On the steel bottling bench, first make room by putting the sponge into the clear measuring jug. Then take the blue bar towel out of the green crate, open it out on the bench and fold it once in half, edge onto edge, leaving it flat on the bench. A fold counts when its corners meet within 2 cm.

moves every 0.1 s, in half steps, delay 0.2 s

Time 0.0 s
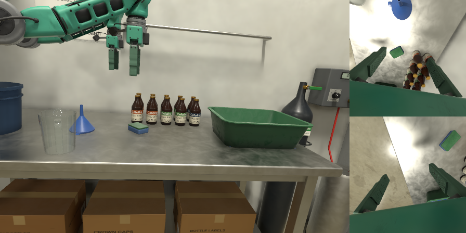C514 R464512430500600500491500600104e391485381 L424512504500600500491500600104e341483473

hold
B500500496
B500500485
B500500471
B500500456
B500500443
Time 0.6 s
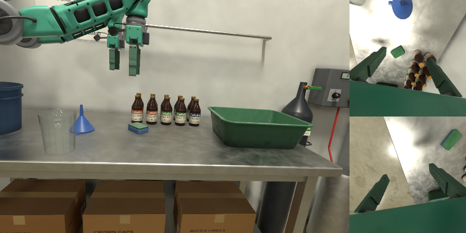C514 R465512426500600500493500600104e391485381 L426512502500600500493500600104e342483473

B500500434
B500500428
B500500425
B500500423
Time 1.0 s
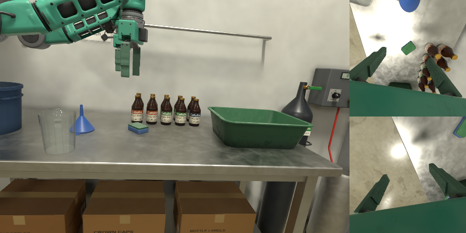C514 R465512403500600500513500599104e383485372 L442512485500600500513500599104e355483473

B500500426
B500500434
B500500444
B500500455
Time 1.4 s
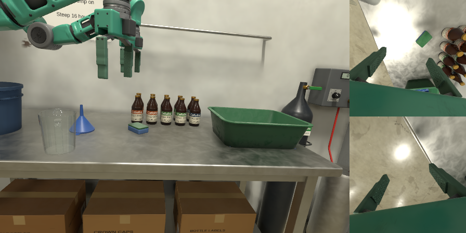C514 R460512378500600500534500594104e373485365 L455512463500600500534500594104e367483470

B500500468
B500500483
hold
hold
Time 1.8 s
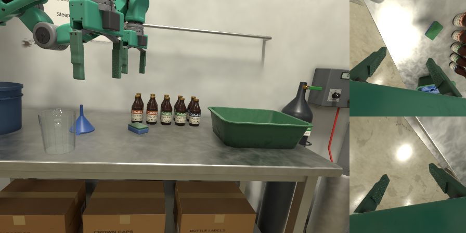C514 R456512367500600500543500590104e368485363 L459512452500600500543500590104e372483467

hold
hold
L500502502
L504516508500502500500
L506534518500506500495e494510500
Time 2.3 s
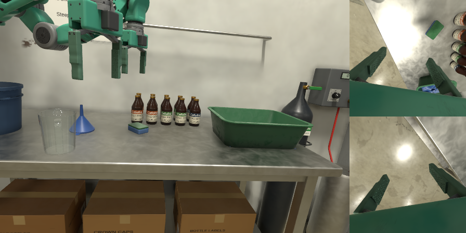C514 R456512367500600500543500590104e368485363 L459512452500600500543500590104e372483467

L512560532500512500500e492516502
Re500500500 L516580542500516500491e492526502
L520598550500518500500
L520600554502518502489
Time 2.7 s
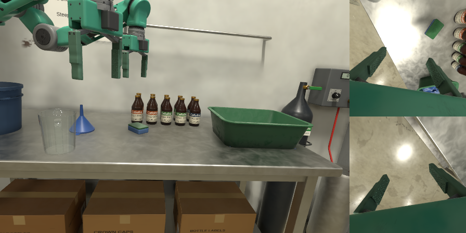C514 R456512367500600500543500590104e368485363 L461520456500600500548500588104e371486467

L514600558510518514500
L508596560522518528500
L506588560534518542500
L504580558540516550500
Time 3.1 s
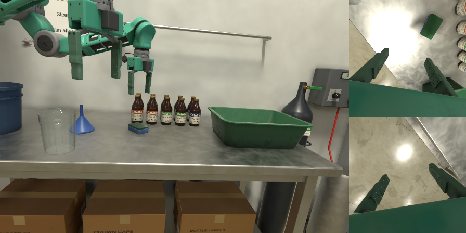C514 R455512367500600500543500590104e368485363 L464539466494600504558501582091e376491467

L502572556544516552500
L500570556546516550500
L502562550546514546500
L502556544542510542500e610476480
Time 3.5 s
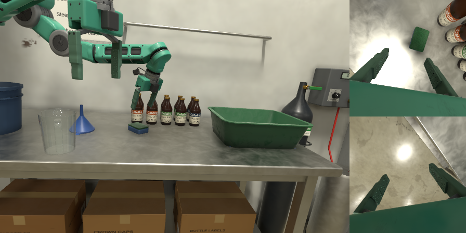C514 R456512367500600500543500590104e368485363 L464554478465589530566501575091e395488465

L504546536536508536500
L504540530530506530500
L502528522522504520500
hold
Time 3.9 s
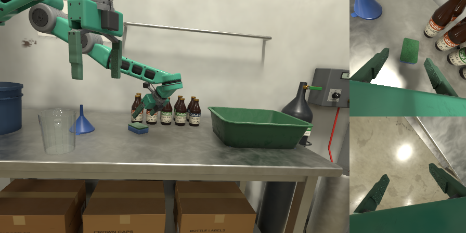C514 R456512367500600500543500590104e368485363 L464564485447568551570501571091e411484463

L502502502504500500500
L500500500
hold
hold
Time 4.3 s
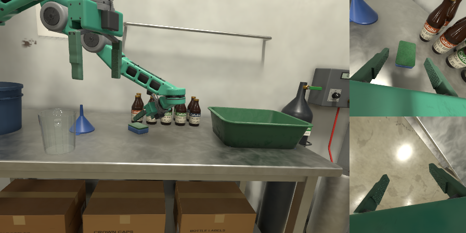C514 R456512367500600500543500590104e368485363 L465567488442557558571500570091e420483461

hold
L496518506500498500497
L490538510500496500493
L484558516500494500500
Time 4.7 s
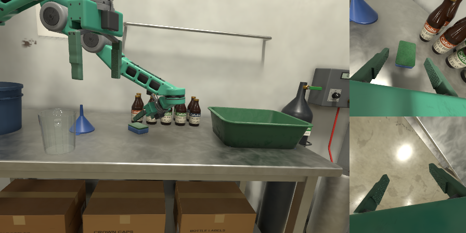C514 R456512367500600500543500590104e368485363 L465567488442558558571500571091e420484461

L484562518500494500491
L484560518500494500500
L488550516e532492506
L494532508498498498500
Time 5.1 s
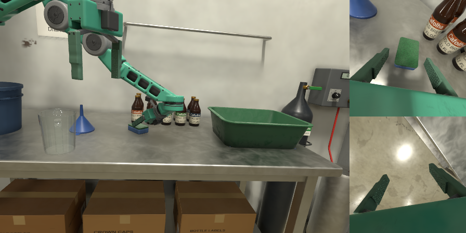C514 R456512367500600500543500590104e368485363 L462578491440557556568500573085e424487463

hold
hold
L498500500500500500462
hold
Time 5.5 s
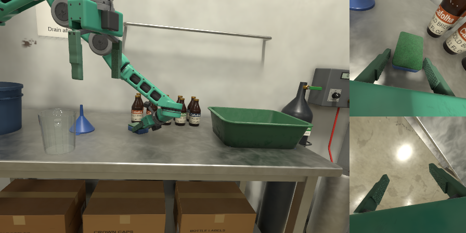C514 R456512367500600500543500590104e368485363 L461583492439557555567500574082e427485463

L500500500
hold
hold
hold
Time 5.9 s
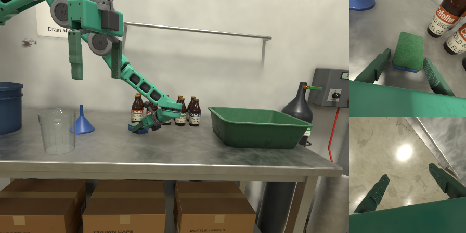C514 R456512367500600500543500590104e368485363 L460583492439557555567500574080e427485463

hold
hold
hold
hold
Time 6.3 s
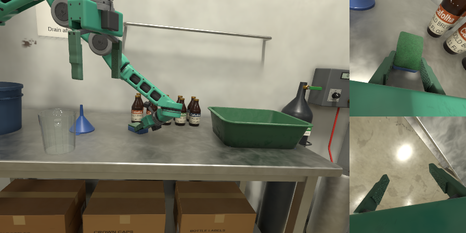C514 R456512367500600500543500590104e368485363 L460583492439557555567500574054e427485463

hold
hold
L500486500498500498500
L498472498496500496500e452516506
L498460496494500492500
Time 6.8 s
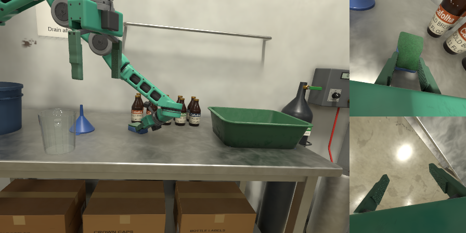C514 R456512367500600500543500590104e368485363 L461582492439558555567500574046e426486463

L496452494490500488500
L500444494486500484500
L498440494484500484500e418514510
L498432490478500478500e410520512
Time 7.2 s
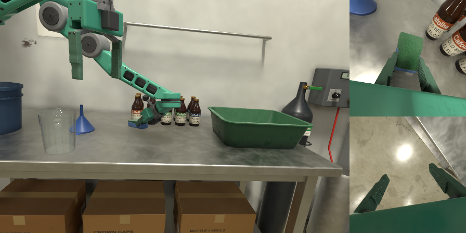C514 R456512367500600500543500590104e368484363 L460575491443564552567500574046e416488464

L498420482472500470500e396516512
L492410474466500462500
L484404464460502458500
L474404452458502456500
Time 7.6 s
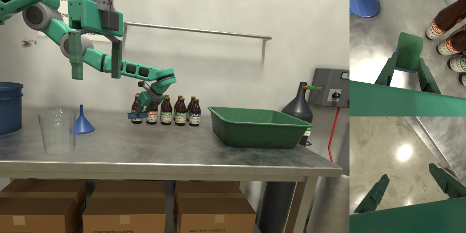C514 R456512367500600500543500590104e368484363 L460559488459583538567499574046e392491467

L462408436456502454500
L450418424456502454500
L438428412458502458500
L428438408464502464500
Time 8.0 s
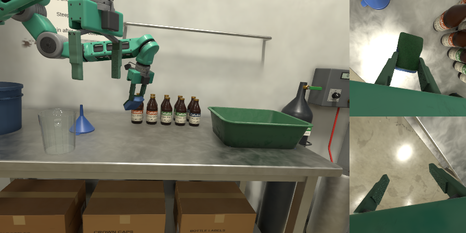C514 R456512367500600500543500590104e368484363 L453542477487598513568499573046e368492467

L422446408474502476500
Re500498500 L416456410484502486500e400500526
L410466410
L408476410496502500500
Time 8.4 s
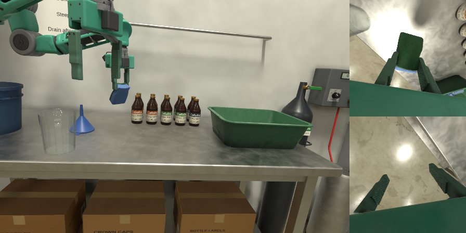C514 R456512367500600500543500590104e368484363 L439531460506600496569499572046e344491469

L404484408
L404494408498502502500
L402502408498502502500
L406510412
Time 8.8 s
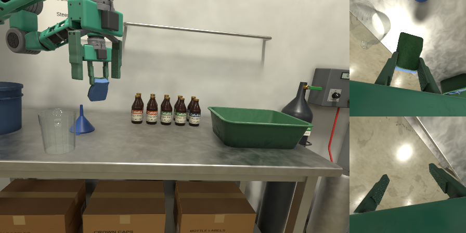C514 R456512367500600500543500590104e368484363 L422528443507600495570499572046e334488484

L410514414498502500500
L418514422
L434512438498502502500
L454508458
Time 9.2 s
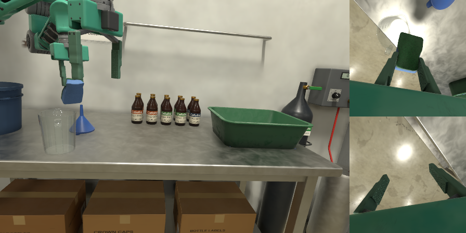C514 R456512367500600500543500590104e368484363 L405529427507600495571498571046e343488503

L476504478
L490502490
hold
hold
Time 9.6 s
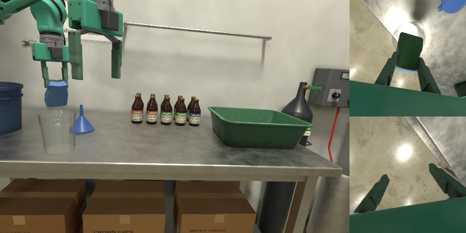C514 R456512367500600500543500590104e368484363 L399530422507600494571499570046e350489506

hold
L500516500
L500536502
L500558502
L500568502
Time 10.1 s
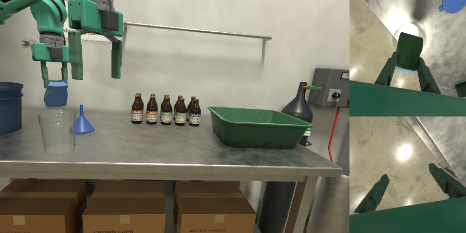C514 R456512367500600500543500590104e368484363 L399531422506600494571500570046e350490506

L500574500
L500574500
L500576500
L500576500
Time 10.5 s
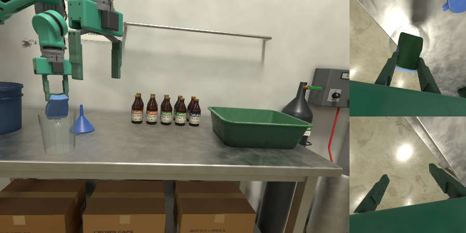C514 R456512367500600500543500590104e368484363 L399545422506600494571500570046e348490507

L500576500
L500574500
L500562500
L500548500500500500524
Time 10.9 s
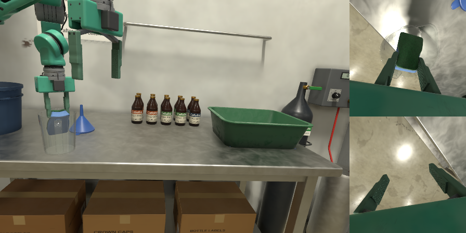C514 R456512367500600500543500590104e368484363 L399560422506600494571500570046e348492507

L500526500
hold
hold
hold
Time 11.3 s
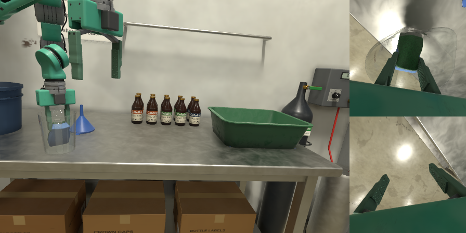C514 R456512367500600500543500590104e368484363 L399568422506600494571500570047e349493507

hold
hold
hold
hold
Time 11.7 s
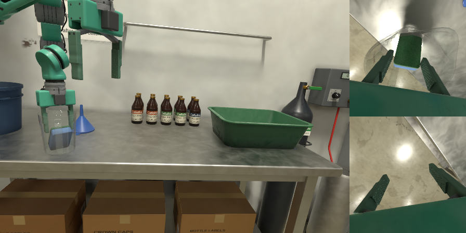C514 R456512367500600500543500590104e368484363 L399568422506600494571500570070e349492507

hold
R502500496500490500500 L500480500
R504500490500478500494 L500456500
R508500484500462500500 L500424500
R512500478500450500489e504480492 L502400500500502500500e498492504
R514500474500440500500 L506382498500512500500
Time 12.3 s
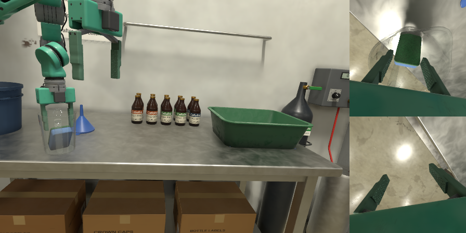C514 R456512366500600500535500594104e368483362 L399563422506600494571500570070e348492508

R514500470500436500490 L518380500500526500500
R514500470500434500500 L548394502502540502500
R514500470500434500495 L580412504504550502500
R514498472500434500500 L604430504508554504500
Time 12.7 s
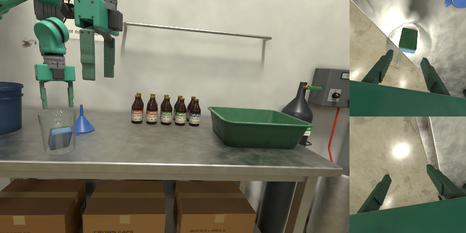C514 R459512361500600500496500600088e370479361 L401541422505600493578500562070e346491503

R514500472500434500495 L614442508510554504500
R514502472500434500500 L620450510512554504500
R514502472500436498496 L624452510514554502500
R514502474500436500500 L624456510514554500500
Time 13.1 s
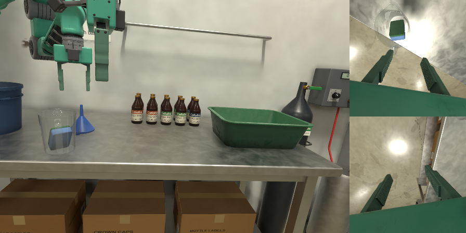C514 R461512356500600500454500589079e371477359 L420528423501600496595500532070e354495482

R512504472500436500495 L626456510514554500500
R514504472500436500500 L626460510512554498500
R514506472500436500495 L628462510512554498500
R514506472500436500500 L630466510512552496500
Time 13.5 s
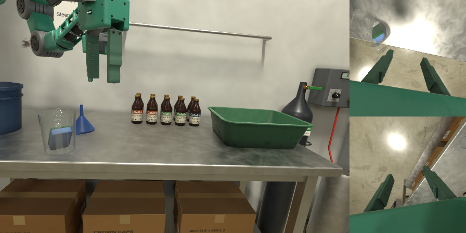C514 R464513350500600500421500562070e373474357 L444520425500600505600501498070e370487468

R514506472500436500495 L634468510512554494500
R514506472500434500500 L634472510512554492500
R514508474500434500495 L634476510512554492500
R512510474500434500500 L636480508512554492500
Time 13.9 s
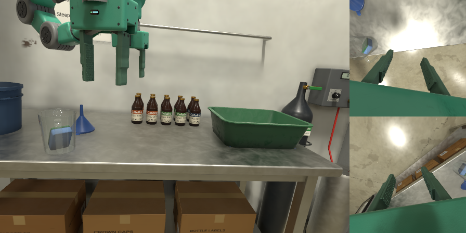C514 R467514345500600500403500524061e375471355 L468513427504599511593500464070e388481459

R512508474500436500496 L638484506510554490500
R512510474500436500500 L638488506508554490500
R514510474500436500495e508480490 L638492506508554488500
R514512474500436500500e508480490 L640494504508554488500
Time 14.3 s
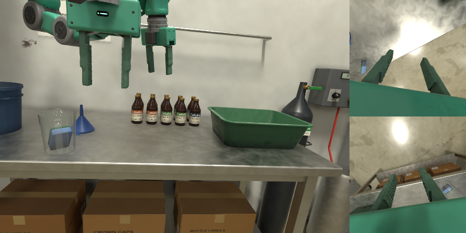C514 R469515340499600500402499481053e377469353 L493510429513598515575501434070e404477454

R512510472500436500495e510480488 L640496502506554486500
R514510472500436500500 L642498502506554486500
R512510474500436500496 L638498502504554486500
R512510476500438498500 L632498500502552486500
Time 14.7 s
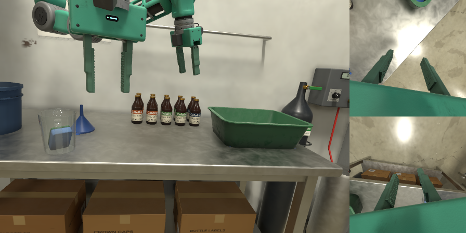C514 R471518335499600500419499442043e379465351 L519509430524596514548501412070e419472451

R510510478500444500500 L622498500502548486500
R508508482500456500500 L596500500500538488500
R508504488500468500500 L570500498500526492500
R504502494500482500500 L538500498498514494500
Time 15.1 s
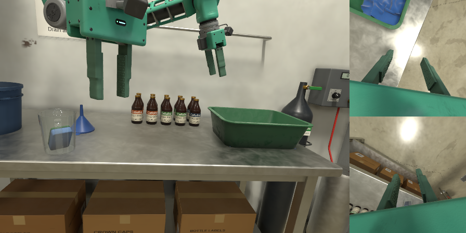C514 R474520330500600500447499415039e381463349 L543508431534594507517501401070e432464451

R500502498500492500497
hold
Le498474500
L502500498
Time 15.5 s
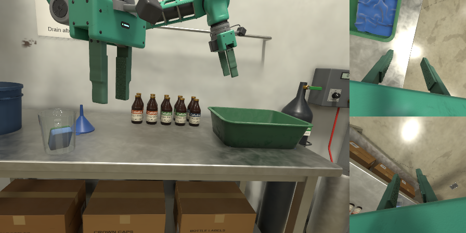C514 R474520329500600500457499410039e382462348 L549508431537593503508500400070e435462451

hold
hold
hold
hold
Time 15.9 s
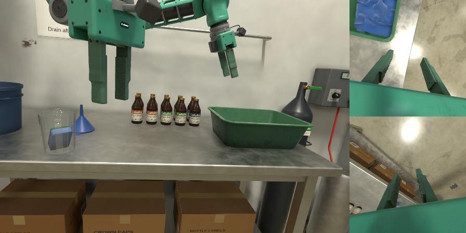C514 R474520329500600500457500410039e382462348 L549508430537593503508500400070e435461451

hold
hold
B498503500
B494511501
B487523501
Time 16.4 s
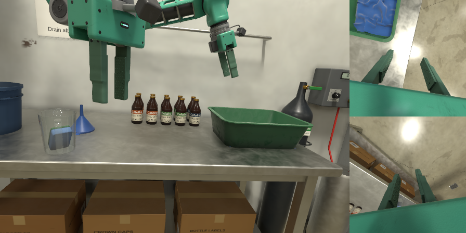C514 R474520329500600499457499410036e382462349 L549508430538593503508500400070e434461452

B479536502
B473546502
B470552503
B468555503
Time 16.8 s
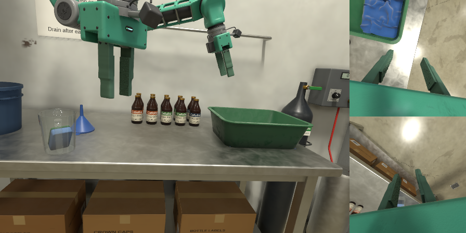C514 R474520342500600500458500409036e381462358 L548508443538593503509500400070e434461461

B468554503
B470551502
B474545502
B479536502
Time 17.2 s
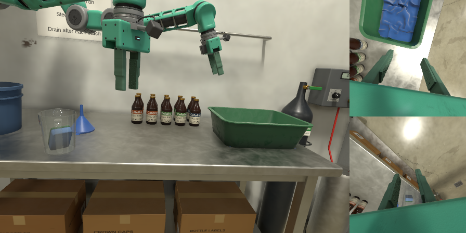C514 R472520370500600500458500409036e379462384 L546508472538593503510500400070e431461488

B486525502
B493512501
hold
hold
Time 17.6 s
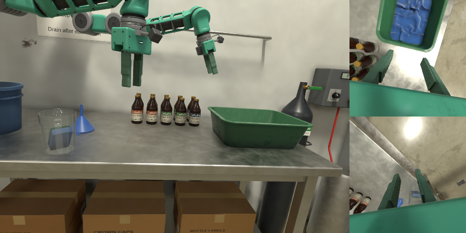C514 R471520387500600500459500409036e378462404 L544508489538593503510500401070e429461508

hold
hold
hold
hold
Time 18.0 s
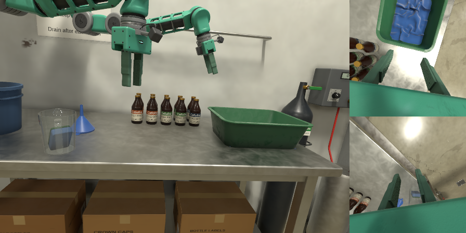C514 R471520386500600500459500409036e378462403 L544508488538593503510500401070e429461507

R500502500 L500502500
R500510500e500510500 L500510500e500510500
R500524500e500524500 L500524500e500524500
R500542500e500540500 L500542500e500540500
R500554500e500550500 L500554500e500550500
R500560500e500554500 L500560500e498554500
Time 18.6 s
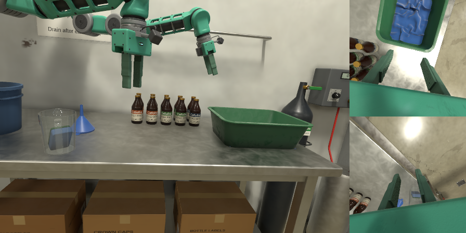C514 R471522386500600500459500409036e378464404 L544510488538593503510500401070e429463508

R500556500e500552500 L500556500e498552500
R500550500e500550500 L500552500e500550500
R500548500e500550500 L500548500e500550500
R500546500e500550500 L500546500e500550500
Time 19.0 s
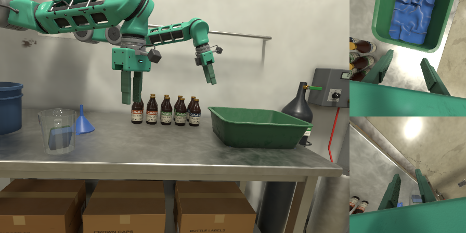C514 R471534386500600500459500409036e378476404 L544522488538593503510500401070e429475508

R500548500e500550500 L500548500e500550500
R500548500e500550500 L500548500e500550500
R500546500e500548500 L500546500e500548500
R500538500e500544500 L500536500e500544500
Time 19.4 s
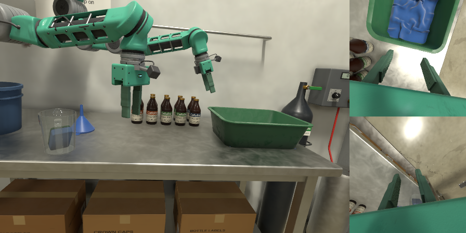C514 R471543386500600500459500409036e378486404 L544532488538593503510500401070e429484508

R500522500e500530500 L500522500e500530500
hold
hold
hold
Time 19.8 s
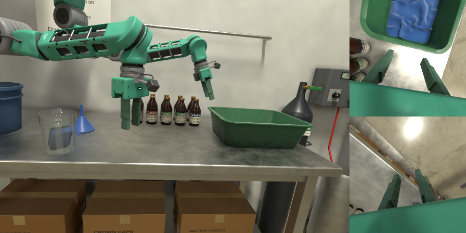C514 R471549386500600499459500409036e378492404 L544538488538593503510500401070e429491508

hold
hold
L522508504500500492500
L548516508502500484500
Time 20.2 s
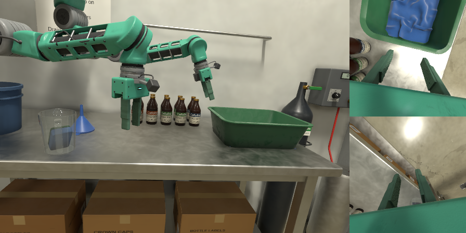C514 R471549386500600499459500409036e378492404 L544538488538593503510500401070e429491508

L580528514504500472500
L600534516504500466500
L596550516504500466500
L574560512502500472500
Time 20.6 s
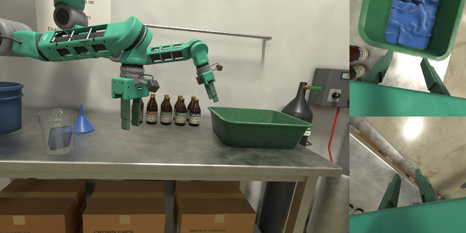C514 R471549386500600499459500409036e378492404 L554541490548587505510500400070e433490508

L540572506
L510578502
L470566496500500502500e476552502
L434550492500500508500e444590504
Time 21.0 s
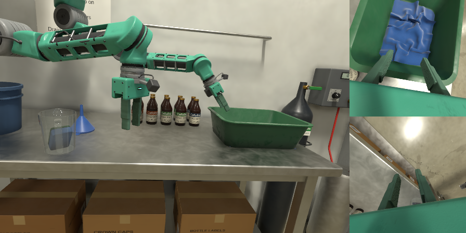C514 R471549386500600499459499409036e378492404 L566553492560580506510500401070e437489507

L400528488498500514500
L384518486498500518500
R498502500 L374518486498500520500
L372518484498500522500
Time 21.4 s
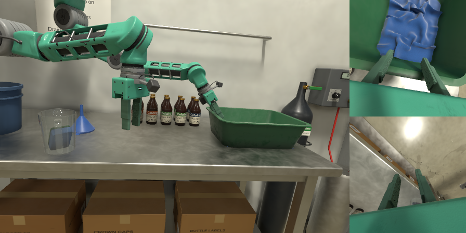C514 R471549386500600500459500409036e378492404 L557559491557582506510500401069e428501508

L374516486498500522500
L374514486498500522500
L374512484498500522500
L374510484498500522500
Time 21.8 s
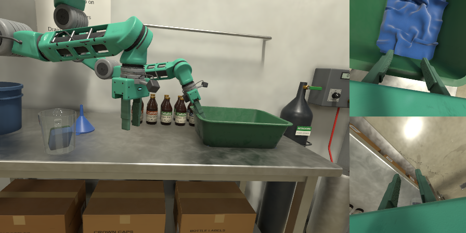C514 R471549386500600500459500409036e378492404 L534561488547588505510500400069e413513510

L376510484498500522500
L378508486498500520500
L378508486498500520500
L380504486498500522497
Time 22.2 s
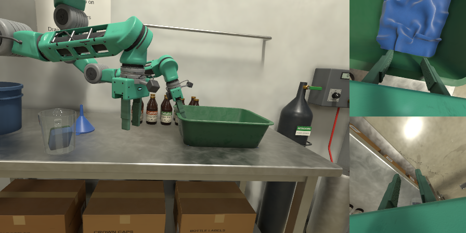C514 R471549386500600500459500409036e378492404 L508562485534594503510500400070e396521512

L400486490498500524500
L430462496498500524490
L474432508498500524500
L506422524498500526476
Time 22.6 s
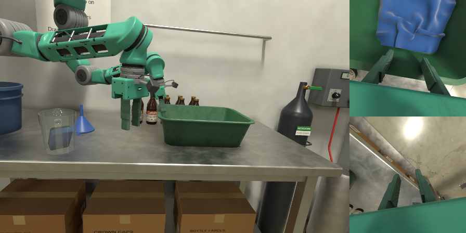C514 R471549386500600500459500409036e378492404 L487561483522598502510500400070e388521514

L522442558498500524500
L524474586498500522485
L514498588498500518500
L510502568500500512500
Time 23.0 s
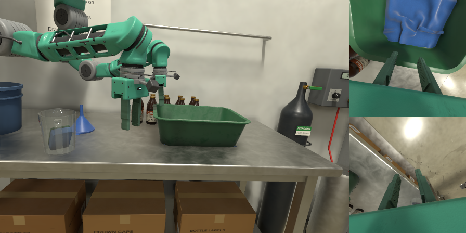C514 R471549386500600499459500409036e378492404 L488549490507600501510500400042e397514514

L506500536
hold
hold
hold
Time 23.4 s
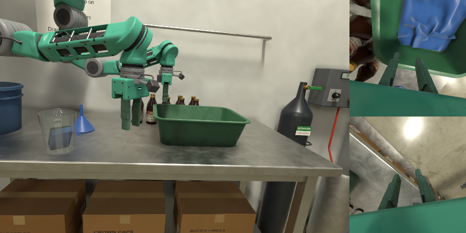C514 R471549386500600500459500409036e378492404 L489549501500600500510500400038e400512516

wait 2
L500502498
L502502496 B500500501
L502500492 B500500503
L504498490500502500500 B500500506
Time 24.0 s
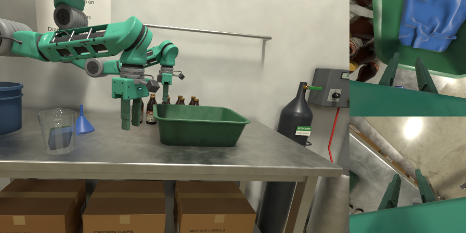C514 R471549386500600500459500409036e378492404 L489549501500600500510500400038e400512516

L504500486500504500500 B500500507
L504500482 B500500508
L504500476500504500500 B500500510
L506500472500506500500 B500500512
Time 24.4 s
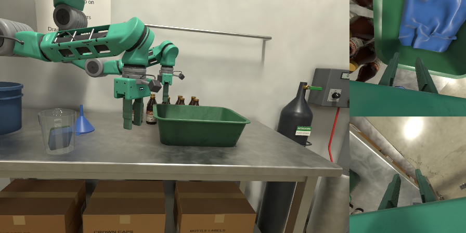C514 R472549388500600499460500408036e379492404 L490549501500600501510501401038e400511517

L506500470500506500500 B500500513
L506500468500506500500 B500500515
L508500464498506500500 B500500516
L508500460498508500500 B500500518
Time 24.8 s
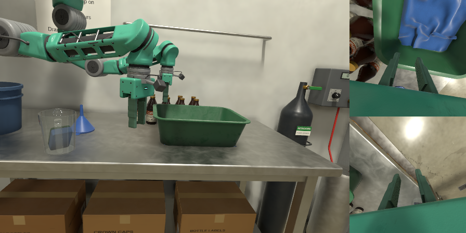C514 R475549393500600499464499407036e382492406 L489549501500600501510501401038e400511517

L508500458500508500500 B500500519
L508500454500510500500 B500500520
L510500452500510500500 B500500521
L512498450500510500500 B500499522
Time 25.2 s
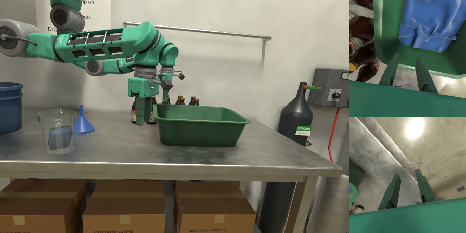C514 R479549400500600499469499405036e385492408 L489549502500600500510500401038e399510518

L510500450500510500500 B500500523
L510500446500510500500 B500500523
L510500446500510500500 B500500524
L510500444500510500500 B500500525
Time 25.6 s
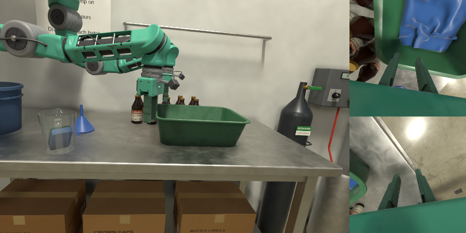C514 R483549409500600499475499403036e389492411 L489549502500600500510500401038e399508518

L510500444500510498500 B500500525
L512500444500510500500 B500500525
L512500442498512500500 B500500525
L512500442498512500500 B500500525
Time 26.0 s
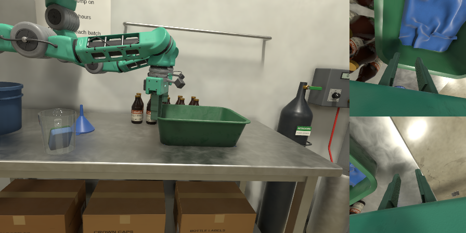C514 R487549420500600499482499402036e393492415 L489549502500600501511501401038e399507518

L510500444500512498500 B500500525
L510500444500510500500 B500500525
L512500444500510500500 B500500525
L512500446500510500500 B500500524
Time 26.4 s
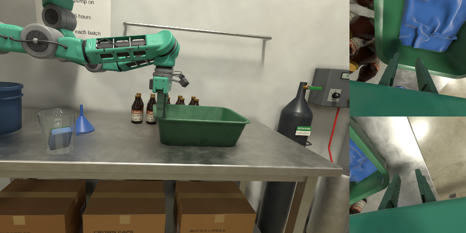C514 R490549430500600499489499401036e397492419 L489549502500600500510500401038e398505518

L510498446500510500500 B500500524
L510500448500510500500 B500500523
L510500450500510500500 B500500522
L510500452500510500500 B500500521
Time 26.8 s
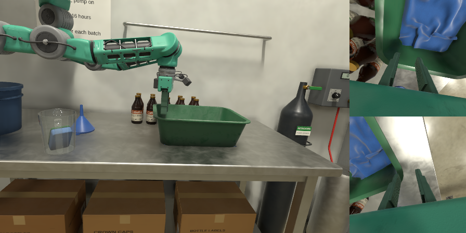C514 R492549441500600499496499400036e400492423 L489549502499600500511500401038e398502518

L508500454500508498500 B500500520
L508500456500508498500 B500500519
L508500460498508500500 B500500518
L508500464498508500500 B500500516
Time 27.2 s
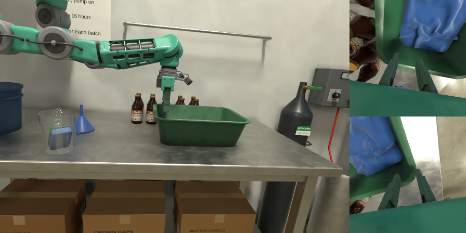C514 R494549450500600499502499400036e403492426 L489549502500600501511501401038e397501518

L508498466500506500500 B500500515
L506500468500506500500 B500500513
L506500472500506500500 B500500512
L506500478 B500500510
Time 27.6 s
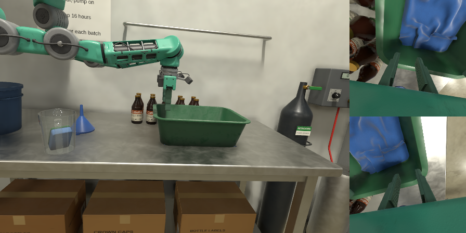C514 R495549458500600499507499400036e405492429 L489549502500600500511500401038e397499517

L504500480500504500500 B500500509
L502500484 B500500507
L502498488500502500500 B500500505
L502498492 B500500503
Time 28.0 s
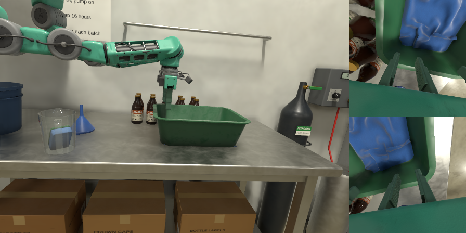C514 R495549462500600499510499400036e406492431 L489549502500600500511500401038e397498517

hold
hold
hold
R502518502 L502518502
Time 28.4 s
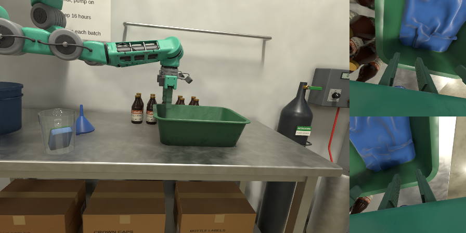C514 R495549463500600500511500401036e406492431 L489549502500600500511500401038e397497517

R504538504 L506538504
R508566506 L510566506
R512582508500498500500 L514582506
R514598510 L518600508500498498500
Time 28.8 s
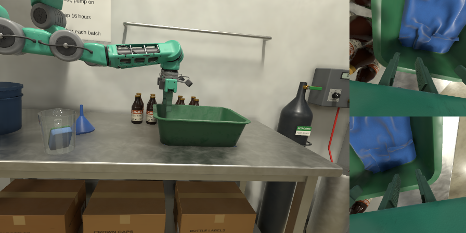C514 R496555464500600500511500401036e407493432 L490555502499600500511500401038e397498517

R512602510502498500500 L518604508
R510604508 L514604508
R506598504 L508596504
R504578502 L504578502
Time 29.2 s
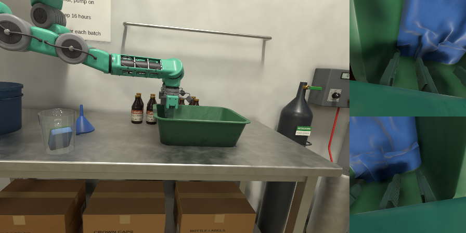C514 R498575465499600500512500401036e411495433 L493574504499600500512500401038e401499517

R502556502 L502556500
R502530500 L502528500
L502512500
hold
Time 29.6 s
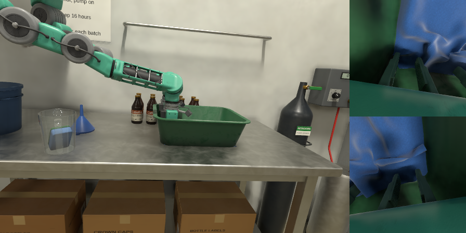C514 R498586466499600500512500401036e414493435 L494586504500600500512500401038e403498517

hold
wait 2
R500502500 L500502500
R500508500 L500506500
R500512500 L500510500
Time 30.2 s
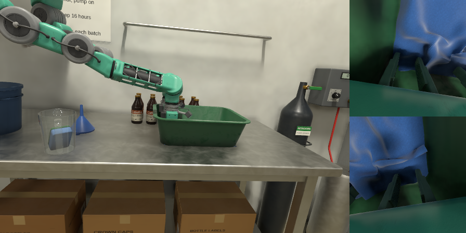C514 R498586466500600500512500401036e414494434 L494587504500600500512500401038e403498517

R500514500 L500512500
R500512502 L500514500
R498500500 L500498500
hold
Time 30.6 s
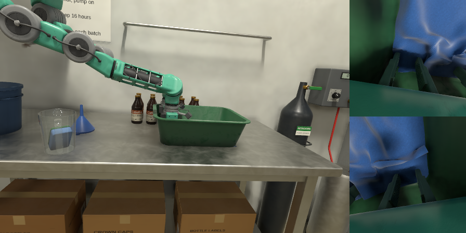C514 R499588466500600500512500401036e415492435 L494588504500600500512500401038e404497517

hold
hold
hold
hold
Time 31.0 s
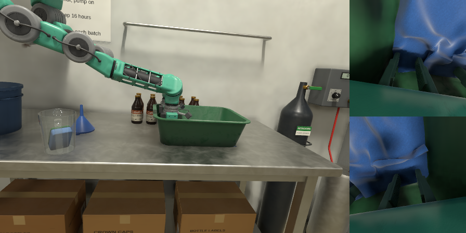C514 R498588466500600500512500401036e415493435 L494588504500600500512500401038e404497517

R500504502500500500493 L500504500500500500490
R500508502500500500490 L500508502500500500490
R498510500500500500490 L500510502500500500490
Re496510498
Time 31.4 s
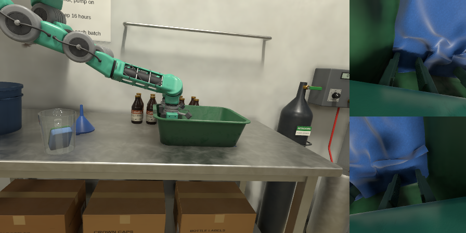C514 R499588466500600500512500401036e415492435 L494588504500600500512500401038e404497517

hold
R496510500500500500490 L494508500500500502490
L494506500498498502494
R496506500
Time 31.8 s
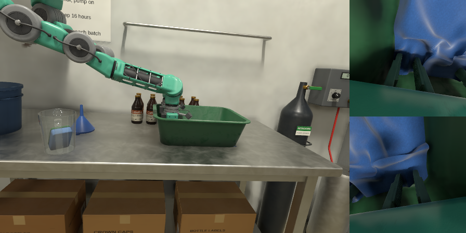C514 R499588466500600500512500401022e415493435 L494588504500600501512501401026e405496517

hold
L496504502500500500500
hold
hold
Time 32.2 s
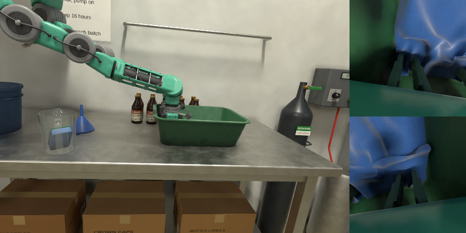C514 R499588466500600500512500401020e415493435 L494588504500600500512500401022e405496517

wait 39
R496506500500500500494 L498504500500500500492
hold
R496508500500500502490 L496506500498500500490
R496508500500500502490 L496508502
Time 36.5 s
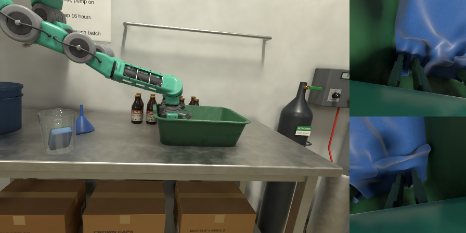C514 R499588466501600500512500401020e415494435 L494589504500600501512501401022e405496517

R496510498500500500490 L498508502500500500492
R494510498500500500492 L498506502500500500494
R496508500500500500495 L498506502
R496508500 L498506502498500500495
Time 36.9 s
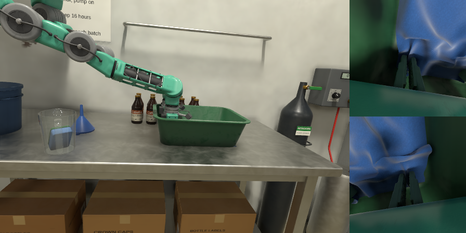C514 R499589466500600500512500401007e415493435 L494589504500600501512501401003e405496517

R496508500 L498506502
hold
hold
hold
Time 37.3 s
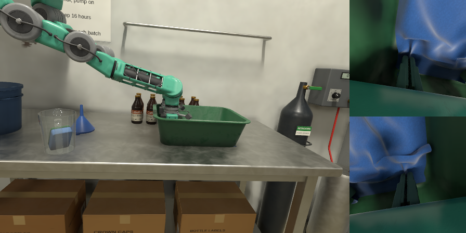C514 R499589466500600500512500401002e415493435 L494589504500600501512500401002e405496517

R496486498 L498484502
R496462498 L498458502
R498424500500502500500 L502422502498502500500
R500396500 L504394500
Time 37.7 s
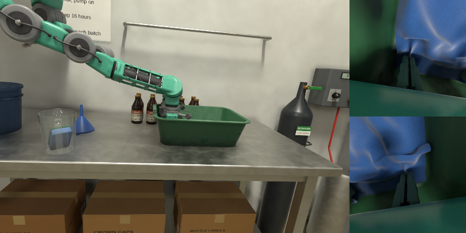C514 R498587466500600500512500401002e413495434 L494587504500600500512500401002e403498517

R498378500498502500500 L502378500
R490374498498502502500 L494374498500502502500
R482376498 L484376498
R474382498e480498494 L474380498
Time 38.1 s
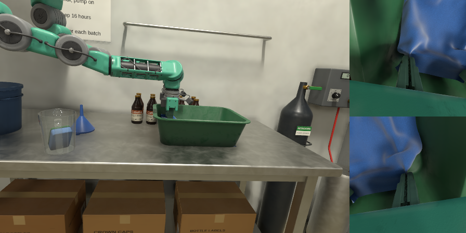C514 R497566465500600500511500401002e409496433 L494566504501600499511499401002e400499518

R450416496500500498500e454534490 L448414494500500498500e456526502
R422452494500500494500e428568482 L420452492500500494500e428558502
R392488488500500492500e402588476 L392488490502500492500
R382502488500500490500e392584470 L382502488502500490500
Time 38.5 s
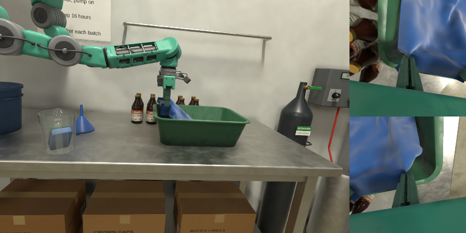C514 R489548465503600500510500401002e400501431 L485548504503600499510499401002e392503518

R406532490500500488500e394570470 L406532490502500488500
R442564494502500486500e416562472 L442564494502500486500e440542506
R496580498502500484500 L496580500502500484500
R544568504502500482500 L544568504502500482500
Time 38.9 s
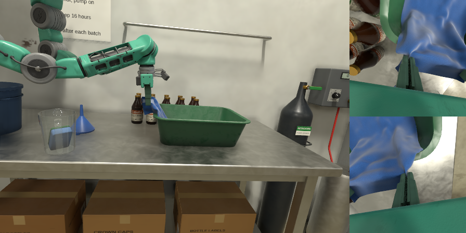C514 R471554463511599501510500401002e381515425 L467553502510599501510500401002e372516520

R586544510500500484500 L584544508500500482500
R608520512500500486500 L610518510500500484500
R622502514502500486500 L624502514500500484500
R624496512502500486500 L624496514502500486500
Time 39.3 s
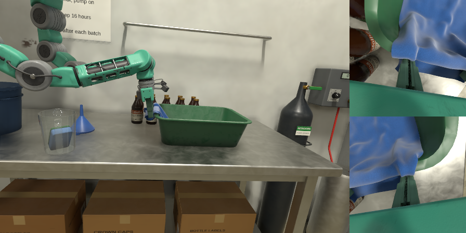C514 R483563464520598501510499401002e385517426 L479563503520598501510499401002e375517519

R622496512502500488500 L620498514502500486500
R622496512502500486500 L620496512502500486500
R624496514504500474500 L622496514502500472500
R626496512504500454500 L626494514504500454500
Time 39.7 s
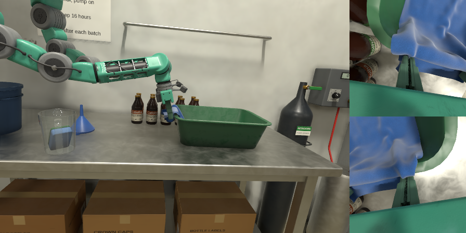C514 R506563467528596502510500401002e400508431 L502563505528596503510500401002e391508518

R624494512506500440500 L622498514506500440500
R622494510506500434500 L620498512506500434500
R628488512508500432500 L624492512506500432500
R628486510506500430500 L624486512506500432500
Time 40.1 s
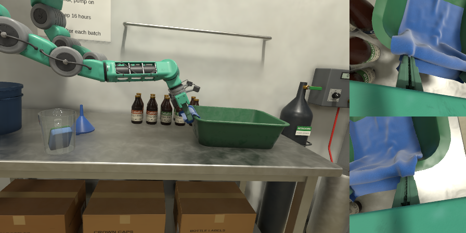C514 R529563469556582505510499400002e405506432 L525563508557582506510500401002e396506518

R588496508506498452500 L586494506504500452500
R532512504502498482500 L534512500502502480500
R466536496498500520500 L466538496498500520500
R412558490494500550500 L410562492494500552500
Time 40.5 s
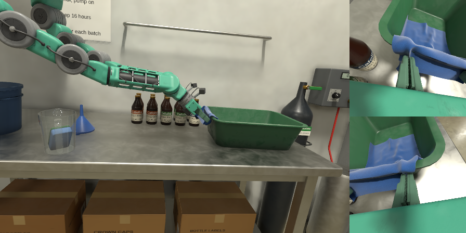C514 R546562471579561508510500401002e409503433 L542562510579561508510500401002e401503518

R378572488494500568500 L376572488492500570500
R366578488494500572500 L364580484492502574500
R358578486494500570500 L356578484494502570500
R348570484494500564500 L346570484494502564500
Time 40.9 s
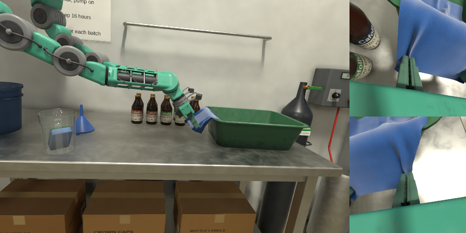C514 R526575469551586505510500401002e407505432 L523574508551586505510499401002e398505518

R336552482494500556500 L336554484494500556500
R330536482494500546500e428564480 L330536482496500546500
R326520484496500538500 L326522482498500538500e406568506
R320516481496500532500 L318516481498500534500
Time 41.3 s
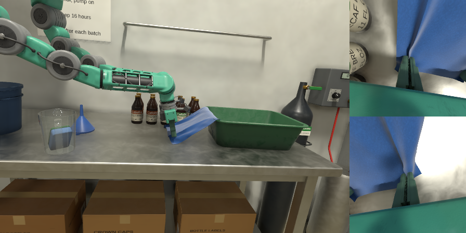C514 R497585466518598502510500401002e398512430 L494585505518598501510499401002e389512519

R314514481496500528500 L312514481498500528500
R314512481 L314510481498500520500
R324508482498500510500 L322510484
R342506484 L340506484
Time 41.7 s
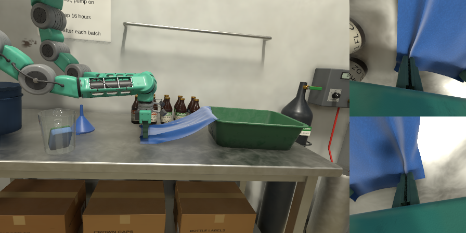C514 R463587463502600500510500401002e376524423 L460587501502600500510499401002e366524521

R360504484 L358504486
R388504488 L388502490
R420504492 L420504492
R458502496 L456500496
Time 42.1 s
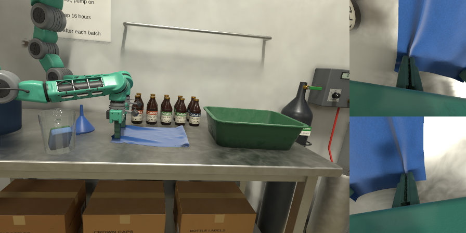C514 R436588459500600500510500401002e354529413 L432588498500600499510499401002e342529525

R484500498 L482500498
hold
hold
hold
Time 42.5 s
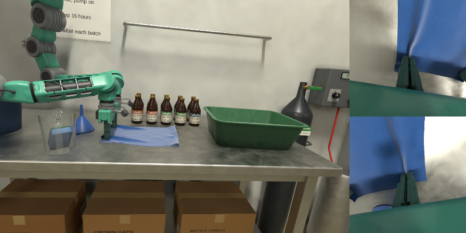C514 R430589459500600499510499401002e349530411 L427588498500600499510499401002e337529527

hold
R500500500500500500512 L500500500500500500513
hold
hold
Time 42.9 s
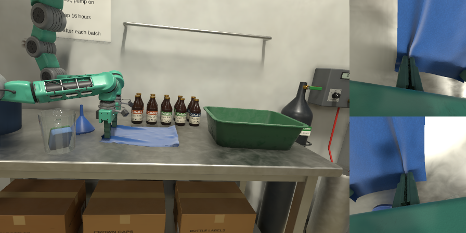C514 R430589459500600499510499401002e349530411 L427588498500600499510499401002e337529527

hold
hold
hold
hold
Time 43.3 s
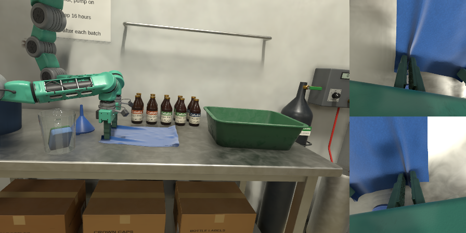C514 R430589459500600499510499401014e349530411 L427588498500600499510499401011e337529527

hold
R500498498500500500515 L500498502500500500515
R500496496 L498498506
R500494492500500500525 L498496508500500500520
R500494490 L498494510
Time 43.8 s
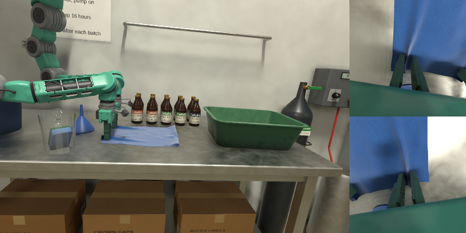C514 R430588459500600499510499401014e349530411 L427588498500600499510499401024e337529527

R502486488500500500526 L500484512500500500504
R502472486 L500470514500502500500
R508452484500488500516 L506450518500512500500
R520430480500464500500 L516430522500536500500
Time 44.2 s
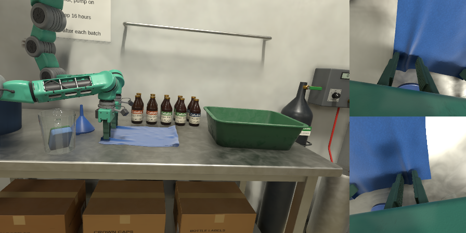C514 R431586457500600499510499401030e349529411 L426586500499600499510499401041e336529527

R540420482500438500500 L534422526500560500500
R564424488500420500500 L560424526500580498503
R580436496502412500500 L580434522500588498500
R592446504506410496500 L590446516496590492500
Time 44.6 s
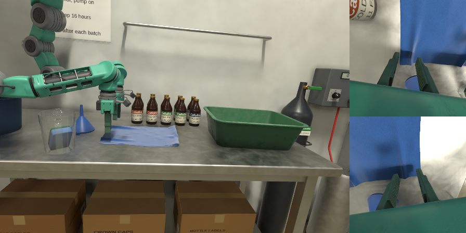C514 R435574453500600500536500407041e353526413 L430574504500600499484499401042e341525526

R596452508510410492503 L594452510492590488500
R594456510514410490500 L594458508488590486500
R594458512516410490500 L594458506486590488500
R594458512518412492500 L594458506484588488500
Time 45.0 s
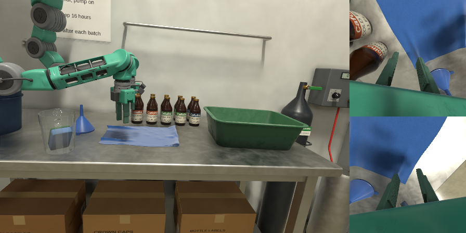C514 R452564454502600505582501442041e367520417 L447563507504600495432499427044e355520524

R584462512518418494500 L586460504484582492500
R568468510516434498500 L568468504486566494500
R546478506512454500500 L546478502490548496500
R522490504506476500500 L522490502494524498500
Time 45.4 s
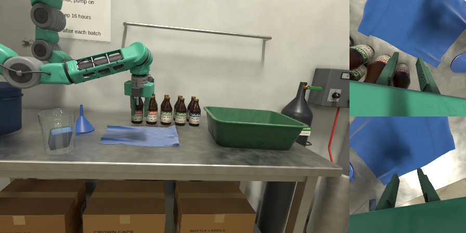C514 R469556457500599517600501495044e382513420 L464556508503598483403499474044e371513525

hold
hold
hold
hold
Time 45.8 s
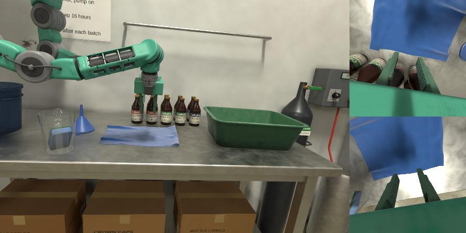C514 R473554457497598520599501510044e386511420 L468554508501598478401499490044e375511526

R482506506 L512508490500484500509
R462514514 L524516478498466500523
R436524524 L538524462498444500500
R422530530502500500500 L548530454498430498538
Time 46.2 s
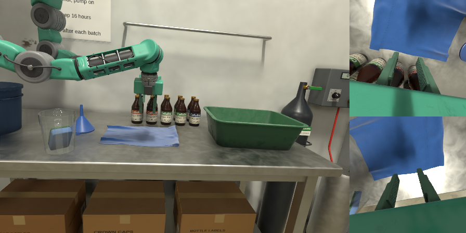C514 R472555458497598520600501510044e383513420 L470554508503598479401499484044e376512525

R412534536 L558534448498422498500
R410536536 L558536448496418496540
R412538538502500500500 L558538450496418496540
R414542536 L554540454498418496538
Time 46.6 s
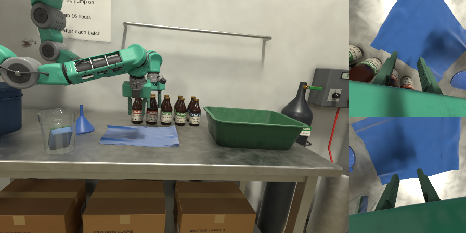C514 R457560464498598521600500510044e370519418 L479560499512597481418499443058e379514521

R420550538504500502500 L552546456498418496500
R428558538 L548552460498418494500
R438570542 L542562466500422494500
R448578542502498500500 L536568470500430496500
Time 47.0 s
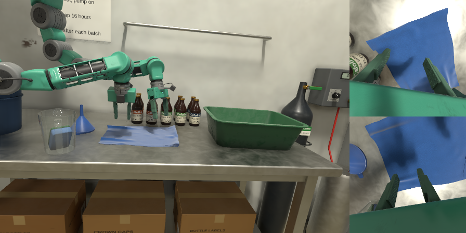C514 R441569471498597523600500510044e358524415 L489568490522597489459499409094e383513516

R462576538 L530564476500450496500
R474564528502500500500 L522552482
R486548516 L512538490500492498500
R494534508 L504528496
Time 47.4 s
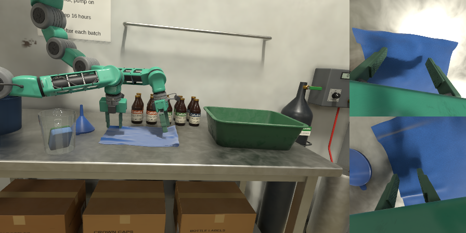C514 R432583478497597523599500511044e353527414 L496580485527596499498499400100e389511512

R500518502 L502516498
hold
hold
hold
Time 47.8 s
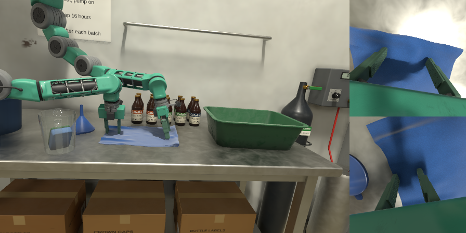C514 R431588480497597524599500510044e353527413 L497585484527596499500499400100e390510511

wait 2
L504504502500500498500
L512504502500500494500
L522502502500500490500
L528500504500500486500
L534496504498500484500
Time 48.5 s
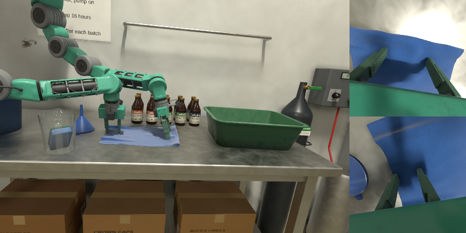C514 R431588480497597524599500510044e353527413 L499585484530595500500500400100e390510511

L540494506498500482500
L542492504500500480500
L544490504500500478500
L544492504500500478500
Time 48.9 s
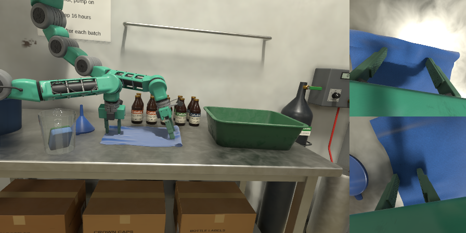C514 R431588480497597524599500510044e353527413 L505584485539592499500499400100e391510511

L546498506500500478500
L548500506500500478500
L550502504500500478500
L548500504500500478500
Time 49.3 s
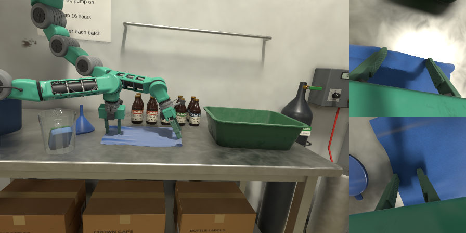C514 R431588480497597524599500510044e353527413 L513583486550587500500500400100e391510511

L546500504500500480500
L544502504500500480500
L540502504500500482500
L532502502498500486500
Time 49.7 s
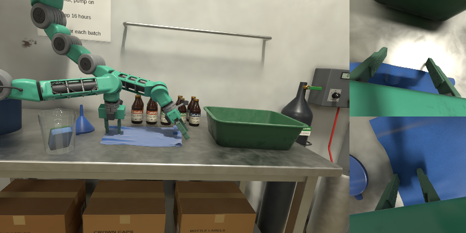C514 R431588480497597524599500510044e353527413 L523584487563578500500500400100e396506511

L524502502500500490500
L516502500500500494500
hold
hold
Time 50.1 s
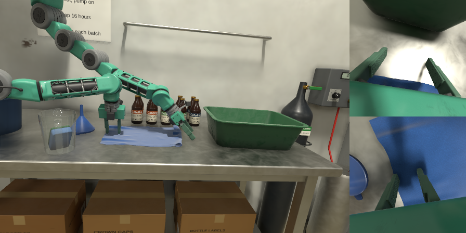C514 R431588480497597524599500510044e353527413 L529584487569572500500500400100e402500510

hold
L490490500
L478478498500502504500
L448476496500502512500
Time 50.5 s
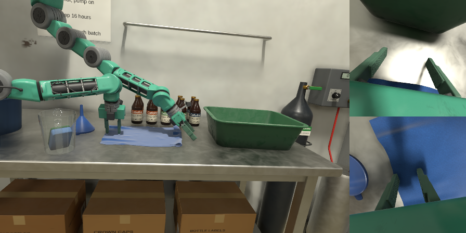C514 R431588480497597524599500510044e353527413 L529584487570572500500499400100e401501510

L426478492502502520500
L406488490502500526500
L400498490500500528500
L418510492500500524500
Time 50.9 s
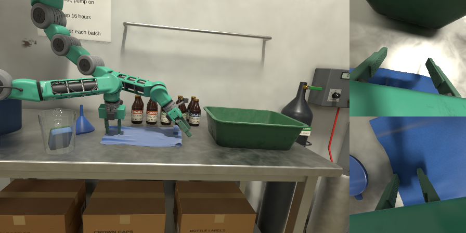C514 R431588480497597524599500510044e353527413 L519580486563577499499500400100e388513512

L442520494500500518500
L466528496500500512500
L480528498
L490520500
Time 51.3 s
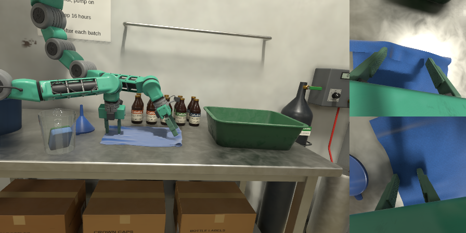C514 R431588480497597524599500510044e353527413 L505582485552585499499500400100e382517513

L496510500
hold
hold
hold
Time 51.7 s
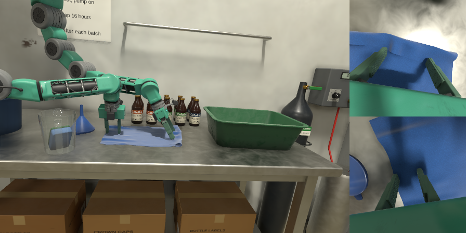C514 R431588480497597524599500510044e353527413 L503585485551586499499499400100e381518513

hold
L498504500
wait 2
L504504500
L510504502500500498500
L518504502500500496500
L524504504502500492500
L532504504502500490500
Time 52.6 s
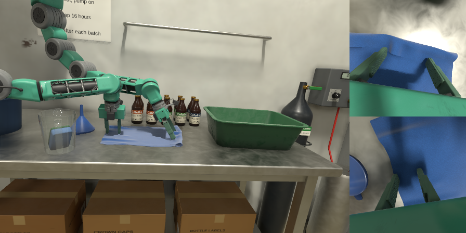C514 R431588480497597524599500510044e353527413 L505585485552586499499499400100e382517513

L536504504500500490500
L538504504500500488500
L542504506500498488500
L542504506500498486500
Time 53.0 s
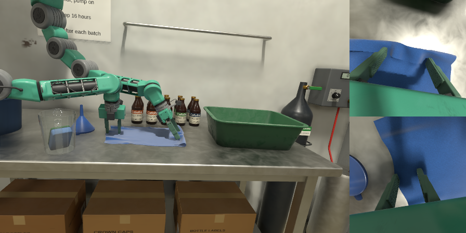C514 R431588480498597524599500510044e353527413 L512584485557582499499499400100e386515512

L544504506500500488500
L544504506500500486500
L544504508500500488500
L540504506500500488500
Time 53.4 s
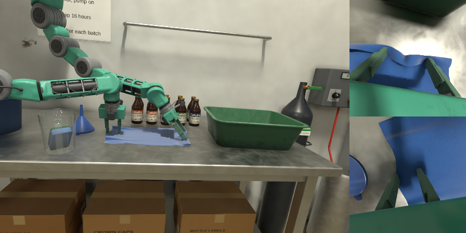C514 R431588480498597524599500510044e353527413 L520584486564577499499499400100e391511511

L538504506500500488500
L532504504500500490500
L524504504502500492500
L514504504
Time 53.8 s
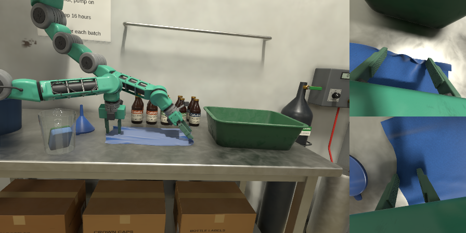C514 R431588480498597524599500510044e353527413 L526584487569572499499499400100e396506511

hold
L500504502500500500500
L498504502
hold
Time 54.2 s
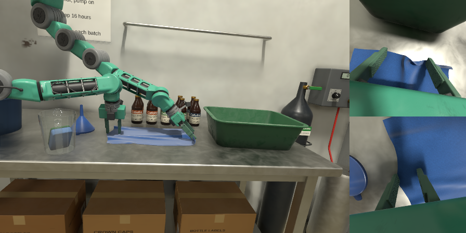C514 R431588480498597524599500510044e353527413 L529584487571571499499500400100e400501510

hold
hold
hold
R494504498 L492496502
R494500496 L486484500
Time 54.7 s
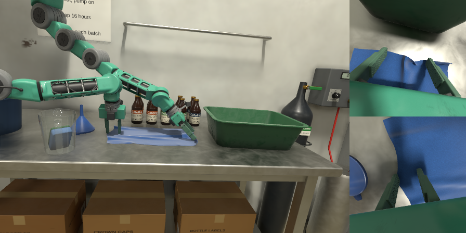C514 R431588480498597524599500510044e353527413 L529584487571571499499500400100e400501510

R494488494 L480472500
R498470488 L476460496500502504496
R510440480 L464448496500508512500
R516420472498500500500 L452438496502518520485
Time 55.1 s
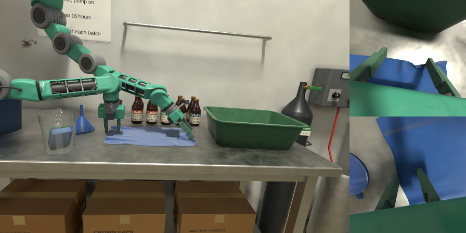C514 R430586479497597524599500510044e352527413 L526580487570571499499500400100e393509511

R526424472 L448444500504532524500
R534440474 L450456504504540522500
R540454476 L454466506504544520483e490510522
R544460478498500500500 L454470508504546518500
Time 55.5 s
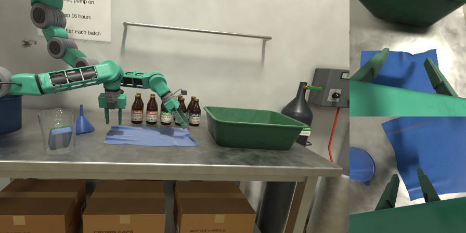C514 R435572474497597523600500510044e354525414 L516569487559580490482501402085e387513515

R546470480 L454474514506544518500
R548476482 L454478520508542516500
R550478480498500500500 L454480522508540516489
R562474476 L444482528512550520500
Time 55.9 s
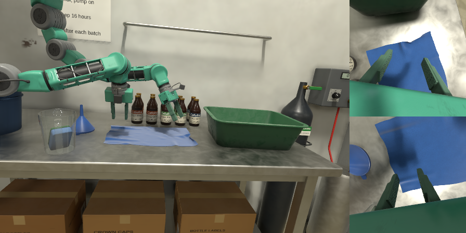C514 R443566470497597523600501510044e361523416 L507564489545586478455501411074e385514519

R582472470498500500500 L428478542516564522482
R598470468 L418474554522574524500
R602470466498500500500 L414474560526578522486
R600470466 L416476560524578516500
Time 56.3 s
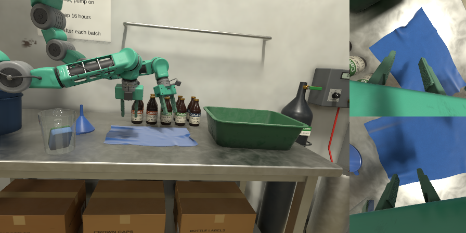C514 R458561465497598522599501510044e373519419 L495560496525593473425501434052e386513522

R598470466498500498500 L418478560520576512500
R582476472 L432482552512564508500
R564482478 L448484538506550504500
R538490486 L470492524502530502500
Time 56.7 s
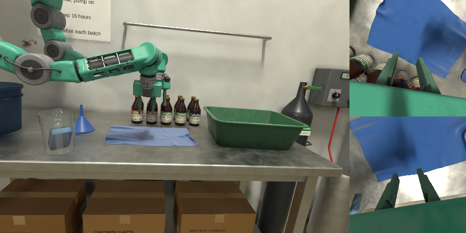C514 R476555459497598521599501510044e388511421 L480555506506598479403501477045e383511525

hold
L496500504
R500500500 L498500500500502502500
hold
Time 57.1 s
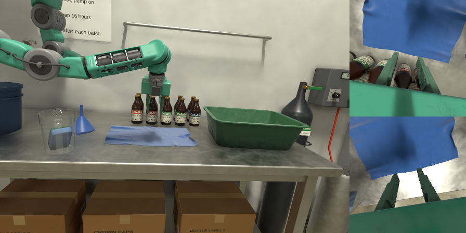C514 R481554457497598521599501510044e392509421 L476554509503598479401501490045e381511526

hold
hold
R500518500494498500500 L496518502506498500500
R498540498490496500500 L492540502510496502500
R496570496484494498500 L484570500518494502500
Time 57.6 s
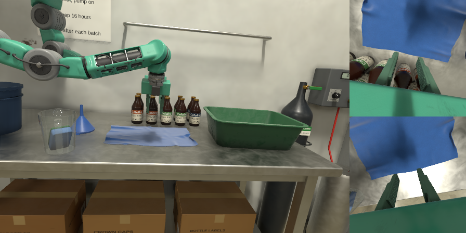C514 R481554457498598520599500510044e392509421 L476554509502598479400500491045e381511525

R496588492478492496500 L480588498522492502500
R494602492474490496500 L478604498524490502500
R496606492476490496500 L480606500524490504500
R498600496 L488600502516494502500
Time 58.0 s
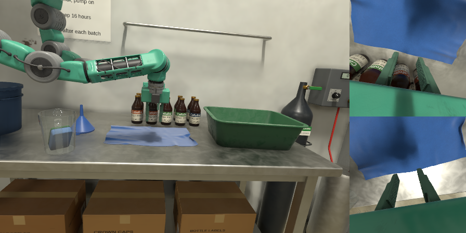C514 R480568456498600509599501514044e391512424 L473568509501600491401500486045e378516523

R498588496494498498500 L494586500
R500560500498500498500 L498562500
R500540500 L500538500
R502518498 L500518502
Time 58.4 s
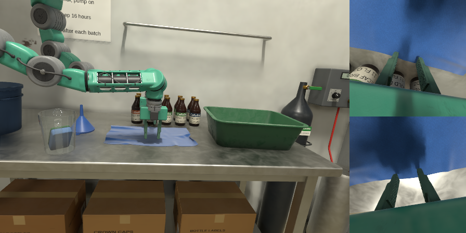C514 R480586455499600500598501518044e391515425 L470586509500600500402500483045e377519522

R502506492 L500508508
R498506488 L496508510
R498506488500500502490 L494508512500500500490
R498508490
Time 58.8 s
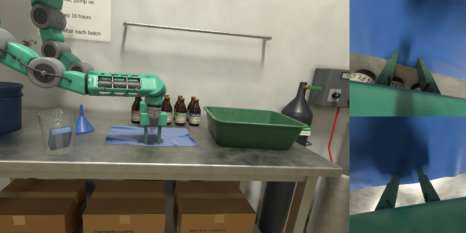C514 R480588455500600500598500518044e391516425 L471588510501600500402500483044e377519522

R496510494500500502490 L494510506500500500490
R494510498500500500490 L494512504
R494510498500500500490 L496510502500500500490
R496510498500500500490 L496512502500500502490
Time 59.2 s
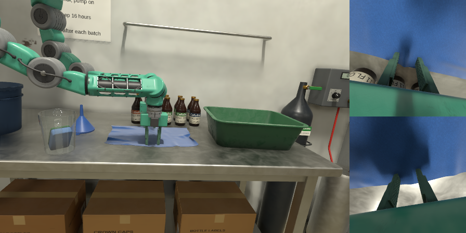C514 R481589453500600500598500518032e391516424 L471589511501600500402501483034e376520522

R496510498500500502490 L496510500500500502490
R496508498500500502490 L496510500500500500490
R496508500500500502491 L496510500500500500491
R496508500500500500494 L494510500500500500493
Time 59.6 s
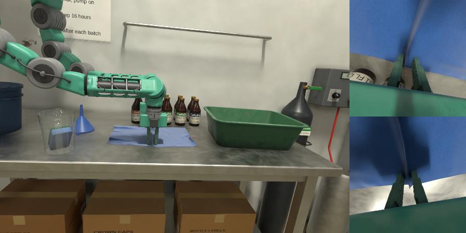C514 R481590453500600500598500518017e391516424 L471590511500600500402500483019e377520522

R498508500 L496510500500500500495
R496508498500500500495 L494510500
L494510500
hold
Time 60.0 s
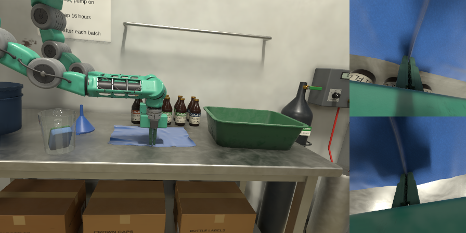C514 R481590453500600500598500518002e391516424 L471590511501600500402501483003e376520522

hold
hold
R496504498 L494504500
R496490498e500482500 L494492500e500482500
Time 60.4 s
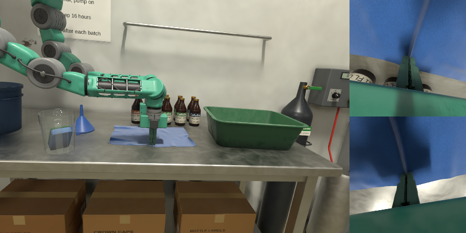C514 R481590453500600500598500518002e391516424 L471590511501600500402501483003e376520522

R496470498e500464500 L494472500e500464500
R498452500e500450500 L498452500e502450500
R502448502e500448500 L504448502500500500500e502450500
R500460500e500456500 L502458502e502456500
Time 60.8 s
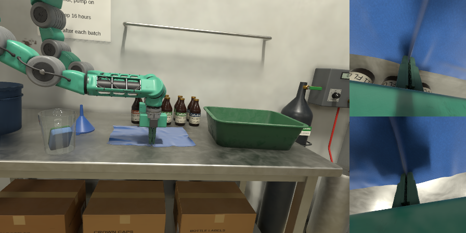C514 R480588453500600500598500518002e391513424 L470589511500600500402500483003e376517522

R498478500e500472500 L500478500e502472500
L498492500
hold
hold
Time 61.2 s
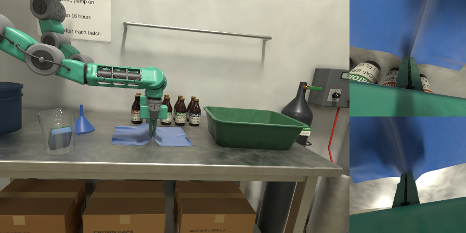C514 R480580453500600500598500518002e391504424 L470580511500600500402500483003e376509522

R502498500
hold
R504492500500500498500 L504494500
R512474500500502496500 L512476502500500496500
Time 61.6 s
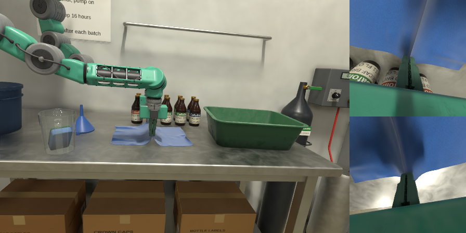C514 R480580453500600500598500518002e391505424 L470580511500600500402500483003e376509522

R526450500502502490500 L526450504502502490500
R542424502504502484500 L542424508502502484500
R552406502504504482500 L556406508504504484500
R558398502502504484500 L564396508504504484500
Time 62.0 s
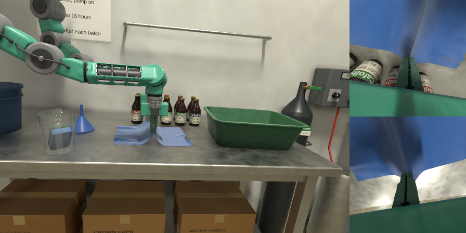C514 R482576453502600500598498517002e391504424 L472576511503600500402503483003e376508522

R562394504500504484500 L570392508504504486500
R562394504500504486500 L568394508502502486500
R562396506502504486500 L570398510502504486500
R570400506502504486500 L576402510502504486500
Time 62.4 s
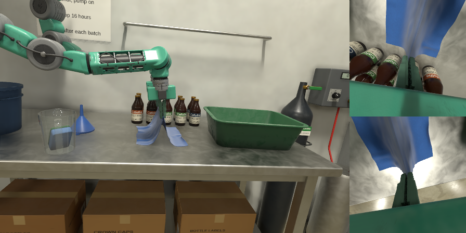C514 R493557454514599502598486515002e394500424 L483557513514599502402514486003e381503522

R578416506502504486500 L584416510502504486500
R584442506500504490500 L592440510502504490500
R570474504500504494500 L580474508502504494500
R532512502500504494500 L540512504500502496500
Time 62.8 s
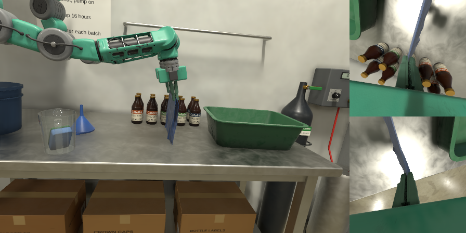C514 R505539455522597503597477512002e402492426 L498539514523597503403523488003e391494522

R486542498 L490542500500502494500
R438560494500502496500 L440560496
R418558492500500494500 L418556494502500496500
R410550490 L412550494502500494500
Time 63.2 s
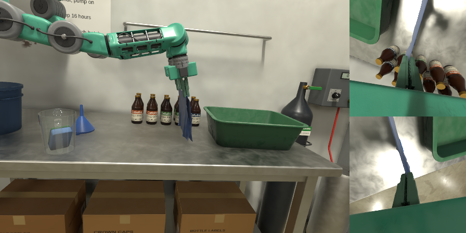C514 R512539456526596503596474510002e403491427 L506540515526596502404526490003e394493522

R406550490500500496500 L406552492
R408552490500500496500 L406554492500500496500
R412558490500500496500 L412554492500500496500
R416562492500500496500 L416562494500500496500
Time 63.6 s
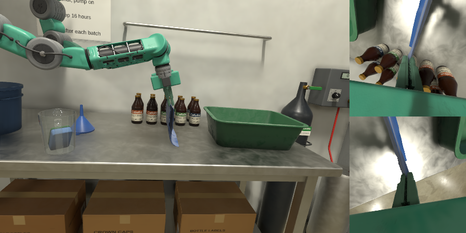C514 R495548454530595503595470510002e386505423 L489549513529596503405530491003e376506522

R420568492500500496500 L420568494502500496500
R422570492500500494500 L420572494502500496500
R422572490 L422572492500500496500
R422572492500500496500 L422572494500498496500
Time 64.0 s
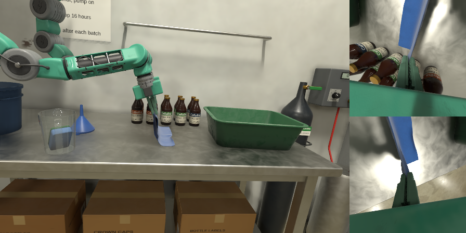C514 R480560453533594503594467510002e369513418 L474560512532595503406533491003e359515524

R424574492500500496500 L422572494500498494500
R424574492500500494500 L422572494
R422574492500500494500 L422574494500500496500
R426568492500500494500 L426568494502500494500
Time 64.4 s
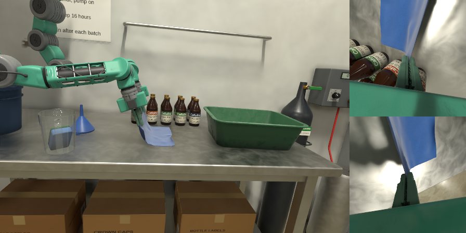C514 R466573451536593503593464509002e354517413 L460573510536593503407536490003e342519526

R434562492502500494500 L432562496502500492500
R444550492502500492500 L444550496500500492500
R460536494502500492512 L460536498500500492511
R480518496500500494500 L478518498
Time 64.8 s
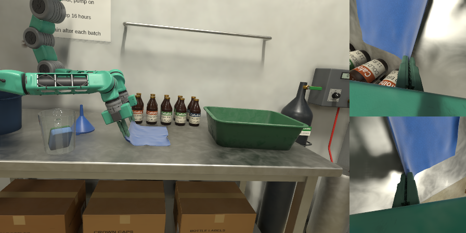C514 R455583450539592504592461509002e344519408 L448584509539592504408539491003e332520528

R492508498
L500502502
hold
hold
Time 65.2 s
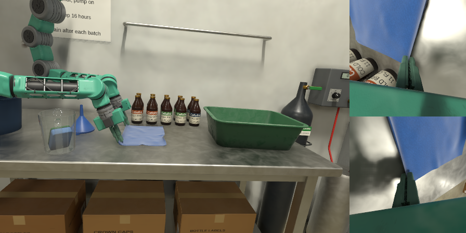C514 R450588450542591504590458509005e338519406 L443588509542591504410542491004e326520530

hold
hold
R498500500500500500516 L498500500500500500516
R498496500 L498496500
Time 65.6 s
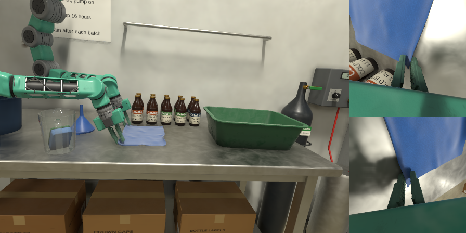C514 R449588449542591504590458509014e338519405 L443588509542591504410542491014e326520530

R498492500500500500526 L494494500500500500523
R498486500 L492494500500500502500
R496488500 L490496500
R496492500
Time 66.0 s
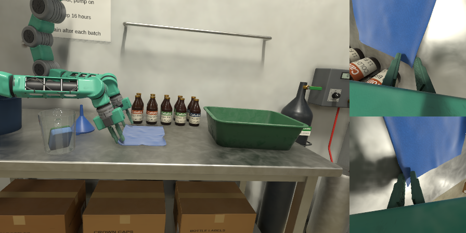C514 R449587449542591504590458509015e338519405 L444586509543590504410543491040e325520530

hold
L498500500
hold
hold
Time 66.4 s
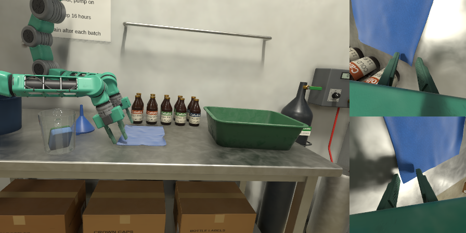C514 R449585450542591504590457509040e338519405 L443586509542591504410542491040e325520530

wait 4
L502498500
hold
hold
hold
R492484498 L492484498
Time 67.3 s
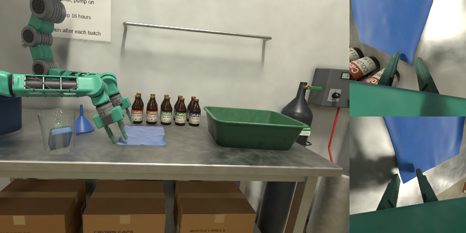C514 R449585450542591504590458509040e338518405 L443585509542591504410542491040e325520530

R486466498500500502500 L486466498
R488440500500500506500 L488440498500500506500
R502424502498500512500 L500424500498500512500
R532418504498500522500 L532418502498500522500
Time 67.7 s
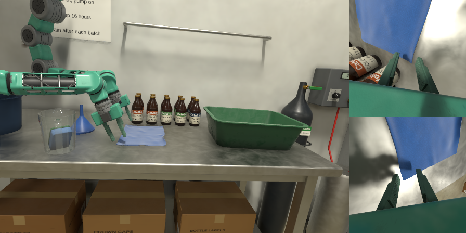C514 R447580449541591504591459509040e336518404 L441580509541591504409541491040e324519530

R558424506496500530500 L556426506498500530500
R574428506496500536500 L576428508498500536500
R578428508496500536500 L578428508496500536500
R572430508498500534500 L572430506496500534500
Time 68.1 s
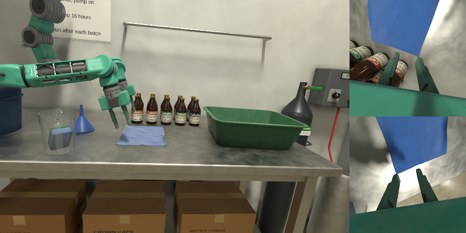C514 R455566450525597502596475510040e353516412 L449566510525597503404525491040e341517526

R564436508498500532500 L564436506496500532500
R552448504498500526500 L552448504498500526500
R536462504498500518500 L536462502498500520500
R516480502498500510500 L516480500
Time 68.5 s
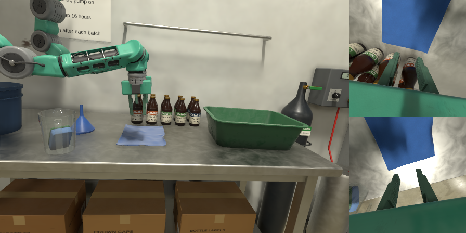C514 R468554451505600501599495510040e376506420 L462554511505600500401505490040e366508523

hold
hold
hold
hold
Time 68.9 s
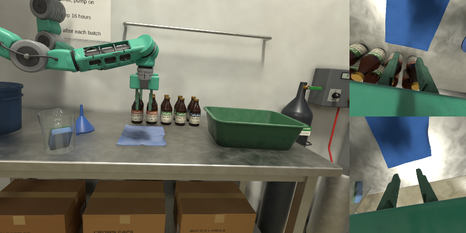C514 R470551452500600500599500510040e381503422 L464551511500600500400500490040e372505523

hold
hold
hold
hold
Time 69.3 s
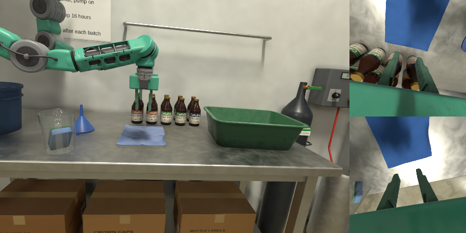C514 R470551452500600500599500510040e381503422 L464551511500600500400500490040e372505523

hold
hold
hold
hold
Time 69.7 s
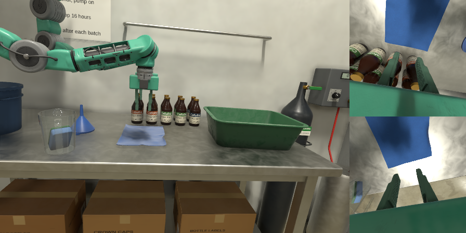C514 R470551452500600500599500510040e381503422 L464551511500600500400500490040e372505523

hold
hold
hold
hold
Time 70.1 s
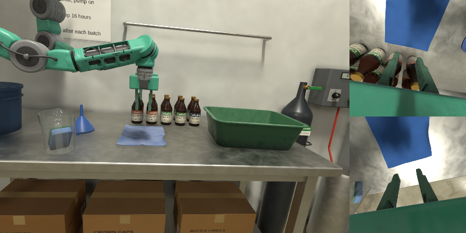C514 R470551452500600500599500510040e381503422 L464551511500600500400500490040e372505523

done
